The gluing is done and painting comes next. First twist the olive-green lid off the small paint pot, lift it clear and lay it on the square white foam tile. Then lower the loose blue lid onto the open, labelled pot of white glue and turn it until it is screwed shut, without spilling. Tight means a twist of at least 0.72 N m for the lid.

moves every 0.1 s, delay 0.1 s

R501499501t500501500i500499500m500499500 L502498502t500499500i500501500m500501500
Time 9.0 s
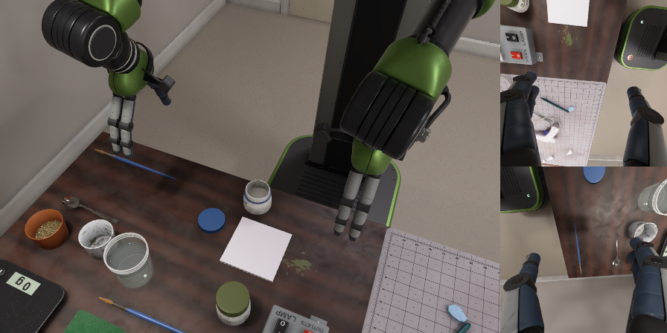C549 R453628387500600500460500409126t500425646i512574647m488574647e490542440 L545628345500600500540500591126t500575645i512426647m488426647e585537393

R500496494498503502500t500509500i500491500m500491500 L497495501498498502500t500491500i500509500m500509500
R499491483494507504500t500512500i500488500m500488500 L490490499496494505500t500488500i500512500m500512500
R497480466490513507500t500511500i500489500m500489500 L480482496493488511500t500489500i500511500m500511500
R495468449487520509500t500510499i500490499m500490499 L470472493491482516500t500489500i500511500m500511500
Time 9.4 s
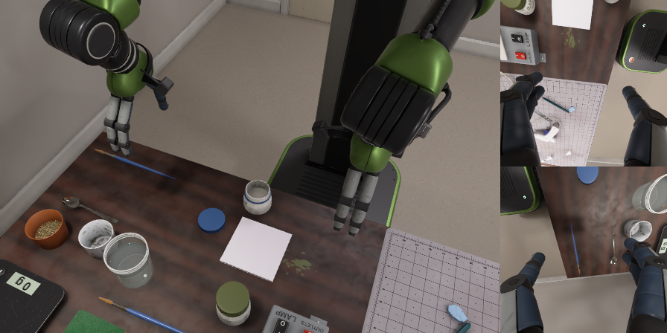C549 R452626382497600496454494411109t500436646i512562647m488562647e490542439 L542625344496600496535505593110t500564646i512437647m488437647e587540396

R495454438485525510500t500511500i500489500m500489500 L463463491489479520500t500489500i500511500m500511500
R496444436485528509500t500511500i500489500m500489500 L460456491488477522500t500489500i500511500m500511500
R499436439486529508500t500504500i500499500m500499500 L460450493488476523500t500489500i500511500m500511500
R502430444487529506500t500510500i500493500m500493500 L462445495489476524500t500497500i500503500m500503500
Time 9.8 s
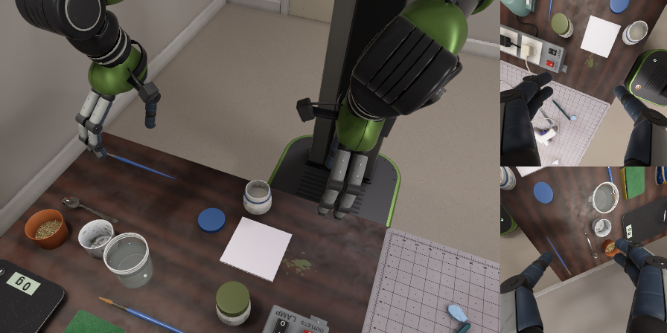C549 R450610362482597483432476430087t500447646i512551647m488551647e491537434 L529613341477595480509522597085t500552646i512450647m488450647e592548404

R504426449487529505500t500503500i500497500m500497500 L464440497490476525500t500484499i500512500m500512500
R506423453488528504500t500504500i500496500m500496500 L466437498491477526500t500499500i500501500m500501500
R507421457488527503500t500506500i500496500m500496500 L468434500492478526500t500486498i500512499m500512499
R509419461488526502500t500519498i500486499m500486499 L470431501493479526500t500503500i500499500m500499500
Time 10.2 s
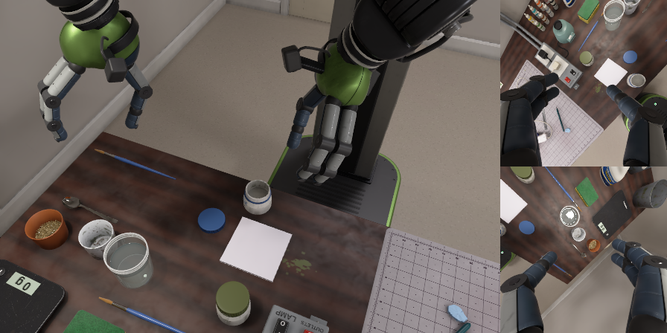C549 R450586346471593478416464459078t500453646i512548647m488548647e491532428 L517593339460583463476530592070t500543646i512456647m488456647e597554411

R510418464489526501500t500505500i500496500m500496500 L473430502494479526500
R511416468489525500500t500495500i500502500m500502500 L475429502494480526500
R511423473491522500500i500506500m500506500 L479435503495483523500t500503500
R510435480492518500500 L483445503496486520500
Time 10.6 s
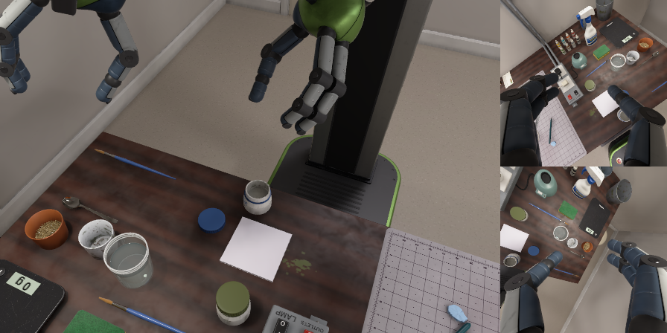C549 R453560334463590476409460488072t500455646i512545647m488545647e492525422 L508570339449568447449525582072t500545646i512456647m488456647e599556416

R508456488495512499500 L490462502498491514500
R505475494497507500500 L495479502499495508500
hold
L499497501
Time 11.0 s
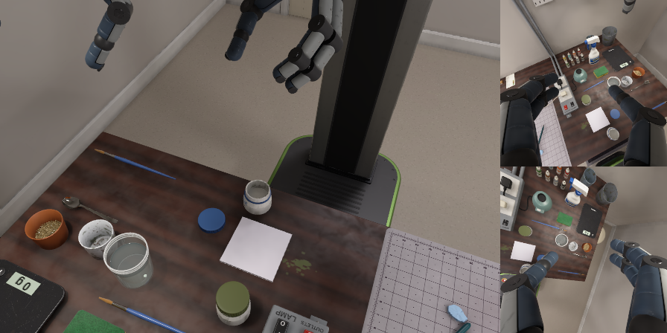C549 R455549331461589477408460500076t500453646i512546647m488546647e493522419 L505561339446561442439519577073t500546645i512456647m488456647e599557418

hold
hold
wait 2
R502498502 L502499501
R502498503 L502499502
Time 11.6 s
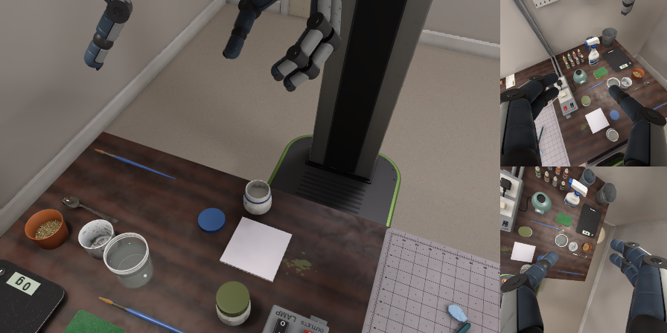C549 R455548331461589477408460500076t500453646i512546647m488546647e493522419 L505561339446561442439519577073t500546645i512456647m488456647e599557418

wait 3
L501499501
hold
hold
R501501501 L501500501
R501503501e499502498 L501503501e499504499
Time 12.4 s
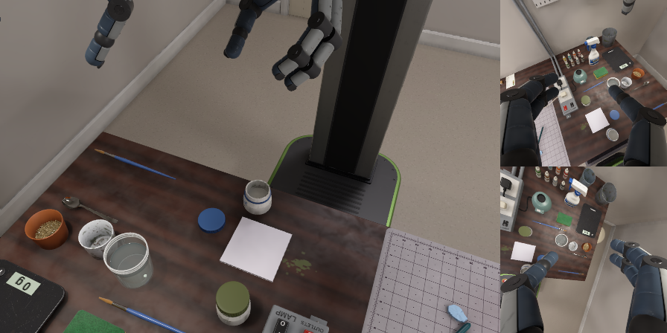C549 R455548331461589477408460500076t500453646i512546647m488546647e493522419 L505561339446561442439519577073t500546645i512456647m488456647e599557418

R501508501e499506498 L501508501e499508499
R501512501e499511498 L501513501e499513498
R501516501e499515498 L501516501e499517498
R501520501e499519498 L501520501e499521498
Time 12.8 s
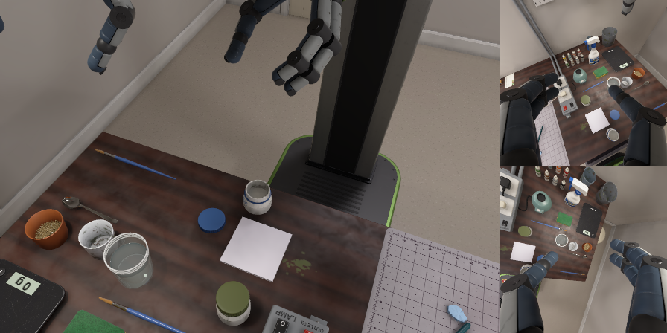C549 R455551331461589477408460500076t500453646i512546647m488546647e493525419 L505564339446561442439519577073t500546645i512456647m488456647e599561418

R501525501e499523499 L501524501e499525499
R501528502e499526499 L501529501e500527499
R501532502e500528500 L501533501e500528500
R501531502e499527500 L501532501e500528500
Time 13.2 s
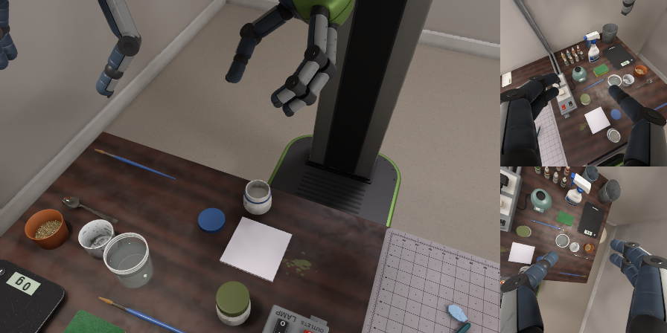C549 R455561331461589477408460500076t500453646i512546647m488546647e493534419 L505573339446561442439519577073t500546645i512456647m488456647e599569418

R501530501e499526499 L501530501e500527500
R501528501e499525499 L501528501e499527499
R501527501e499525498 L501527501e499527499
R501527501e499525498 L501527501e499527499
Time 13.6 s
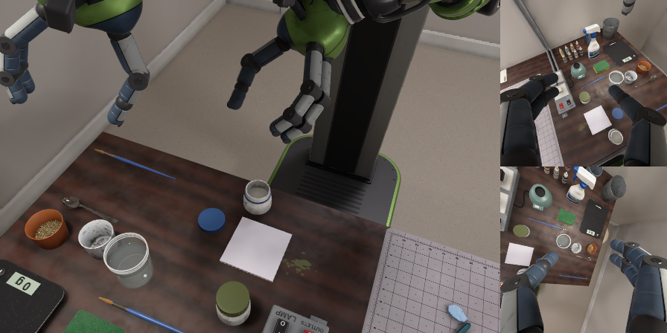C549 R455570331461589477408460500076t500453646i512546647m488546647e493543419 L505582339446560442439519577073t500546645i512456647m488456647e600578419

R501527501e499525499 L501527501e499527499
R501526501e499525498 L501526501e499527499
R501526501e499525499 L501527501e499527499
R501526501e499525498 L501526501e499527498
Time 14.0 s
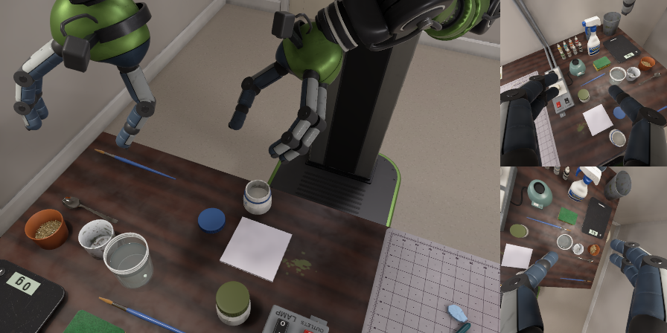C549 R455579331461589477408460500076t500453646i512546647m488546647e493552419 L505591339446560442439519577073t500546645i512456647m488456647e600587419

R501527501e499525499 L501528501e499527499
R501527501e499525499 L501527501e499527499
R501526501e499525499 L501527500e499527499
R501526501e499525499 L501526501e499527498
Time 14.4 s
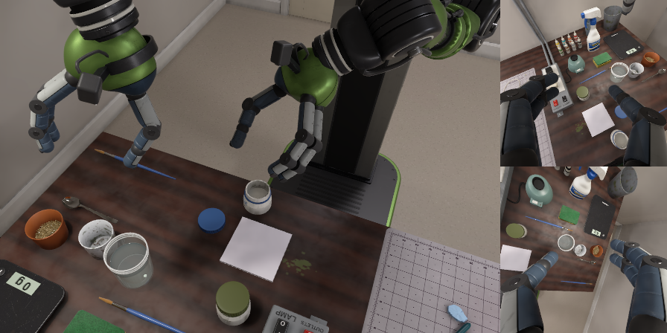C549 R455588331461589477408460500076t500453646i512546647m488546647e493561419 L505600339446560442439519577073t500546645i512456647m488456647e600596419

R501525501e499525498 L501526501e499527498
R501525501e499525498 L501525501e499527498
R501527501e499526499 L501527501e499527499
R501527501e499526499 L500527501e499527499
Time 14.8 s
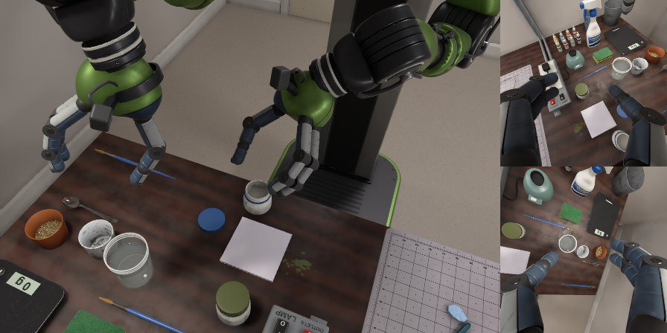C549 R455598331461589477408460500076t500453646i512546647m488546647e493570419 L505610339446561442439519577073t500546645i512456647m488456647e600605418

R501527502e499526499 L500527501e499527499
R501526502e499526499 L501527501e499527499
R501526501e499525499 L501526500e499527499
R501527501e499526499 L501527500e499527499
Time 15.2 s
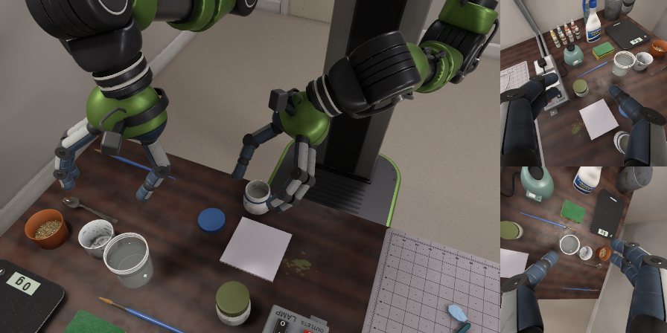C549 R455605331461589477408460500076t500453646i512546647m488546647e493579419 L505618340446560442439519577073t500546645i512456647m488456647e600614418

R501527501e499525499 L501527501e499527499
R501526501e499525499 L501526501e499527499
R501527501e499525499 L501526501e499527499
R501527501e499526499 L501527501e499527499
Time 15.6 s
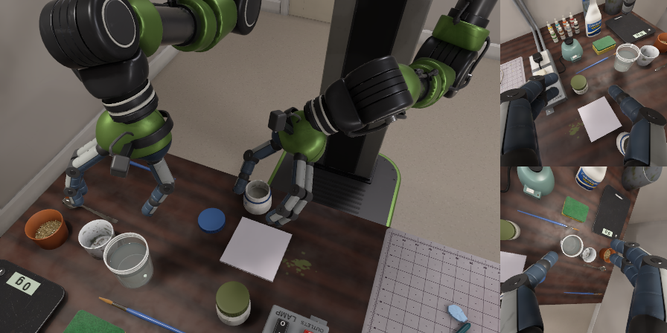C549 R455615331461589477408460500076t500453646i512546647m488546647e493588419 L505628339446560442439519577073t500546645i512456647m488456647e600623418

R501526501e499525499 L501526501e499527499
R501526501e499525499 L500526501e499527499
R501525501e499525499 L500526501e499527499
R501527501e499526499 L500527501e499527499
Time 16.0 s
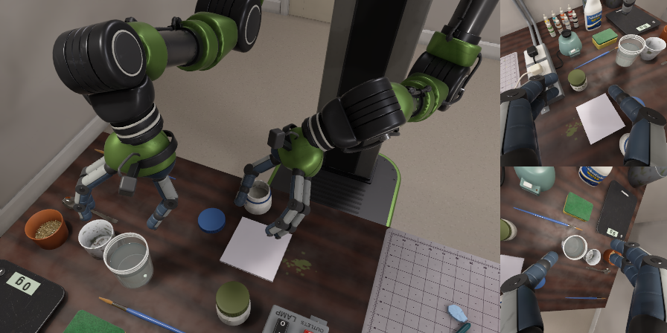C549 R455623331461589477408460500076t500453646i512546647m488546647e493597419 L505635339446560442439519577073t500546645i512456647m488456647e599632418

R501526501e499526499 L501527500e499527499
R501528501e499526499 L501528500e500527499
R501527501e499525499 L501527500e500527499
R501527501e499525499 L501527501e500527499
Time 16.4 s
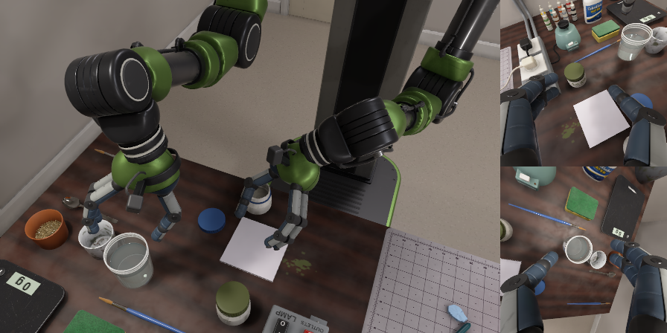C549 R455632331461589477408460500076t500453646i512546647m488546647e493605419 L505644339446560442439519577073t500546645i512456647m488456647e599640418

R501525501e499525499 L501525501e499527499
R501525501e499525499 L501525501e499527499
R501524501e499525498 L501524501e499527499
R501522501e499524498 L500522501e498527498
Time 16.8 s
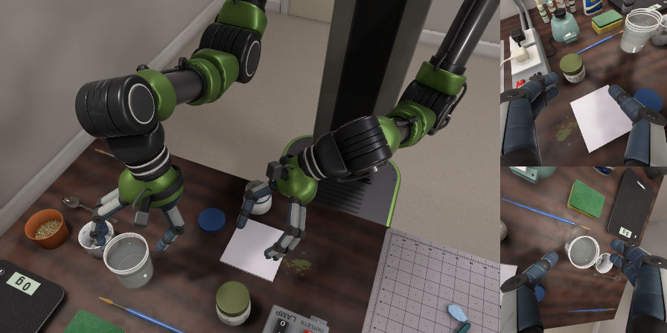C549 R455642331461589477408460500076t500453646i512546647m488546647e493614419 L505654339446561442439519577073t500546645i512456647m488456647e599649418

R501519501e498521498 L500519501e498524498
R501514501e499516498 L500515501e498519498
R501510501e499510499 L501510500e499512499
Le499506499
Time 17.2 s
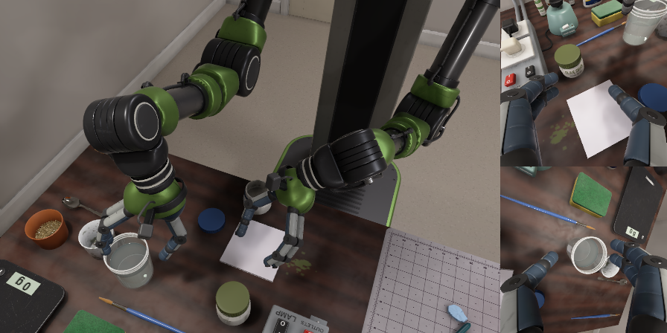C549 R455647331461589477408460500076t500453646i512546647m488546647e493621419 L505659339446560442439519577073t500546645i512456647m488456647e599656418

hold
L501501501
hold
hold
R506499498499506498500 L497500500499497502500
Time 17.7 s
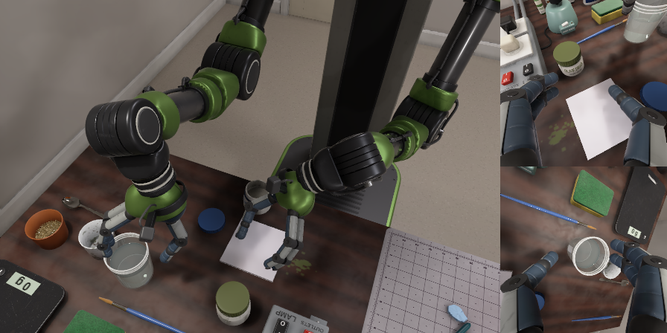C549 R455648331461589477408460500076t500453646i512546647m488546647e493621419 L505660339446560442439519577073t500546645i512456647m488456647e599657418

R512498494499514495500 L494500499498494504500
R523496489498525492500 L491499499497489506500
R531495487497533490500 L491498499496486508500
R538495486497539489500 L491497499495484510500
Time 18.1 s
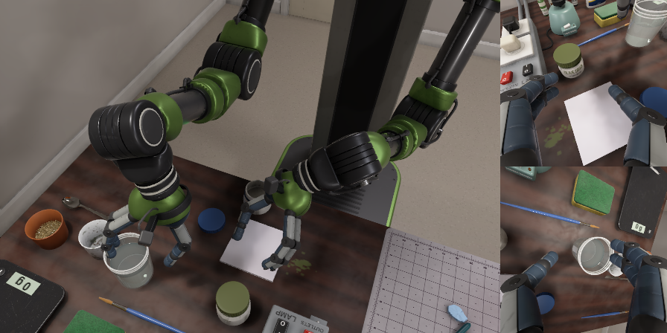C549 R459647329462591482408465516076t500453646i512546647m488546647e495620417 L503660339448557437433518572073t500546645i512456647m488456647e599657420

R541496487497541488500 L492497498495483511500
R542498487497541486500 L492497496496483511500
R541501488496541485500 L493499494496483511500
R541503487496541485500 L494500493496483511500
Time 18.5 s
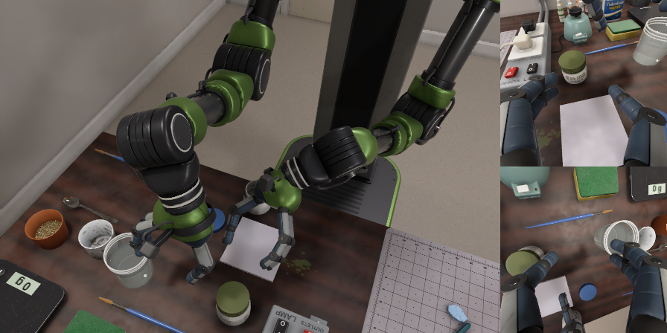C549 R473647324472596496424480561076t500453646i512546647m488546647e500619415 L500659337456548424417512555073t500546645i512456647m488456647e600659424

R540504488497541484500 L495500491496483511500
R541504487497541484500 L496501491495484511500
R540504487497539484500 L498504490495485510500
R535503489497534486500 L498507493495489508500
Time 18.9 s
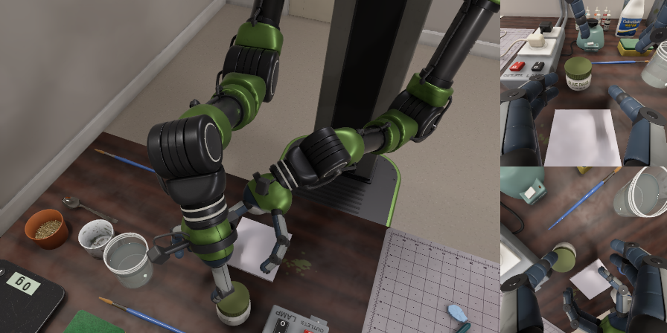C549 R487648320489599502456493590076t500453646i512546647m488546647e505620414 L498660333466539415408503539073t500546645i512456647m488456647e599659427

R527502491497527489500 L499507495496492506500
R517501495498517493500 L499505498
R509500498
hold
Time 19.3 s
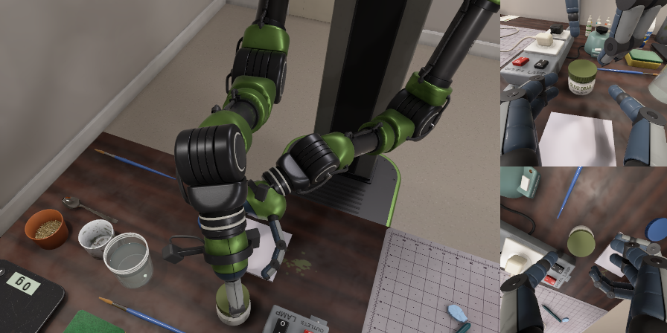C549 R493649317499600502478498598076t500453646i512546647m488546647e508621414 L498661332470535411405500532073t500546645i512456647m488456647e599659427

L501500501499500500500
hold
hold
hold
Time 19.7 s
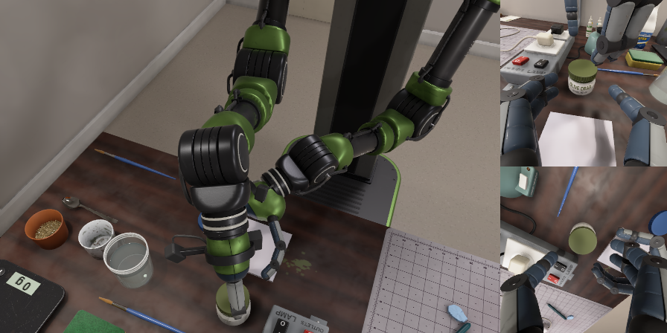C549 R494649317499600502479498598076t500453646i512546647m488546647e508621414 L498662332470534411405500532073t500546645i512456647m488456647e599659428

R500501501 L499502496
R501504501 L498506490
R501507500500501500500 L495511482
R501510500 L493514477
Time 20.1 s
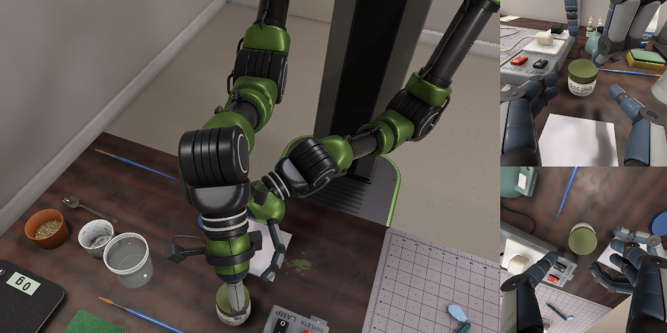C549 R494650317499600501479498598076t500453646i512546647m488546647e508621414 L498663329470534411405500532073t500546645i512456647m488456647e598659426

R501511500500502500500 L492516473
R501511500500502500500 L493517474
R501510500500502500500 L494514479
R501507500 L496510486
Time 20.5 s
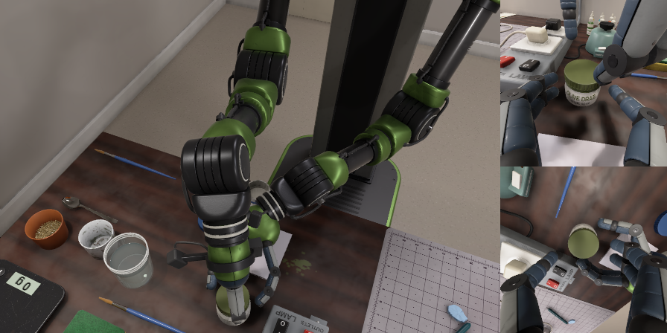C549 R494654317500600502482498598076t500453646i512546647m488546647e508622415 L495669320470534411405500532073t500546645i512456647m488456647e594656421

R501504501 L498505492
hold
hold
hold
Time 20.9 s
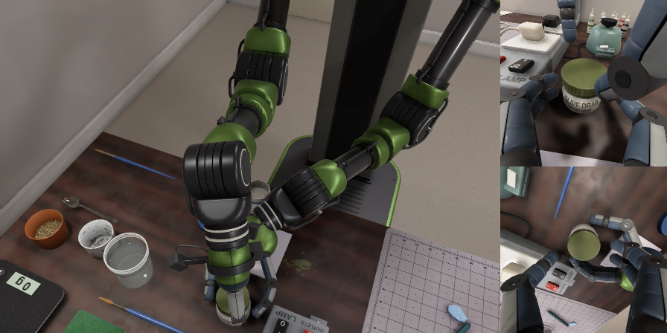C549 R494655317499600502482498598076t500453646i512546647m488546647e508623415 L494670319470534411405500532073t500546645i512456647m488456647e593655420

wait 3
R500499500
hold
hold
R500499501
hold
hold
R500503501t500501500i500499500m500499500 L500499502t500492500i500508500m500508500
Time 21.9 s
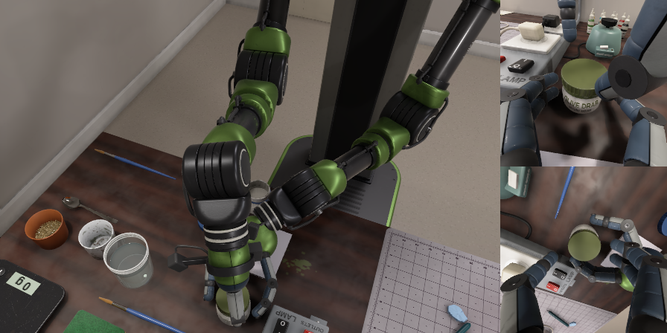C549 R494655317499600502482498598076t500453646i512546647m488546647e508622415 L494670319470534411405500532073t500546645i512456647m488456647e593655420

R501507501t500510499i500492500m500492500 Lt500488500i500512500m500512500
R501511501t500503500i500497500m500497500 Lt500488500
R501512501t500509500i500492500m500492500
R501512502t500498500i500499500m500499500 Lt500492499i500506499m500507499
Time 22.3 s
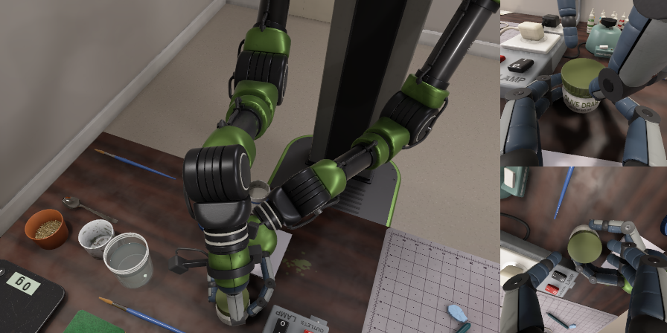C549 R494658317499600502482498598066t500458645i512542647m488542647e508623415 L494670319470534411405500532055t500536646i512465647m488464647e593655420

R501511502i500501500m500501500 Lt500479494i500515496m500517496
R500509502t500497500i500502500m500502500 Lt500467488i500525493m500527493
R500507501 Li500525493m500527492
Lt500466487i500528492m500530491
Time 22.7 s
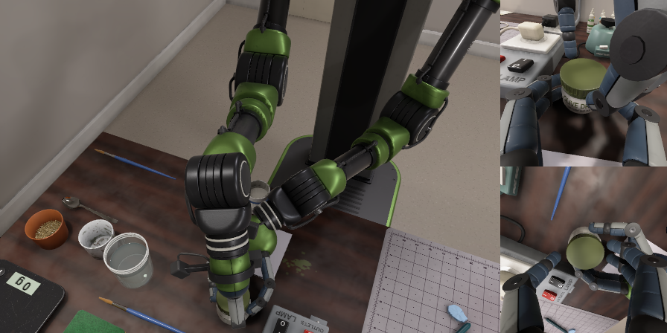C549 R494662317499600502482498598067t500457645i512541647m488541647e508624416 L494670319470534411405500532051t500533644i512466646m488465647e593655420

Lt500467488
hold
R501499501
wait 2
Rt500508500i500492500m500492500
Rt500512500i500488500m500488500
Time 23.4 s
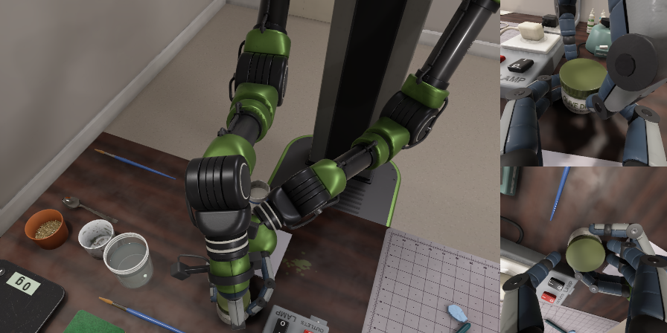C549 R494662317499600502482498598065t500458646i512541647m488541647e509624416 L494670319470534411405500532051t500533644i512466646m488465647e593655420

Rt500512500i500488500m500488500
Rt500512500i500488500m500497500
Rt500505499i500496499m500495499 L500499502
Rt500518494i500486496m500485496
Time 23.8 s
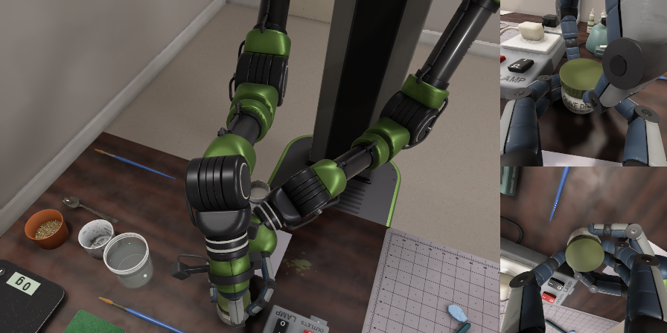C549 R494662317499600502482498598050t500467646i512533647m488535647e509625416 L494670319470534411405500532051t500533644i512466646m488465647e593655420

Rt500530488i500476493m500474493
Rt500533487i500473492m500472492
R501499501500498499500t500533487i500471491m500470491 L500500501
R502500501500493499500t500532487 L500502501
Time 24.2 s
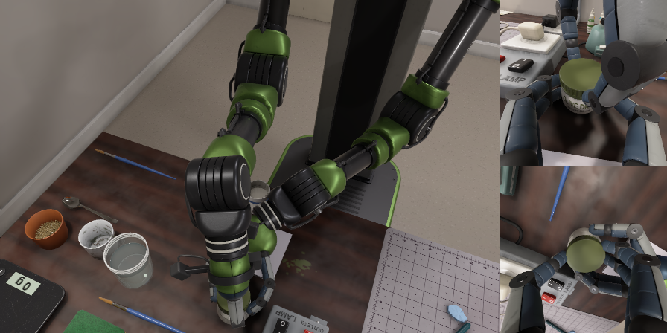C549 R494662317500600502482498598047t500469645i512533646m488534647e508625416 L494670319470534411405500532051t500533644i512466646m488465647e593655420

R502501501500487500500 L500503501
R502502502500480500500
R502502502500475500500
R502502502500471500500
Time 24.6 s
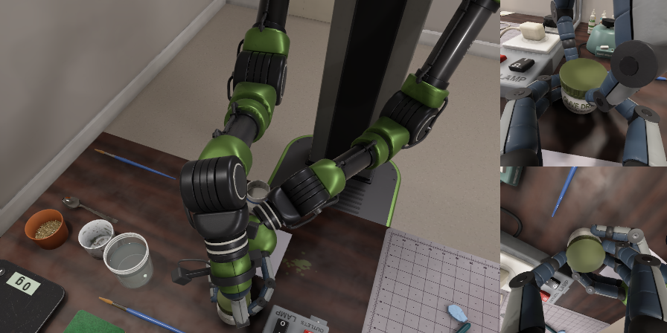C549 R494663317499600502463498593047t500469644i512533646m488534646e507623415 L494671319471534410405500530051t500534645i512467646m488465645e593655420

R502502502500470500500
R502502502500469500500
R501501501500465499500m500473492 L500502502
R501500501500459499500
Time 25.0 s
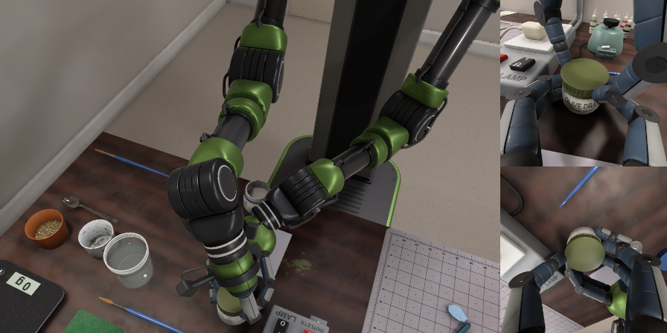C549 R495663317498600502439498579047t500469644i512533646m488532646e505619413 L494671319472534410404500529051t500535645i512468646m488466645e593655420

R501499502500454499500 Lt500465487i500525494m500528494
R501499503500451499500
R502499503500458499500
R501499504500471499500i500469491m500476493 Li500525494m500525495
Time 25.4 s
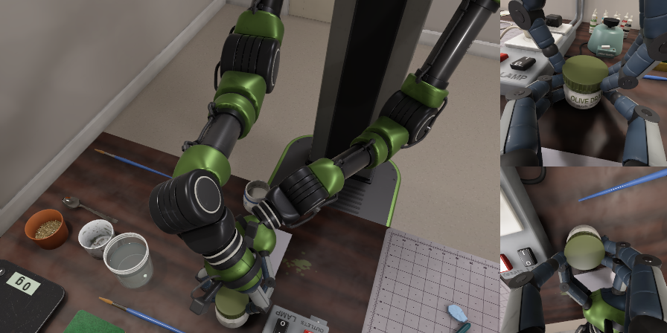C549 R494663317498600501410498544047t500469644i512534646m488531646e502606408 L494671319472534410404500529049t500534645i512468645m488468644e593655420

R502499504
hold
hold
hold
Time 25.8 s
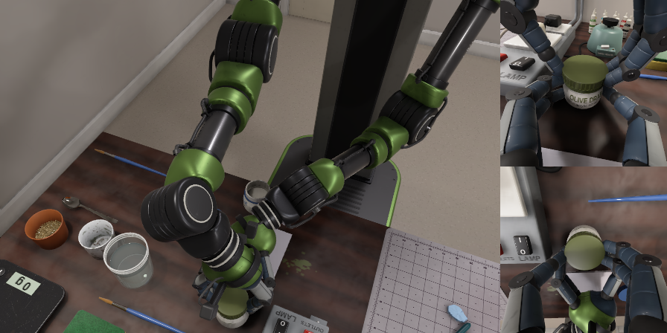C549 R494663317498600500405498532047t500469644i512534646m488531646e501601406 L494671319471534410405500530049t500533645i512467646m488467645e593655420

R501499500t500525492i500476494m500481496 L500501500
R500499499500500500500t500509498i500492499m500493499 Li500527492
R500498499500501500500t500499500i500501500m500501500
R500497500500505500500t500498500i500502500m500502500
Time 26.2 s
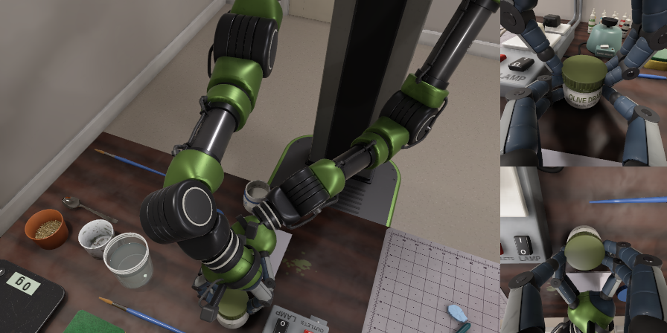C549 R494663316498600501405498532049t500468645i512535647m488532646e501597405 L494671319471534411405500531049t500533645i512467646m488467645e593655420

R499496500500514500500t500497500i500503500m500503500
R499495501500525500500t500496500i500503500m500503500
R500493501499534500500t500491500i500507500m500508500
R501494502499543500500t500491501i500504500m500508500
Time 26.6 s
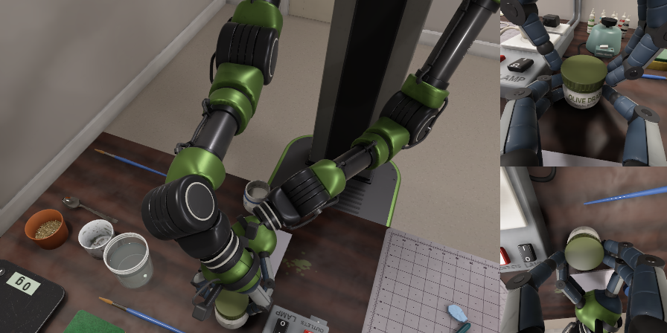C549 R494661316498600501418498557061t500461645i512540647m488538646e502607408 L494671319470534411405500532049t500532644i512467646m488466646e593655420

R500496501500553500500t500494501i500503500m500506500
R500500501500560500500m500502500
R500504500499564500500
R500505500498553500500
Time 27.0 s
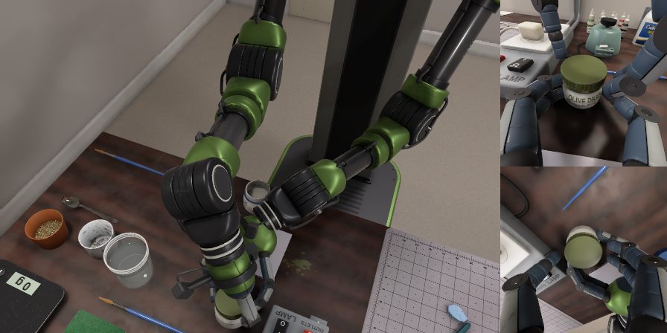C549 R493661316499600503461497592068t500457646i512542647m488542646e506620414 L494671319470534411405500532049t500532644i512466646m488466646e593655420

R501503500498534500500
hold
hold
hold
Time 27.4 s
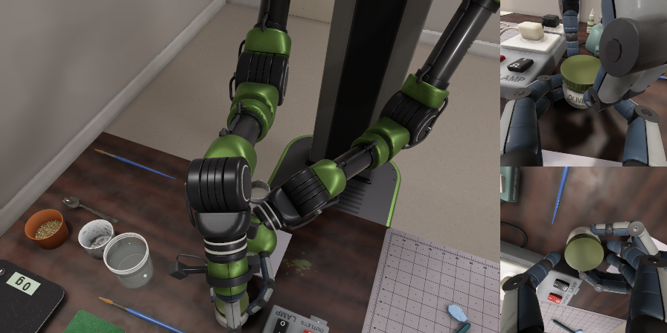C549 R494662316500600501489499599068t500457646i512542647m488542646e509624415 L494671319470534411405500532049t500532644i512466646m488466646e593655420

hold
R501499500500499500500t500505500i500495500m500495500
R500499500500498500500t500512500i500488500m500488500
R500499500500497500500t500512500i500488500m500488500
R500499501500493500500t500508500i500493500m500493500
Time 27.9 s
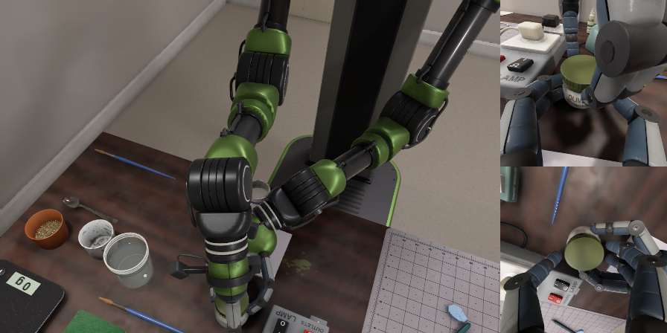C549 R494662316500600501488499599052t500465646i512534647m488534647e509623415 L494671319470534411405500532049t500532644i512466646m488466646e593655420

R501499501500477500500t500508498i500494499m500494499
R501499501501459500500t500521493i500484496m500484496
R501499501500445500500t500533487i500474492m500475493
R501499501500440500500i500474492m500475493
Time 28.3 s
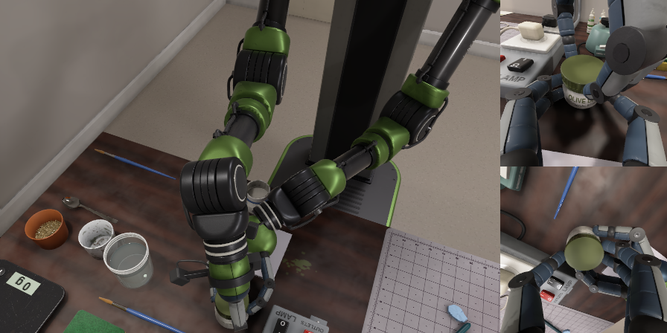C549 R494662316499600502462497592049t500467645i512533647m488533646e506620413 L494671319470534411405500532049t500532644i512467646m488467646e593655420

R501498501499444499500t500533487i500471491m500472492
R501498501499452499500
R501498501500459499500t500532488
R501498502500468499500
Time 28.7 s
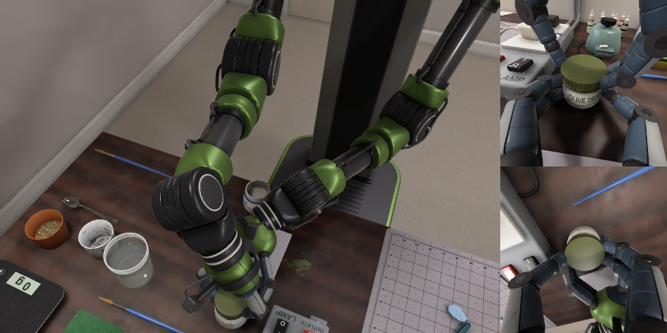C549 R494662316498600501416497555047t500468644i512533646m488532646e502606408 L494671319470534411405500532049t500533644i512467646m488466646e593655420

R501498502500480499500
R501498502499490499500
hold
hold
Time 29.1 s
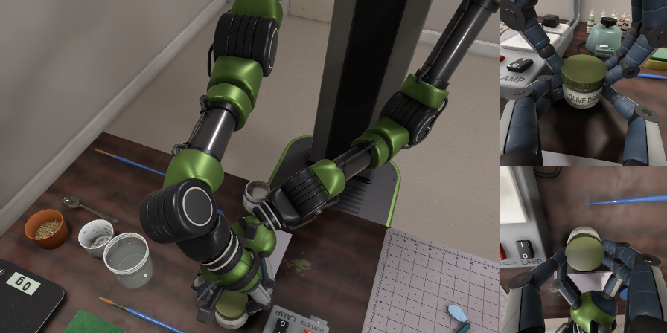C549 R494662316498600501406498534047t500468644i512533646m488532646e501597404 L494671319470534411405501532049t500533644i512467646m488466646e593655419

hold
Rt500525492i500478494m500479494
R501498502500501499500t500509498i500492499m500493499
R501498502500502499500t500499500i500501500m500501500
R501498502500506500500t500498500i500502500m500502500
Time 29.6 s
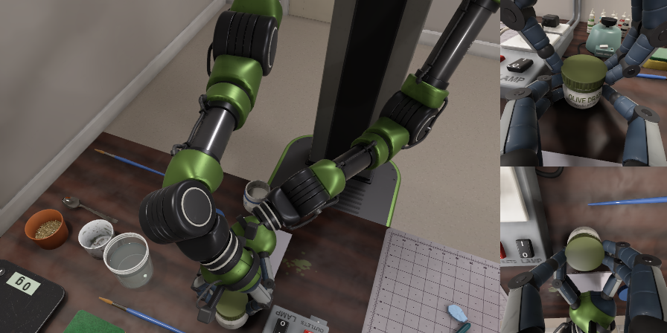C549 R494662316498600501406498535051t500466645i512535647m488534646e501596404 L494671319470534411405501532049t500532644i512467646m488466646e593655420

R501496502500518500500t500497500i500503500m500503500
R501494502500531500500t500497500i500504500m500504500
R501494502500543500500t500492500i500507500m500508500
R501496501499553500500t500493501m500506500
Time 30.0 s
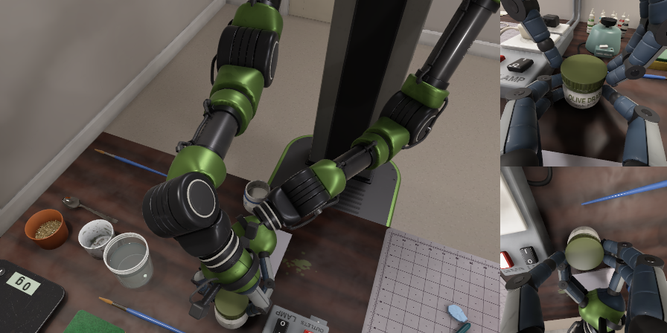C549 R494661316498600502419498559059t500463645i512538647m488538646e503609409 L494671319470534411405500532049t500532644i512466646m488466646e593655420

R500499501499559500500i500504500
R500502501499563500500
R500504500499557500500
R501503500499539500500
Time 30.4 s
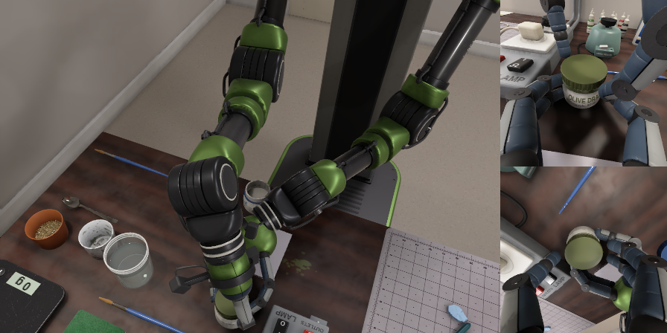C549 R494661316500600503472497596068t500457645i512542647m488542646e507622414 L494671319470534411405500532049t500532644i512466646m488466646e593655420

hold
hold
hold
Lt500468488i500529491m500527493
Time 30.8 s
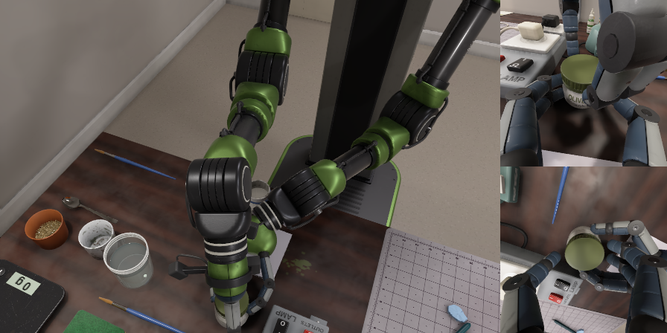C549 R494662315500600502490498599068t500457645i512542647m488542646e509623415 L494671319470534411405500532049t500532644i512467646m488467646e593655420

Rt500503500i500497500m500497500
R501500501500499500500t500511500i500489500m500489500
R500500500500498500500t500512500i500488500m500488500
R500500500500497500500t500512500i500488500m500488500
R500499500500495500500t500506499i500496500m500496500
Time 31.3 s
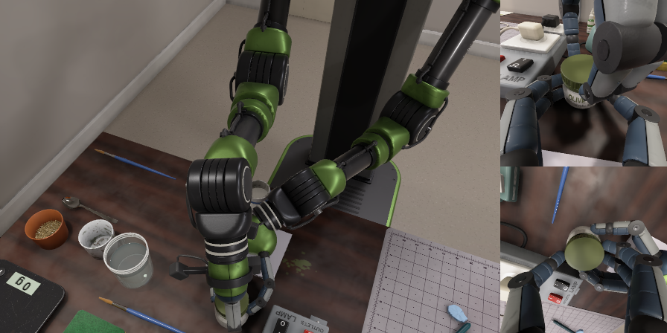C549 R494662315500600502488498599051t500466646i512534647m488534647e509623415 L494671319470534411405500532049t500532644i512467646m488467646e593655420

R501499501500481500500t500518495i500486497m500486497
R501499501500462500500t500530488i500477493m500476493
R501499501500447500500t500532487i500474492m500474492
R501498501499440499500t500533486i500471491m500471491
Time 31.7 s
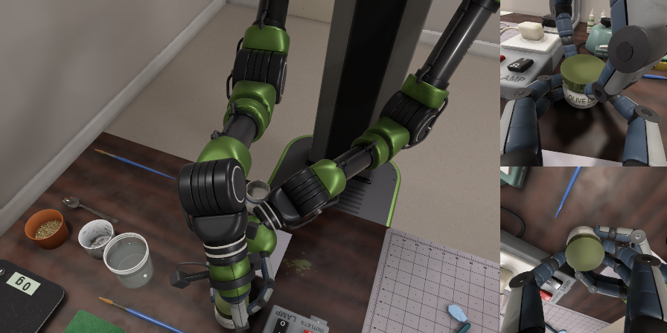C549 R494662316499600503457497590047t500469644i512533647m488533646e506620413 L494671319470534411405500532049t500533644i512467646m488467646e593655420

R501498501499444499500t500532487
R501497501499451499500
R501497501499458499500
R501497501499465499500
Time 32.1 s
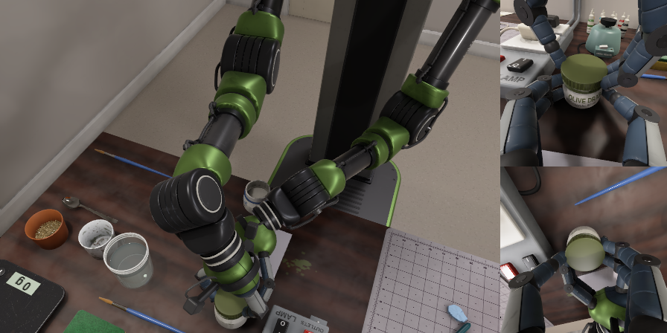C549 R494662316498600502415497552047t500469644i512533646m488533646e502607408 L494671319470534411405501532049t500533644i512467646m488467646e593655420

R501497502499477499500
hold
hold
hold
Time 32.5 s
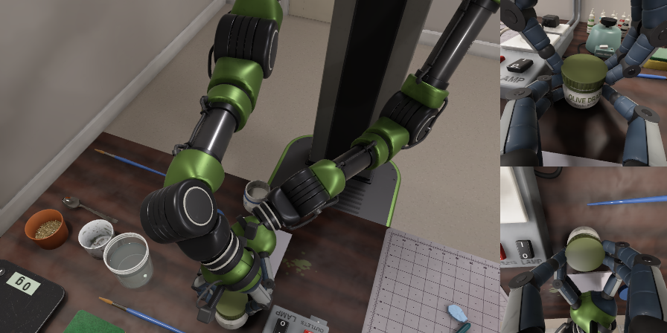C549 R494662316497600501406497534047t500469644i512533646m488533646e501598405 L494671319470534411405501532049t500533644i512467646m488467646e593655420

hold
Rt500529490i500474493m500474493
R501497502500501499500t500514497i500488498m500488498
R501497502500502499500t500499500i500501500m500500501
R501497502500505499500t500499500i500502500m500502500
R501496502499517499500t500498500i500503500m500503500
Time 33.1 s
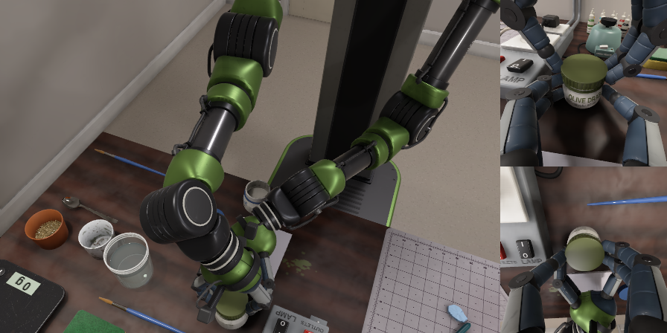C549 R494662315498600501407497536052t500466645i512535647m488535647e501598405 L494671319470534411405501532049t500532644i512467646m488467646e593655420

R501495502499531499500t500497500i500503500m500503500
R500495502499543500500t500492500i500508500m500507500
R501496501500553500500t500491500i500506500m500506500
R501499501500559500500t500494500m500504500
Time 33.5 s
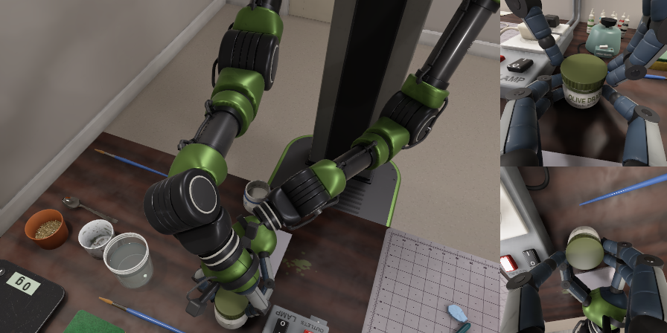C549 R494660315498600501424498565061t500461645i512539647m488539647e504613410 L494671319470534411405500532049t500532644i512467646m488467646e593655420

R500503501500563500500
R500504500499556500500
R501503500498538500500
R501501500498520500500
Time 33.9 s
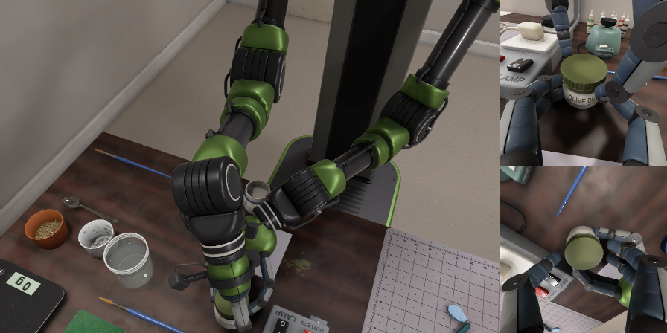C549 R494661315500600502483498598067t500457645i512541647m488542647e508622415 L494671319470534411405500532049t500532644i512467646m488467646e593655420

hold
hold
hold
R500500501500499500500t500503501i500498500m500498500
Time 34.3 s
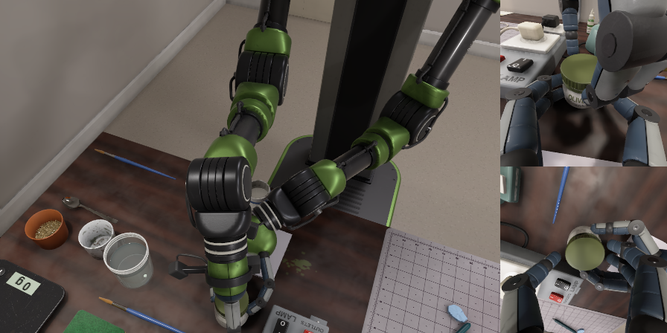C549 R494662315500600501490499599067t500457645i512541647m488542647e509623415 L494671319470534411405500532049t500532644i512467646m488467646e593655420

R500500501501498500500t500511501i500489500m500489500
R500500501501497500500t500512500i500488500m500488500
R501499501500493500500t500511500i500488500m500488500
R501499501500477500500t500507498i500495499m500495499
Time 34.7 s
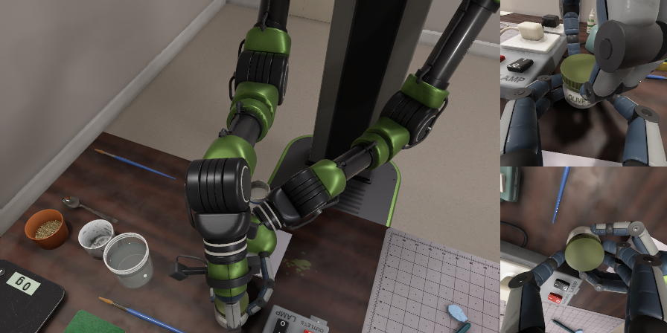C549 R494662315500600502486498599051t500466646i512534647m488533647e508623415 L494671319470534411405500532049t500532644i512467646m488467646e593655420

R502499501500459500500t500519494i500486496m500487496
R501499501500445500500t500531488i500476493m500477493
R501498501499440500500t500533487i500474492m500475492
R501497501499445499500t500533487i500472492m500472492
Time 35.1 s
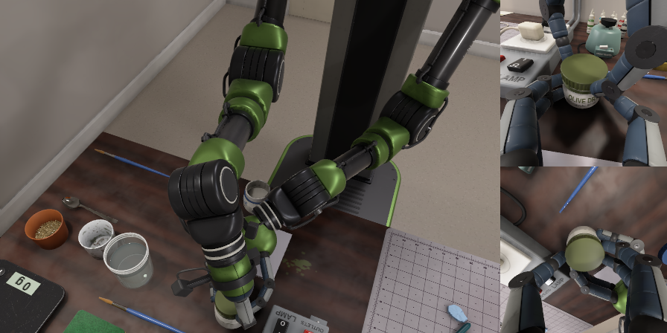C549 R494662316498600502440497580047t500469644i512533646m488533646e505617412 L494671319470534411405500532049t500533644i512467646m488467646e593655420

R501497501499453499500
R501497501500459499500
R501497501500468499500
R502497502500479499500
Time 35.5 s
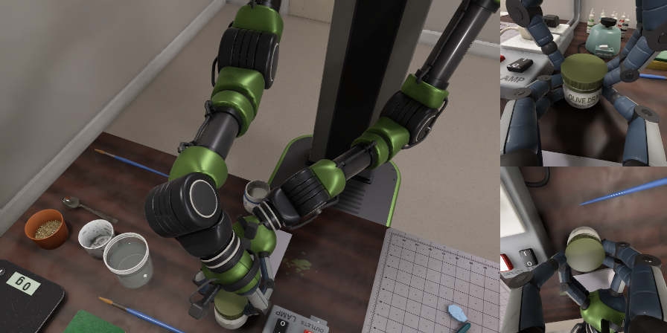C549 R494662315498600502408497539047t500469644i512533646m488533646e502601406 L494671319470534411405501532049t500533644i512467646m488467646e593655420

hold
hold
R501497502499499499500
hold
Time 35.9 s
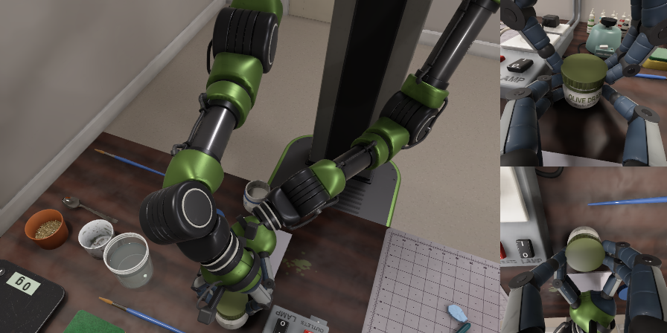C549 R494662315498600501406498534047t500469644i512533646m488533646e501594404 L494671319470534411405501532049t500533644i512467646m488467646e593655420

hold
Rt500527491i500477494m500477494
R501497503499501499500t500510498i500491499m500491499
R501497503499503499500t500499500i500501500m500501500
R501497502499506499500t500498500i500502500m500502500
R501496502500518500500t500498500i500503500m500503500
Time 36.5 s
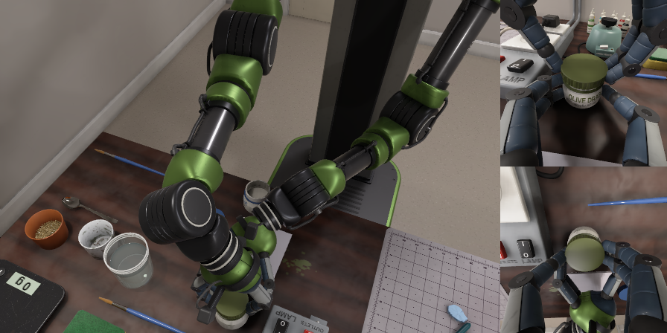C549 R494662315498600501407498536052t500466645i512535646m488535646e501599405 L494671319470534411405501532049t500532644i512467646m488467646e593655420

R501494502500531500500t500497500i500504500m500504500
R501495502500543500500t500491500i500507500m500507500
R500496502500553500500i500505500
R500499501500559500500m500504500
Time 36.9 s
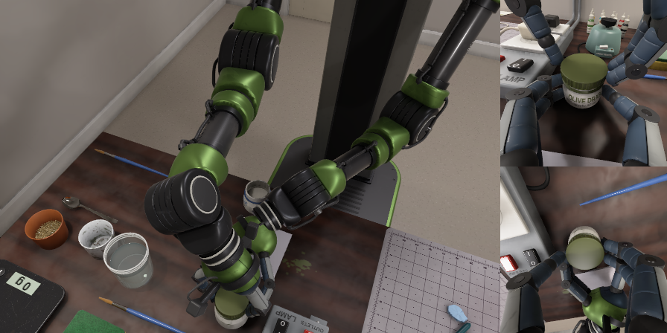C549 R494660315498600502424498565062t500461645i512540647m488539647e504613410 L494671319470534411405500532049t500532644i512467646m488467646e593655420

R500502501499563500500
R500504500499556500500i500501500
R501503500498538500500t500500501
R501501500499520500500
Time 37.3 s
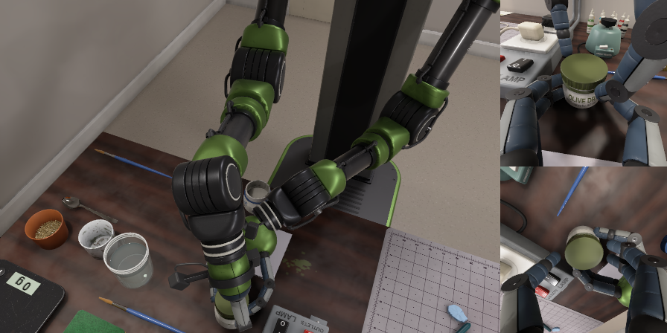C549 R494661315500600503478498598068t500457645i512541646m488542647e508622415 L494671319470534411405500532049t500532644i512467646m488467646e593655420

hold
hold
hold
R500500501500499500500t500502500i500497500m500497500
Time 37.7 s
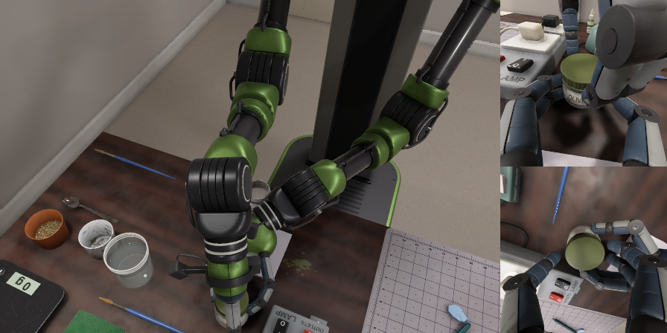C549 R494661315500600502490498599068t500457646i512542646m488542647e509623415 L494671319470534411405500532049t500532644i512467646m488467646e593655420

R500500501500498500500t500511500i500489500m500489500
R500499501500497500500t500512500i500488500m500488500
R500499501500493500500t500512500i500488500m500488500
R501499501500477500500t500502499i500498500m500498500
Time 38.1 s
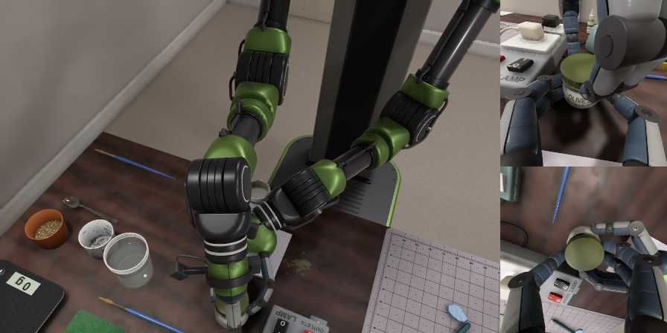C549 R494662315500600502486498599051t500466646i512533647m488534647e508623415 L494671319470534411405500532049t500532644i512467646m488467646e593655420

R501499501500459500500t500514496i500490498m500489498
R502499501500445500500t500527490i500480494m500480494
R501499501499440500500t500533487i500475492m500475492
R502498501499445499500t500531488m500475492
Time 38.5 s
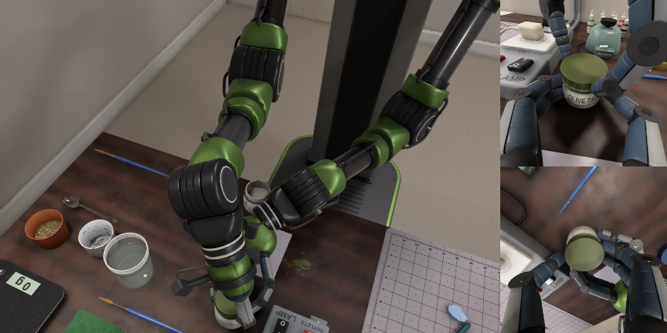C549 R494662316498600502440497580048t500468645i512533646m488533646e505617412 L494671319470534411405500532049t500532644i512467646m488467646e593655420

R502498501499453499500t500533487i500472491m500471491
R501498501500460499500i500472492
R501496501500468499500
R501494502500479499500
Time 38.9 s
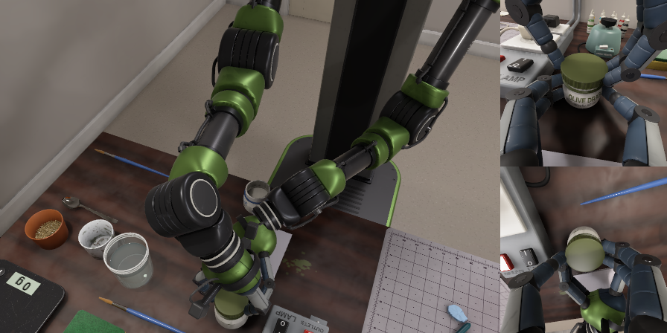C549 R494662315498600502410497542047t500468644i512532646m488533646e502601406 L494671319470534411405500532049t500532644i512467646m488467646e593655420

R502492502
hold
R501497503
hold
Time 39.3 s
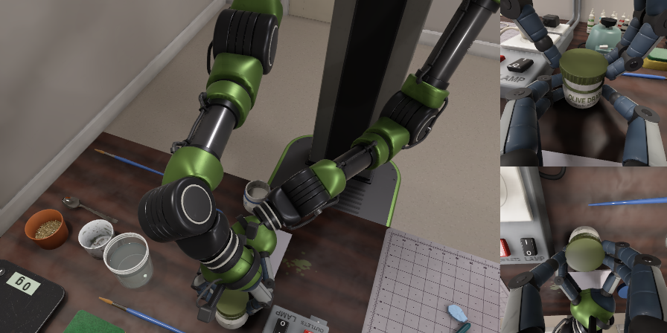C549 R494660315498600501406498534047t500468644i512532646m488533646e501595404 L494671319470534411405500532049t500532644i512467646m488467646e593655420

hold
hold
hold
R501499504
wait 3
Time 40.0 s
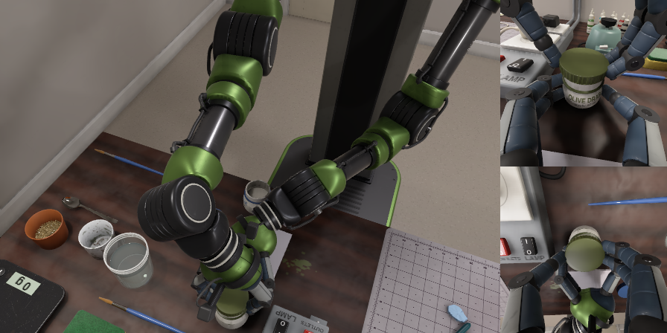C549 R494660316498600501406498534047t500468644i512532646m488533646e501598405 L494671319470534411405500532049t500532644i512467646m488467646e593655420

hold
R501495503 Lt500474492i500524493m500521496
R501491503 Lt500490498i500510498m500508499
R501488502 L501501502t500501500i500499500m500499500
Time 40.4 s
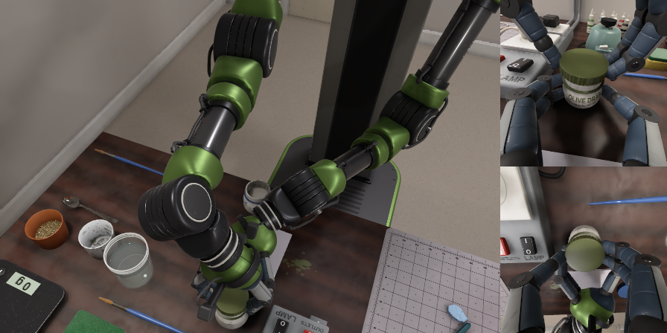C549 R494660316498600501406498534047t500468644i512532646m488533646e501599405 L494671319470534411405500532049t500533644i512466646m488466646e593655420

R501487502 Lt500502500i500498500m500498500
R501489502 L501501502t500503500i500497500m500497500
R501490502 L501499503t500503500i500496500m500496500
R501493502 L503494509t500511500i500490500m500490500
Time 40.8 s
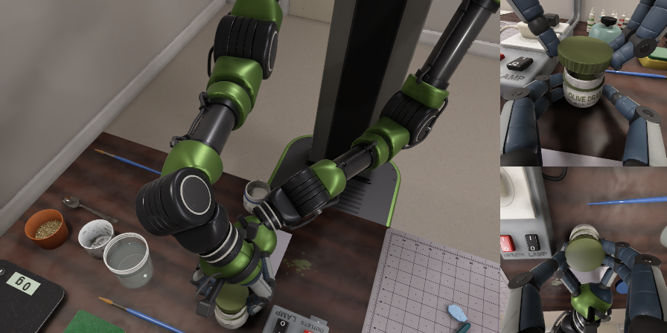C549 R494656316498600501406498534047t500468644i512532646m488533646e501599405 L494671319470534411405500532056t500536644i512463646m488463646e593655420

R501493503 L506486519501501500500t500510501i500492500m500492500
R504491511500501500500 L516475534502504501500
R507489521500503500500t500532488 L525466548504507502500
R512491535500506500500 L533463556504511503500
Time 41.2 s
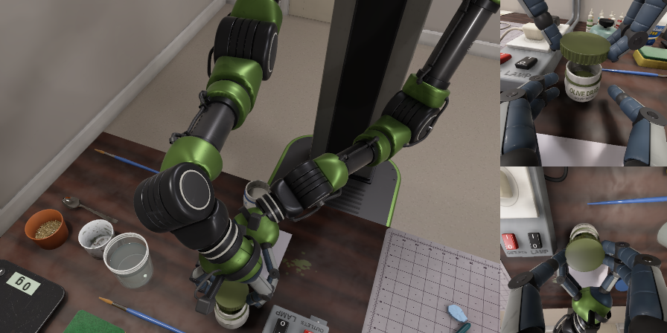C549 R494654317498600501406498535047t500468644i512532646m488533646e502605407 L497667326468535412406499534073t500546645i512455646m488456646e599659425

R516494546500508500500 L536465557505514504500
R518499555500510500500 L537469556504516504500
R520509560500513500500 L537472562503518504500
R520520562501515500500 L538474571501519503500
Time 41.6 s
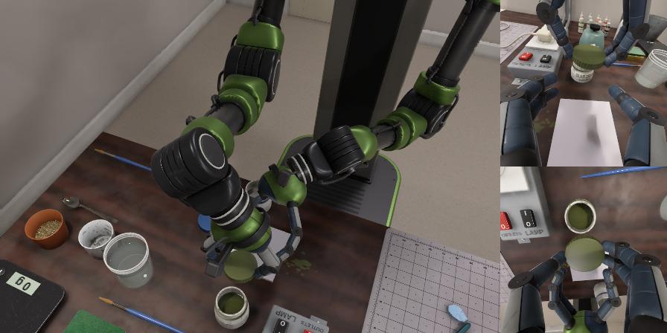C549 R499652331498600500410498543047t500468644i512532646m488533646e505628419 L508656344454538420412493548073t500546645i512455646m488456646e612664436

R518533553501513499500 L535484579499518501500
R513542540501510499500 L531496580497516497500
R508542524 L521512571496513494500
R504537513 L512522558496510493500
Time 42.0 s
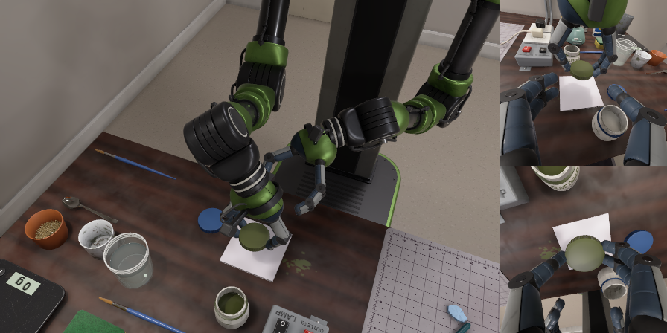C549 R505664347499600501417499555047t500468644i512532646m488533646e510643433 L519652371438538431424495565073t500546645i512455646m488456646e628665449

R502526506 L504525540
R501518502 L500523525
L498516513
L499509506500501499500
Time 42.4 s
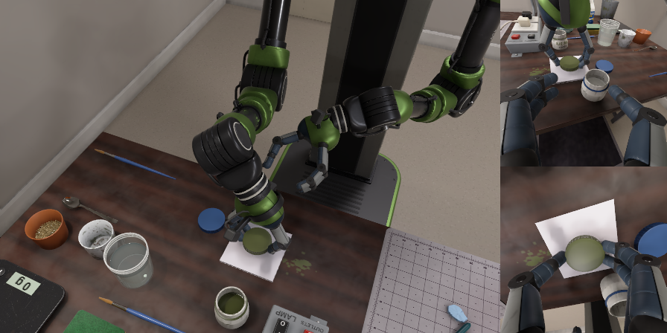C549 R505672349499600501417499556047t500468644i512532646m488533646e511646436 L520660381437539433427500569073t500546645i512455646m488456646e635665454

hold
R500500501
hold
hold
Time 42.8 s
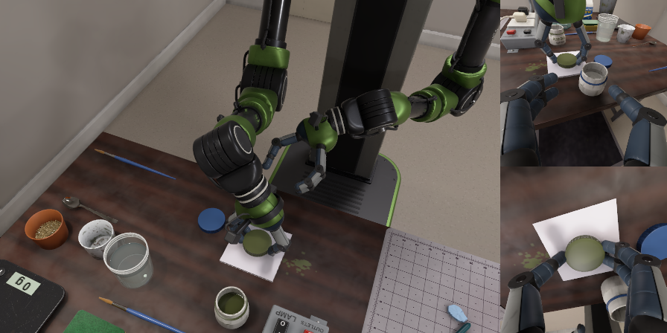C549 R505672349499600501417499556047t500468644i512532646m488533646e511646436 L520661382437539433428500569073t500546645i512455646m488456646e635665454

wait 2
R500500500 L499499500
R500500499
hold
L500500501
hold
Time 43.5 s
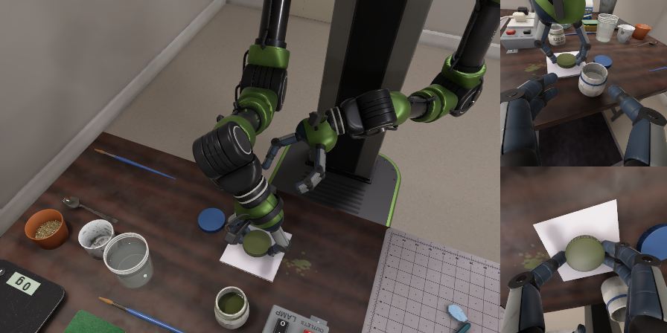C549 R505672348499600501417499556047t500468644i512532646m488533646e511646436 L519661382437539433428500569073t500546645i512455646m488456646e635665454

R500500501
hold
Rt500518495i500484496m500483496
Rt500502500i500498500m500498500
Rt500499500i500501500m500501500
Rt500498500i500503500m500503500
Rt500497500i500503500m500503500
Rt500493500i500507500m500507500
Rt500485501i500513500m500513500
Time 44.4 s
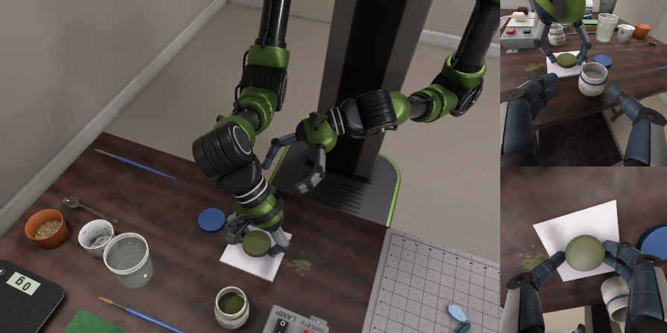C549 R505672348499600501417499556055t500464644i512537646m488537646e510646436 L520661382437539433428500569073t500546645i512455646m488456646e635665454

Rt500483501i500515500m500515500
Rt500485500i500510500
Rt500490500i500502500m500502500
Ri500498500m500497500
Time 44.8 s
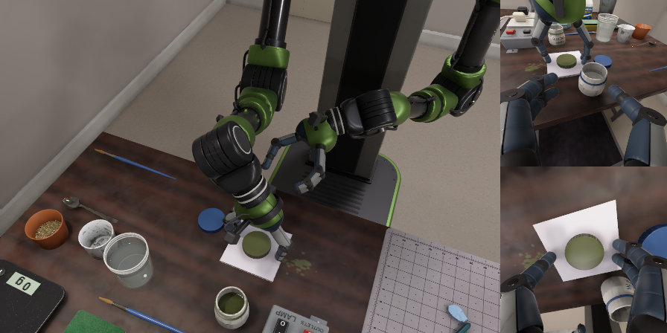C549 R505672348499600501417499556086t500447645i512550646m488550647e510646436 L519661382437539433428500569073t500546645i512455646m488456646e635665454

Rt500500501m500498500
R500495500t500518500i500488500m500489500
R500487501t500532497i500479499m500480499
R493476505500502500500t500539492i500473497m500474497
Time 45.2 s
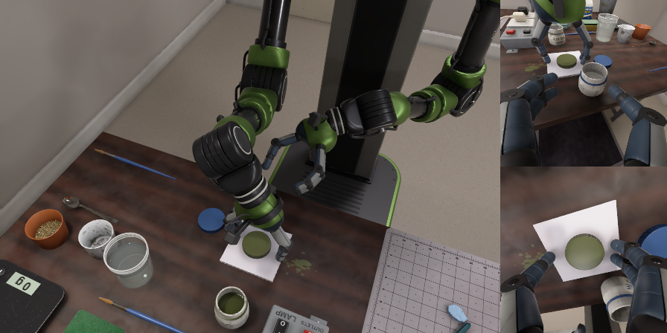C549 R505671348499600501417499556063t500460646i512540646m488541646e510645436 L519661382437539433428500569073t500546645i512455646m488456646e635665454

R480464514500508501500t500492500i500507500m500506500
R463463525500515500500
R447475535500524500500
R443492538500527500500
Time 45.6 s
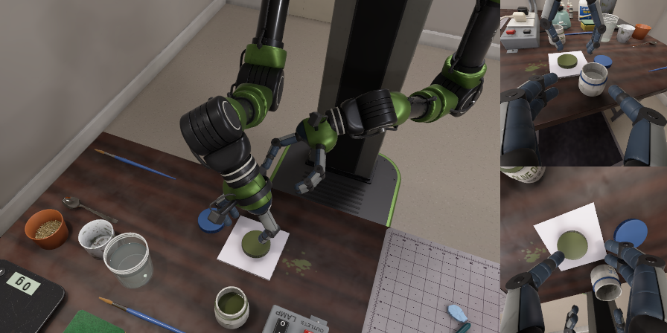C549 R493660356499600501428499570074t500454646i512545647m488545647e506646437 L520661382436539434428500569073t500546645i512455646m488456646e635665454

R451508533500524500500
R466512523500516500500
R481510513500509501500
hold
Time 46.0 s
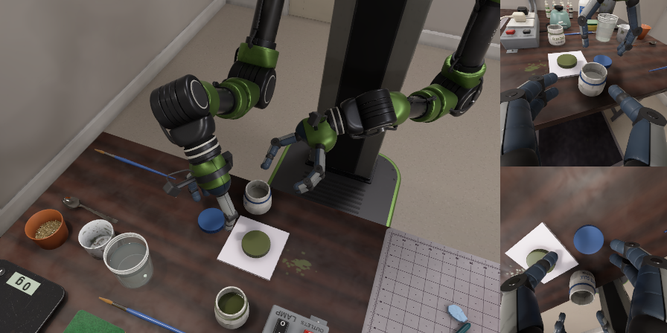C549 R482663363500600501442499581077t500453646i512546646m488546647e503650445 L519661382437539434428500569073t500546645i512455646m488456646e635665454

hold
hold
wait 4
Re500496501 Le501495501
R501500501e501493502 Le502491502
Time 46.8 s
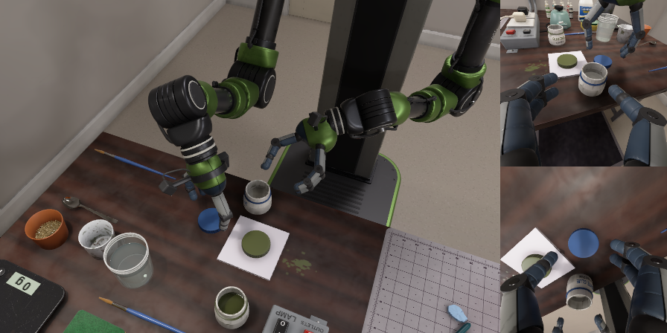C549 R482664363499600501443498582077t500453646i512546646m488546647e503650445 L519661382437539433428500569073t500546645i512455646m488456646e635664454

Re502490504 Le503487502
Re502489505 Le503486502
Re502488505 L500500501e503484503
R500500500e502486505 L500501501e503482503
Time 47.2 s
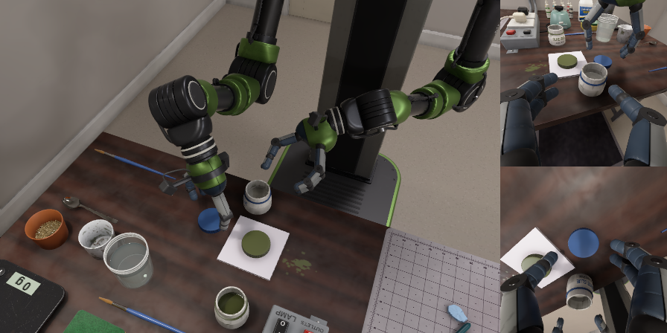C549 R482664363499600502443498582077t500453646i512546646m488546647e504647447 L519661382437539433428500569073t500546645i512455646m488456646e636660455

R500500500500500500500e502484506 Le504479503
Re503482507 Le504477503
Re503480508 L501500501e504475503
Re503479508 Le503473503
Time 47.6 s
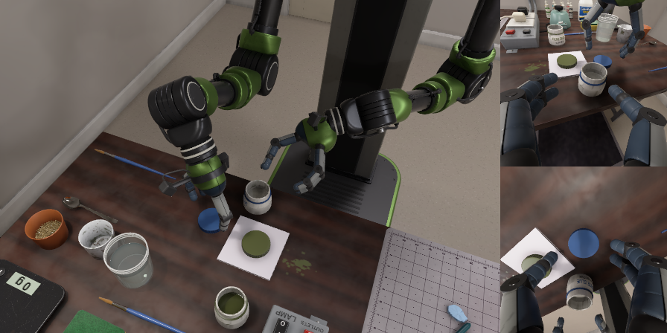C549 R482664363499600502443498582077t500453646i512546646m488546647e505641449 L519661382437539433428500569073t500546645i512455646m488456646e637653456

Re503477508 Le503472502
Re503476508 Le502471502
Re503476507 Le501471501
Re503476507 Le500472501
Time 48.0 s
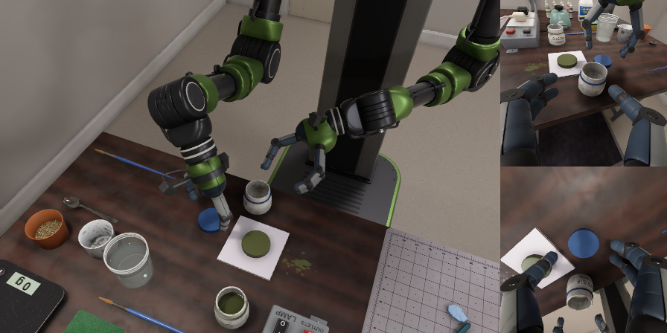C549 R482664363499600502443498582077t500453646i512546646m488546647e506634452 L519661382437539434428500569073t500546645i512455646m488456646e638644456

Re503476506 Le500472500
Re502475506 Le499472500
Re502475505 Le499472499
Re502475505 Le498472499
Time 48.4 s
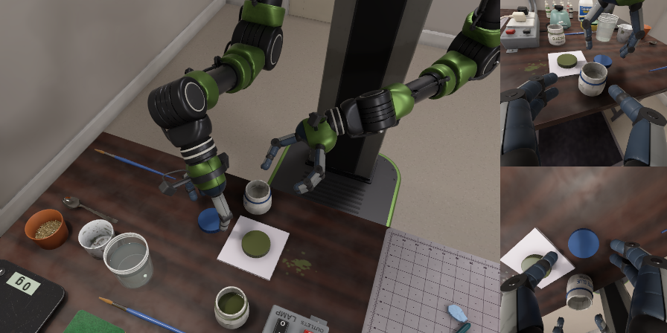C549 R482664363499600502443498582077t500453646i512546646m488546647e507626454 L519661382437539433428500569073t500546645i512455646m488456646e638635456

Re502474504 Le497473498
Re501474503 Le497473498
Re501474503 Le496473498
Re501474502 Le496473497
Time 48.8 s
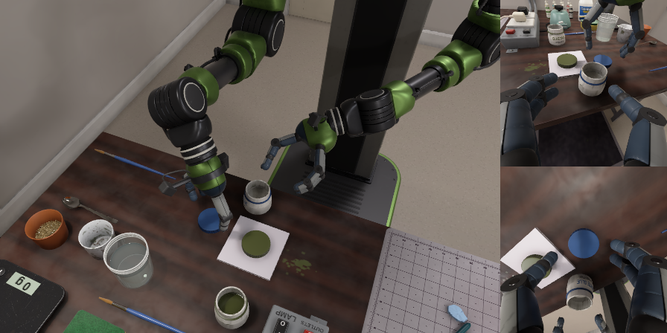C549 R482664363499600502443498582077t500453646i512546646m488546647e508618455 L519661382437539434428500569073t500546645i512455646m488456646e638626456

Re501473502 Le495473497
Re500473501 Le495473496
R501498501e500474501 L501499501e495475496
Re500477500 Le495478497
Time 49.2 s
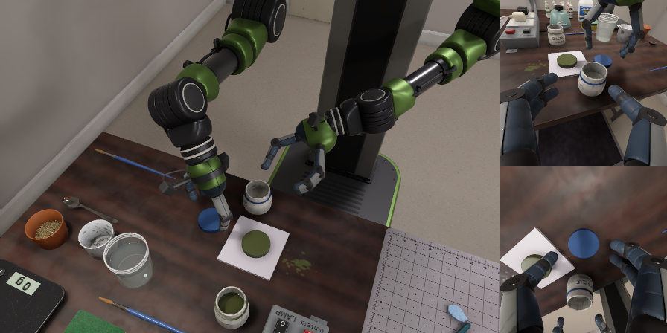C549 R482664363499600502443498582077t500453646i512546646m488546647e508609455 L519661382437539433428500569073t500546645i512455646m488456646e636617455

Re500481500 Le495482497
Re500485499 Le496486497
hold
Re499491499 L500498500e497492498
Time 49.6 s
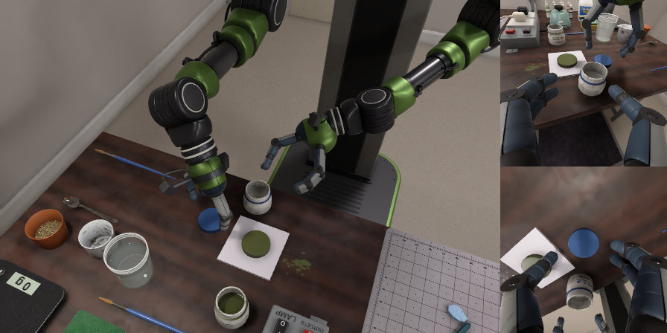C549 R482664363499600502443498582077t500453646i512546646m488546646e508604456 L519661382437539433428500569073t500546645i512455646m488456646e635612454

Le498494498
hold
L501499501
hold
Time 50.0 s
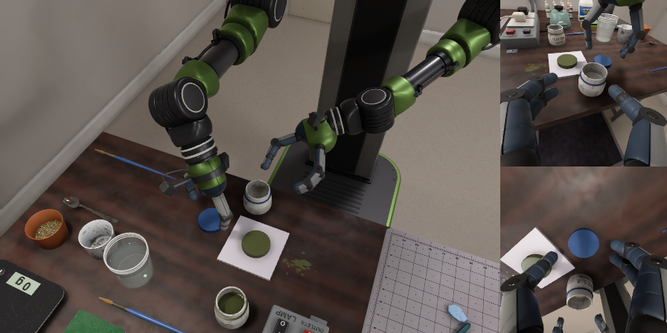C549 R482664363499600502443498582077t500453646i512546646m488546647e508602456 L519661382437539433428500569073t500546645i512455646m488456646e634611454

hold
R500502500500501500500t500502500i500498500m500498500 L495502500
R500507500500504500500t500510499i500492500m500492500 L489506500
R500513500500510500500t500504500i500497500m500497500 L480512497
R500518500500514500500t500513499i500489500m500489500 L475517495500500501500
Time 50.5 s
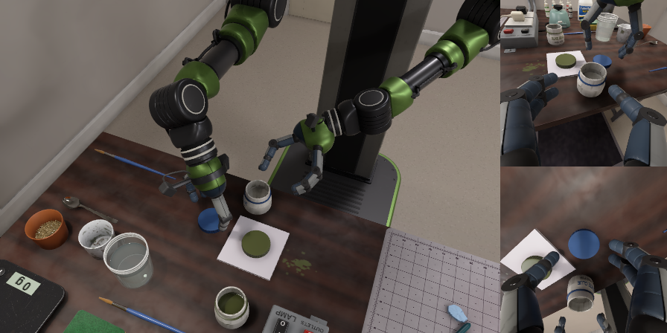C549 R482666363499600502446498584066t500459645i512542646m488542647e508603456 L517663381437539433428500569073t500546645i512455646m488456646e632611452

R500520500500515500500t500497500i500502500m500502500 L473519491
R500518500500513501500 L475519489
R501513500i500505500m500505500 L481515489
R501508500499505501500 L488511492
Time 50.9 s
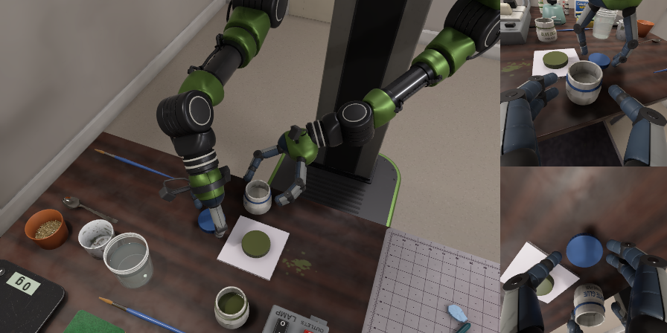C549 R482672363499600502459498591069t500456645i512543646m488543647e509603456 L508669378436539433428500569073t500546645i512455646m488456646e623611446

R501504501
L498502498
R501500501500500500500
hold
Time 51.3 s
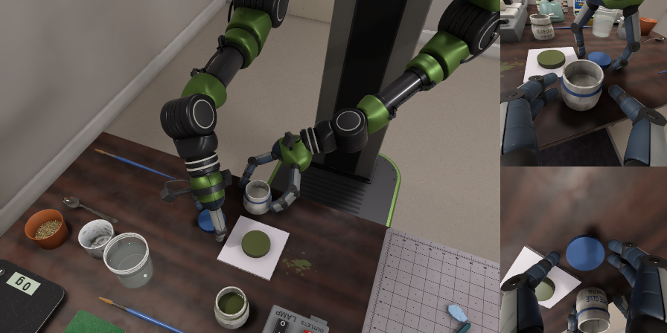C549 R482673363499600501461498592070t500456645i512543646m488543647e509603457 L507670377436539433428500569073t500546645i512455646m488456646e620611444

hold
Rt500499501
R500500501t500509500i500492500m500492500 Lt500491500i500509500m500509500
Rt500512500i500488500m500488500 L502499501t500488500i500512500m500512500
Rt500512500i500488500m500488500 Lt500488500i500512500m500512500
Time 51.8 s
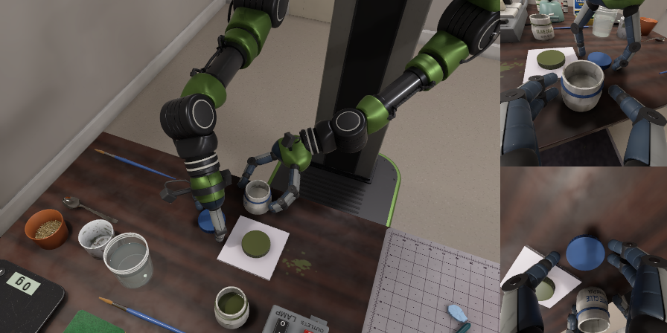C549 R482673363499600501460499592065t500458645i512540647m488540647e509603457 L507670377436539433428500569066t500542645i512459647m488459646e620611444

Ri500493500m500493500 Lt500496500i500503500m500502500
R501495502t500510498i500493499m500493499 Lt500491498i500506499m500507499
R501487502t500523493i500484496m500484496 Lt500478494i500515497m500517497
R505470503500499500500t500534487i500475492m500475492 L500500500t500467488i500525493m500527493
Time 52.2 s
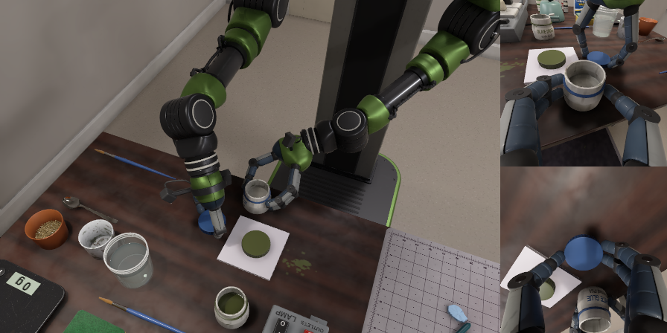C549 R482672363499600502460498592050t500466645i512533647m488533647e509603457 L507670377436539433428500569053t500535645i512466646m488464646e621611444

R511450506500496500500i500474492m500474492 L501501500i500525493m500528493
R519443510500487500500t500533488i500471491m500471491 Lt500467488i500527492m500530492
R525452513501474500500t500532488 L501502501t500468489i500528492
R528468515501462500500
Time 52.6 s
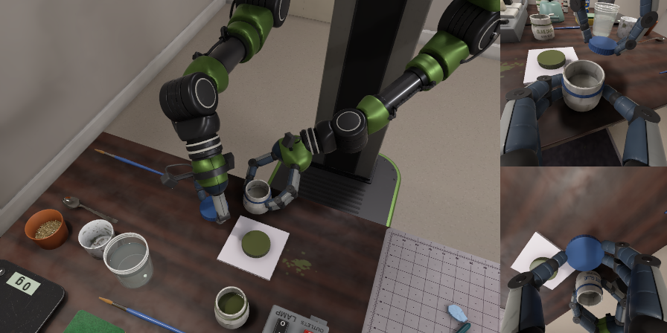C549 R485658365499600501454499589047t500468644i512533646m488533647e511605460 L507670377436539433428500569050t500533644i512467646m488465646e620611444

R529481515501454500500
R529489514500451500500
R529494514500450499500
R529498514501450499500
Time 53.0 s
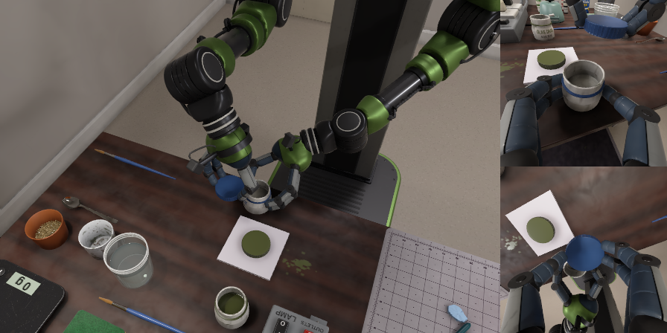C549 R494652369498600501418498557047t500468644i512533646m488533647e512605459 L507670377436539433428500569050t500533644i512467646m488465646e620611444

R529501514501450499500
R527504513501455499500
R523507511500463499500
R516507508500474499500
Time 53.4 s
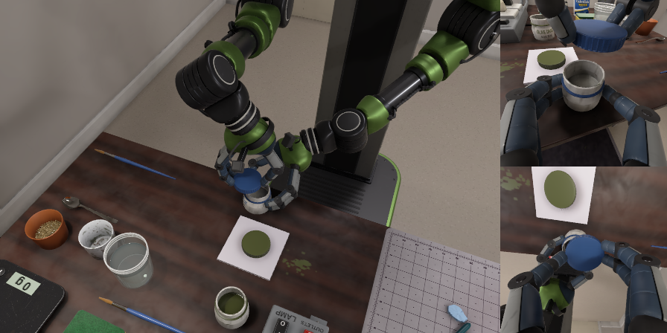C549 R504653374498600500400498502047t500468644i512533646m488533647e513604457 L507670377436539433428500569050t500533644i512467646m488465646e620611444

R509505505500485499500
R504502503501493500500
hold
R501500501
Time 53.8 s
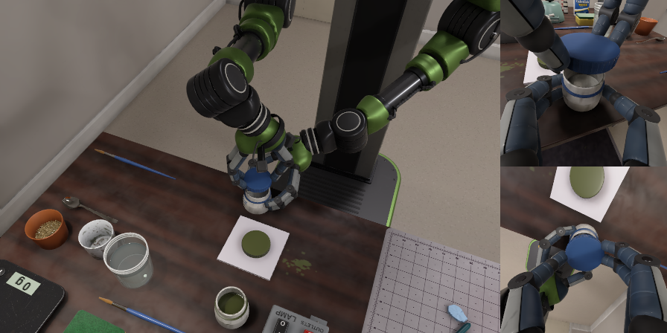C549 R506654375498600500401498489047t500468644i512533646m488533647e514604456 L507670377436539433428500569050t500533644i512467646m488465646e620611444

hold
hold
R500504500500498500500
R500509500500497500500
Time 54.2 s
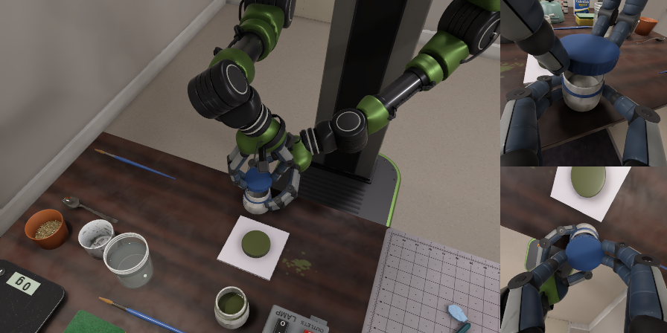C549 R506655375498600500401498488047t500468644i512533646m488533647e514604456 L507670377436539433428500569050t500533644i512467646m488465646e620611444

R500515500500495500500
R500519500499495500500
R500517500499496500500
R500513501
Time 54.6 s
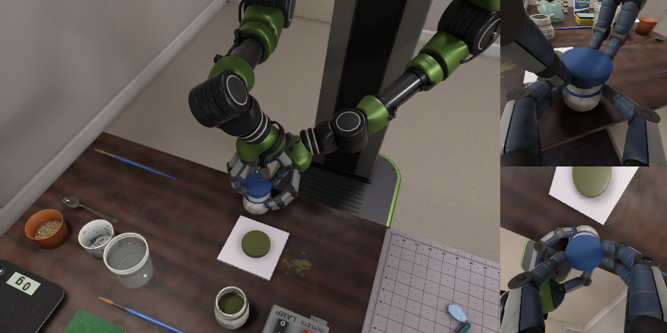C549 R506660375498600500401498483047t500468644i512533646m488533647e514603455 L507670377436539433428500569050t500533644i512467646m488465646e620611444

R500507501500499500500
hold
hold
hold
R500501500500516500500
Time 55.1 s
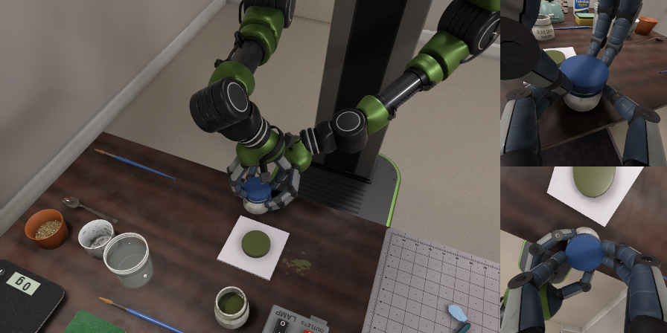C549 R506661375498600499402498483047t500468644i512532646m488533646e514603455 L507670377436539433428500569050t500533644i512467646m488465646e620611444

R501501500500532500500
R501501500500545500500
R500501500500551499500
R500501500500552499500
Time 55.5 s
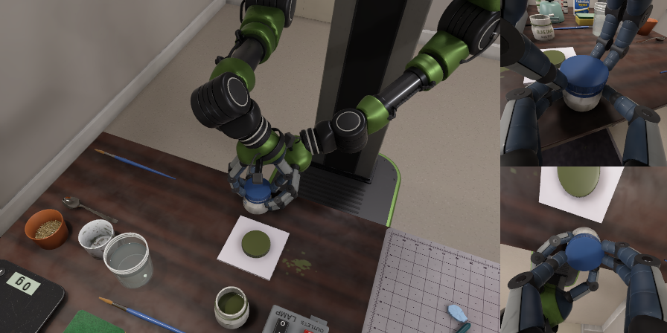C549 R506661375497600501403497522047t500468644i512532646m488533646e515606461 L507670377436539433428500569050t500533644i512467646m488465646e620611444

R500501500499553499500
R500501500499553499500
R500501500499553500500
R500501500499553500500
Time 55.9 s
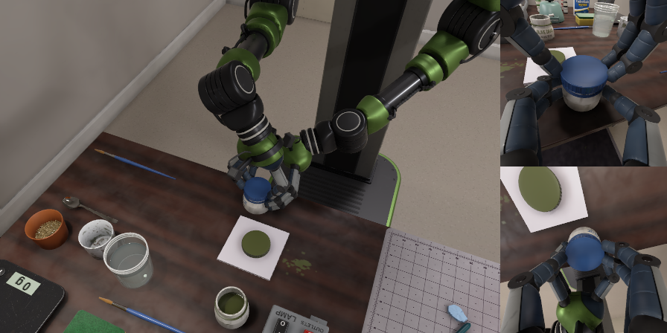C549 R506661374498600502431497572047t500468644i512532646m488533646e518608469 L507670377436539433428500569050t500533644i512467646m488465646e620611444

R500501500499553500500
R500501500499553500500
R500501500499550500500
R500500500498537500500
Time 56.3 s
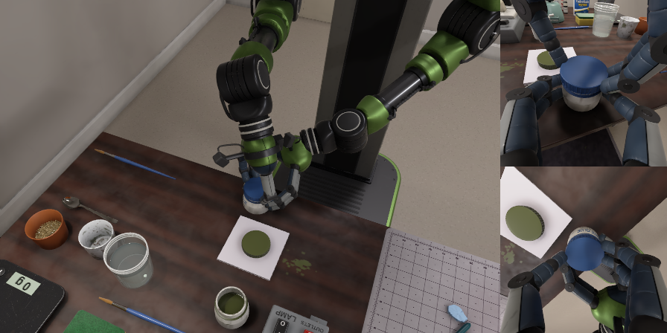C549 R505662374499600503475497597047t500468644i512532646m488533646e521610474 L507670377436539433428500569050t500533644i512467646m488465646e620611444

hold
hold
hold
hold
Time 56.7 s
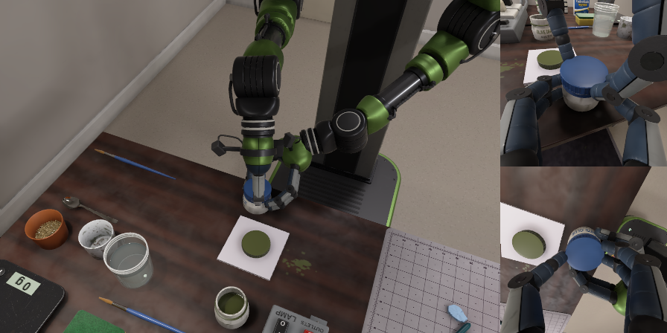C549 R505662374500600502499498600047t500468644i512532646m488533646e521610476 L507670377436539433428500569050t500533644i512467646m488465646e620611444

hold
R501501500500500500500t500517496i500485497m500485497
Rt500499500i500499500m500499500
R501500500500498500500t500499500i500501500m500501500
R501500500500494500500t500498500i500502500m500502500
R501497500500478500500t500497500i500503500m500503500 L501502501
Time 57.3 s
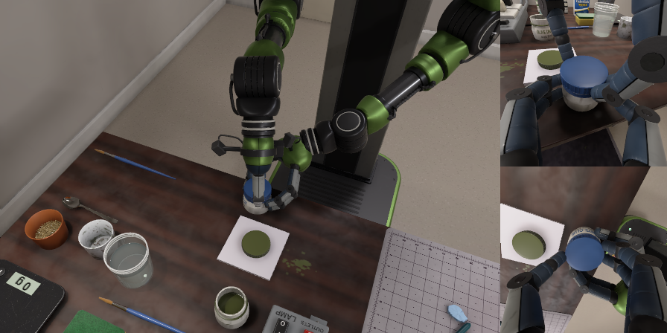C549 R506662374500600502498498600051t500466644i512534646m488535647e521610475 L507670377436539433428500569050t500533644i512467646m488465646e620611444

R501495500500461500500t500492500i500508500m500508500
R501494501500448499500t500491501i500508500 Lt500469490m500531491
R502496501499441499500i500505500m500505500
R502497500499439499500t500497501
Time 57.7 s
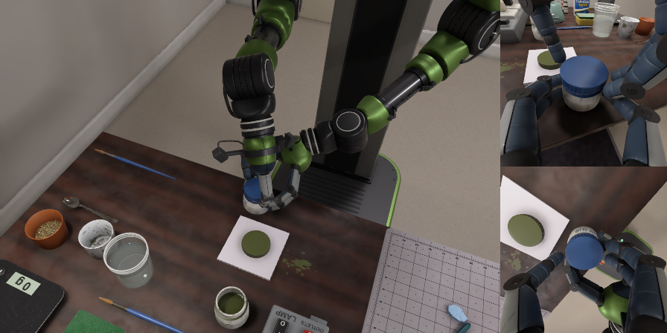C549 R506661375499600503458497591066t500458645i512541646m488541647e519609472 L507670377436539433428500569050t500533644i512467646m488465646e620611444

R501498500499438499500
R501498500500439499500
R501499501500439499500
R501502501500439499500
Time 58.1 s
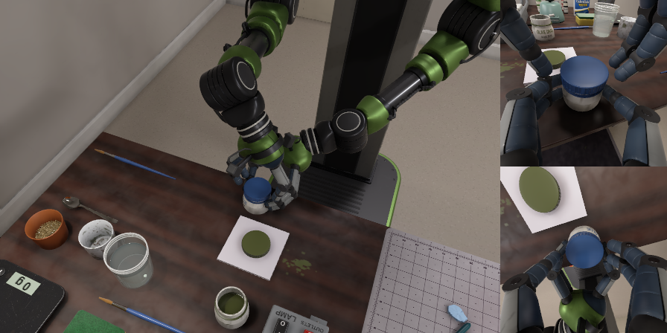C549 R506660375498600501410497544068t500457645i512542646m488542647e516607463 L507670377436539433428500569050t500533644i512467646m488465646e620611444

R501505502500441499500
R501505502500457499500
hold
R501500500501491500500
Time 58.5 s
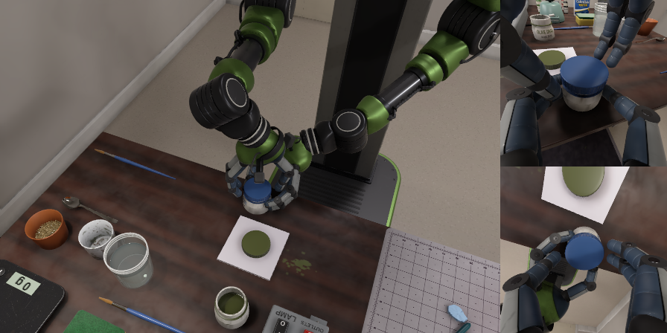C549 R506662375498600499401498487068t500457646i512542646m488542647e514604456 L507670377436538433428500569050t500533644i512467646m488465646e620611444

hold
hold
hold
R500500500500501500500t500508500i500492500m500492500
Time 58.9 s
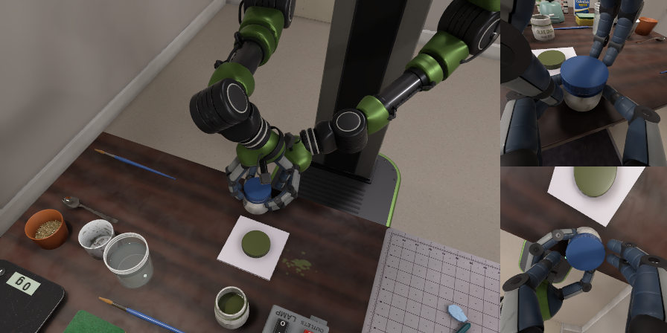C549 R506662375498600500402498482068t500457646i512542646m488542647e514603455 L507670377436538433428500569050t500533644i512467646m488465646e620611444

R500500500499502500500t500512500i500488500m500488500
R500500501499503500500t500512500i500488500m500488500
R500499501500507500500t500503500i500498500m500498500
R501500501500522500500t500512497i500491498m500491498
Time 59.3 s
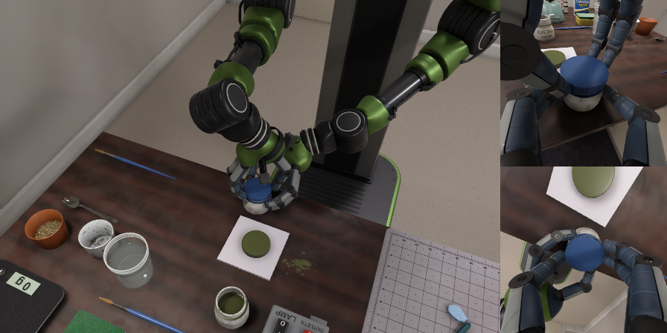C549 R506662375498600500401498486051t500466646i512534647m488534647e514603455 L507670377436538433428500569050t500533644i512467646m488465646e620611444

R501500500500539500500t500525491i500481495m500481495
R501500500500552500500t500532487i500474493m500474492
R500499499500558500500t500530488
R500498499499560500500t500532488i500471492m500471492
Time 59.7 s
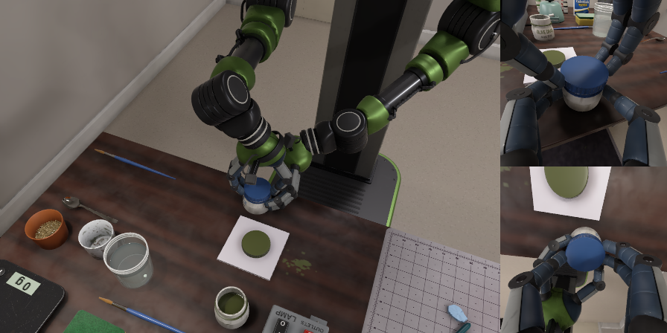C549 R506662375498600502409497541048t500469644i512534646m488533646e516606462 L507670377436538433428500569050t500533644i512467646m488465646e620611444

R500498499499561500500
R500498500499562500500
R500499500499562500500
R500499500499561500500
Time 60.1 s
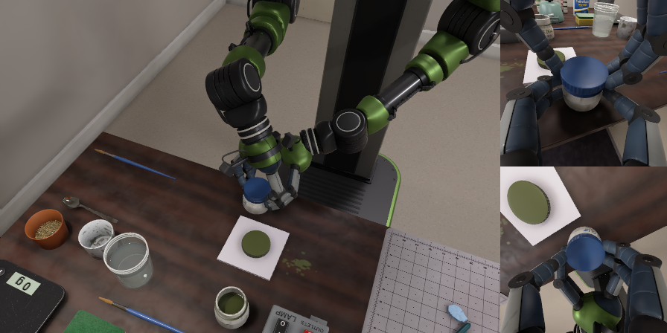C549 R506662374499600503456497590047t500469644i512533646m488533646e519609471 L507670377436539433428500569050t500533644i512467646m488465646e620611444

R500498499499558500500
R500498499498542500500
R500498499498524501500
hold
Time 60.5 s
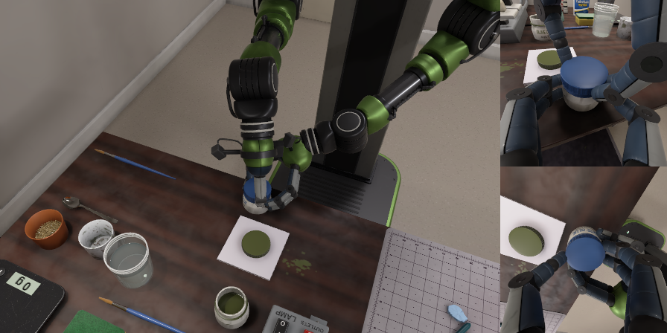C549 R506662374501600502497498600048t500469644i512534646m488533647e521610475 L507670377436538433428500569050t500533644i512467646m488465646e620611444

hold
hold
R500498500500500500500
Rt500517496i500485497m500485497
R501498501500499500500t500501500i500499500m500499500
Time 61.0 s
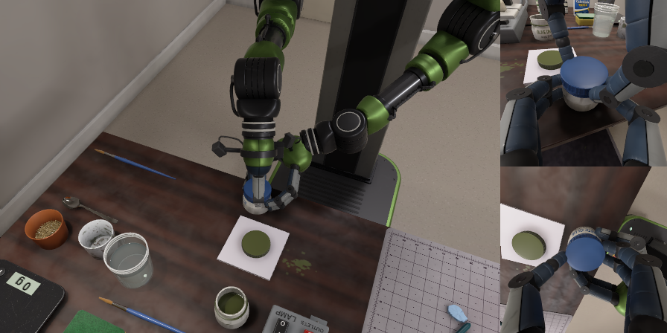C549 R506662374500600502500498600048t500469644i512534646m488533647e521610475 L507670377436538433428500569050t500533644i512467646m488465646e620611444

R501498501500498500500t500499500i500501500m500501500
R501499501500497500500t500498500i500503500m500502500
R501498501500487500500t500497500i500503500m500503500
R501495501500470500500t500492500i500507500m500507500
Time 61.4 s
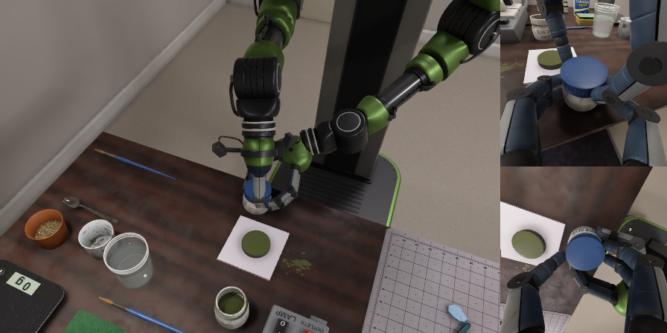C549 R506662374500600502492498600055t500465645i512537646m488537647e521610475 L507670377436538433428500569050t500533644i512467646m488465646e620611444

R501494501500454500500t500491501i500507500m500507500
R501495501500444500500i500504500m500504500
R501498501500440499500i500501500
R502498500500438499500t500499500
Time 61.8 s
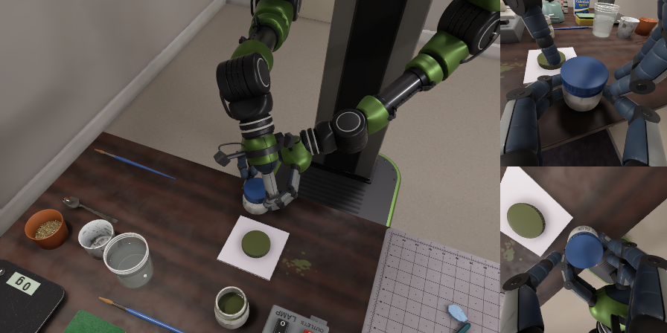C549 R506661375498600502444497583068t500457646i512542647m488542647e519609471 L507670377436538433428500569050t500533644i512467646m488465646e620611444

R501499501500438499500
R501499500499438499500
R501501501500439499500
R502505502500438499500
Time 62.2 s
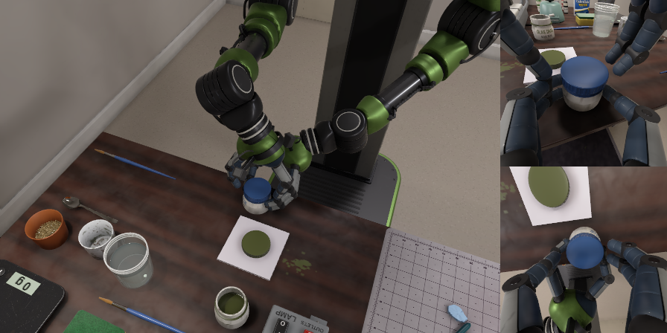C549 R506661374498600500402498520066t500459645i512542647m488542647e515606462 L507670377436538433428500569050t500533644i512467646m488465646e620611444

R502505502501449500500
R502504502501467500500
hold
hold
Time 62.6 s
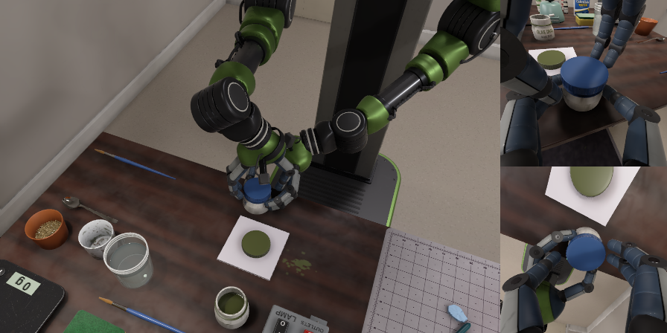C549 R506662375498600500401498484068t500457645i512542647m488542647e514603455 L507670377436538433428500569050t500533644i512467646m488465646e620611444

R500500501500498500500
hold
hold
R500499500
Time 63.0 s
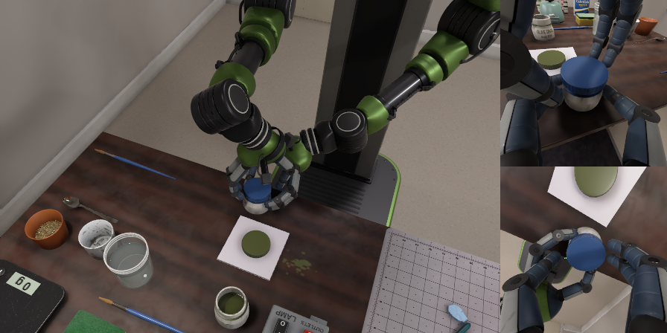C549 R506662375498600500402498482068t500457645i512542647m488542647e514603455 L507670377436538433428500569050t500533644i512467646m488465646e620611444

hold
hold
R500499500
hold
R500499500
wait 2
R500499501500501500500t500508500i500492500m500492500
R500499501500502500500t500512500i500488500m500488500
R500499501500504500500t500512500i500488500m500488500
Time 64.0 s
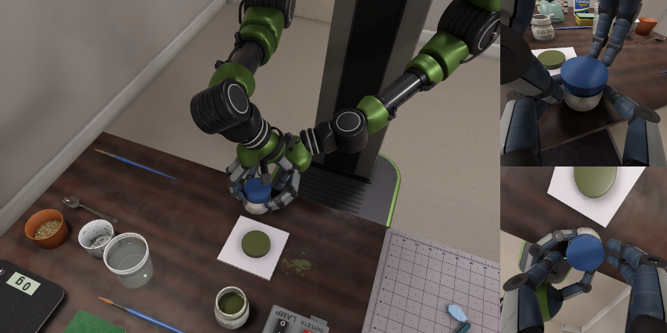C549 R506662375498600500401498483053t500465645i512535647m488535647e514603455 L507670377436539433428500569050t500533644i512467646m488465646e620611444

R500500500500507500500t500503500i500498500m500498500
R501501500500520500500t500511497i500492498m500491498
R501501500500534500500t500524492i500482495m500481495
R501501500500546500500t500532488i500475493m500473492
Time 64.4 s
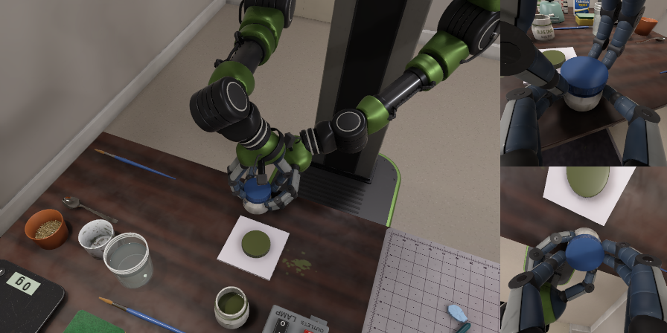C549 R506662375498600500400498501049t500468645i512533646m488534647e514604457 L507670377436539433428500569050t500533644i512467646m488465646e620611444

R500501500500551500500
R500501500499553500500t500532488i500472492m500470491
R500501500499554500500 Lt500469491i500528491m500530490
R500501500499554500500
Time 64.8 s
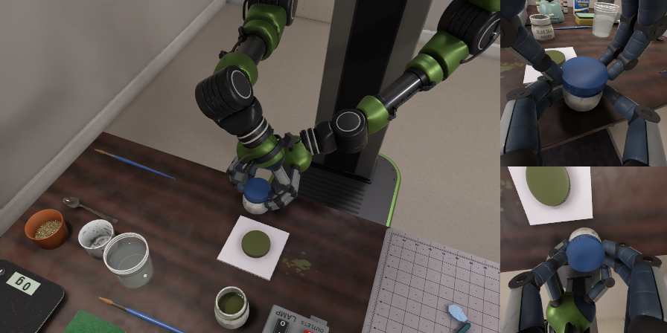C549 R506662374498600502421497561047t500469644i512533646m488534647e517607466 L507671377436539433428500569050t500533644i512467646m488466646e620611444

R500502500499554500500
R500502500499554500500
R501502500499552500500
R502501499498538500500
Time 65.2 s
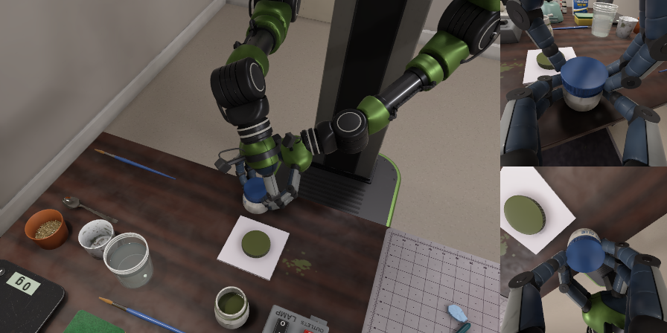C549 R505663374499600503460496592047t500469644i512532646m488535647e520609472 L507670377435538434429500570050t500533644i512467646m488466646e620611444

R502501499498523500500
hold
hold
Lt500471492i500530490m500531490
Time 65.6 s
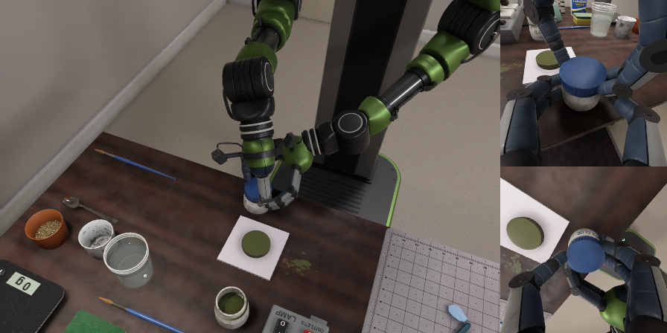C549 R505662374499600502476498597047t500469644i512531646m488535647e520610474 L507670377434539435430500571049t500532644i512466647m488465646e620611444

hold
R502501500500503499500t500517496i500487498m500483497 Lt500485497i500516496m500516496
R502501500500502499500t500499500i500499500m500499500 Lt500499500i500500501m500500501
R502501500500500499500t500499500i500501500m500501500 L500501500t500501500i500498500m500499500
R502501501500499500500t500497500i500503500m500502500 Lt500503500i500498500m500498500
R501499501500497500500t500497500i500503500m500503500 L501499501t500504500i500498499m500498499
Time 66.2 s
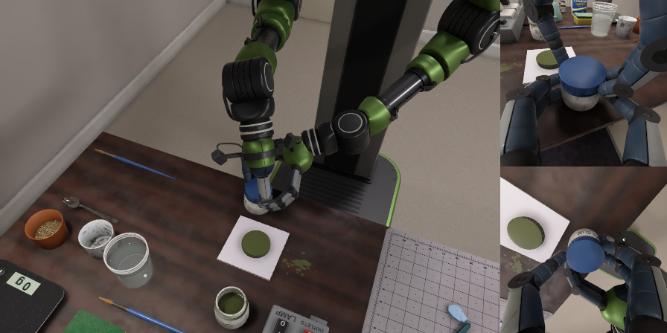C549 R506663374500600502475498597052t500467644i512534646m488537647e520610474 L507671377436539434429500570055t500534644i512462648m488462646e620611444

R501496502499496500500t500491500i500508500m500507500 L502497503t500509501i500494499m500493500
R500489501499496500500t500483501i500518500m500516500 L506492507t500519501i500484499m500485500
R500478501t500484501i500516500m500512500 L512486513t500516501i500487499m500488500
R500468501i500510500 L519480521t500510501i500492500m500493501
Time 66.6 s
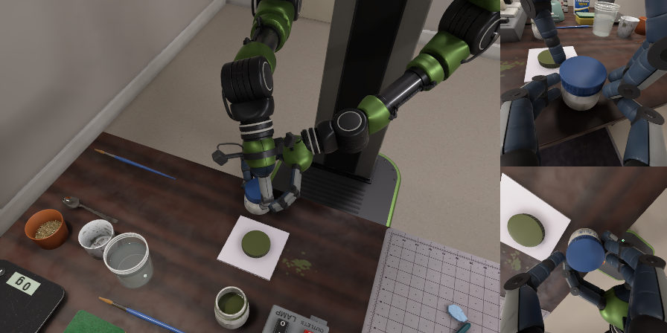C549 R506660374500600502471498596079t500453645i512548647m488549647e520610474 L508669378436539434428500569082t500549645i512451647m488450646e623611446

R501460501 L527474528m500499500
R501460501 L529471530
R501464501 L527472528
R501474501 L520479521
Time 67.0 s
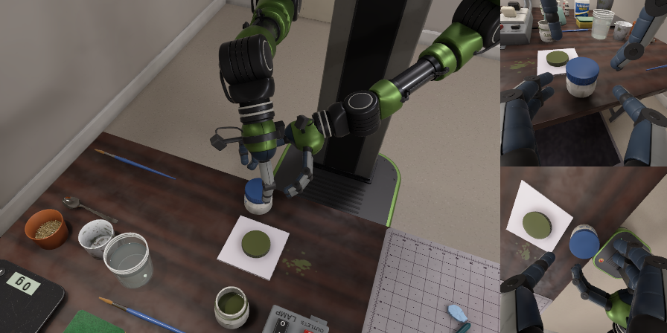C549 R506649374500600501471499596085t500448646i512551647m488551647e520609473 L516662386436539434428500569086t500552646i512449647m488449646e635611453

R500485500 L511487513
hold
hold
hold
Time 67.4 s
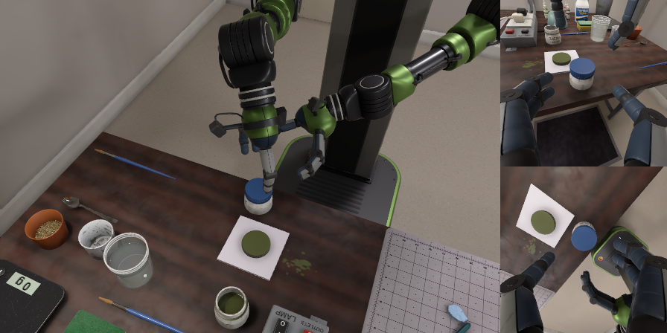C549 R506644374500600502471498596086t500448646i512551647m488551647e520609471 L520658390436539433428500569086t500552646i512449647m488449646e640610455

L501500501
hold
hold
R501500502
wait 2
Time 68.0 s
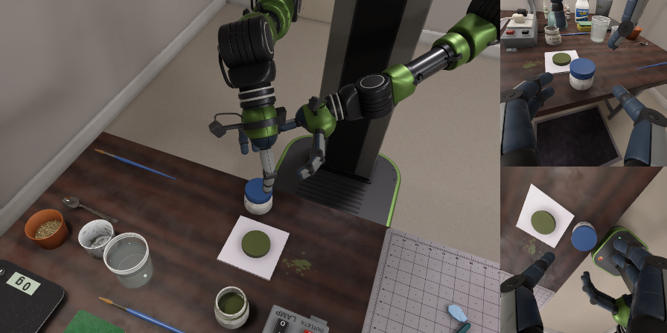C549 R506644374500600502471498596086t500448646i512551647m488551647e520609472 L520658390436539433428500569086t500552646i512449647m488449646e640610456

hold
hold
hold
hold
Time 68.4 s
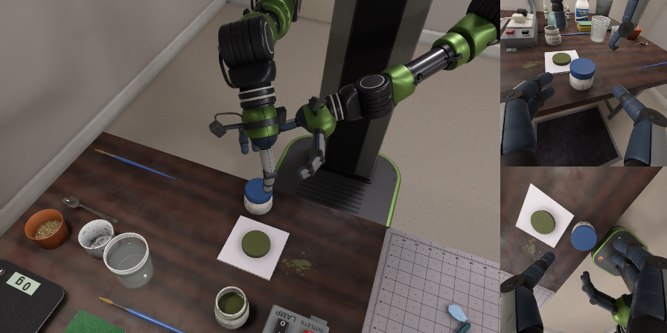C549 R506644374500600502471498596086t500448646i512551647m488551647e520609472 L520658390436539433428500569086t500552646i512449647m488449646e640610456

hold
hold
hold
hold
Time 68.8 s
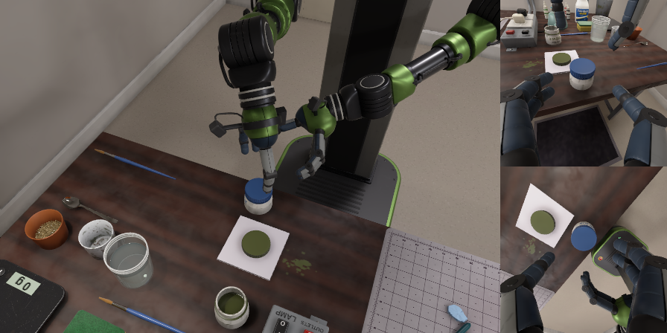C549 R506644374500600502471498596086t500448646i512551647m488551647e520609472 L520658390436539433428500569086t500552646i512449647m488449646e640610456

done
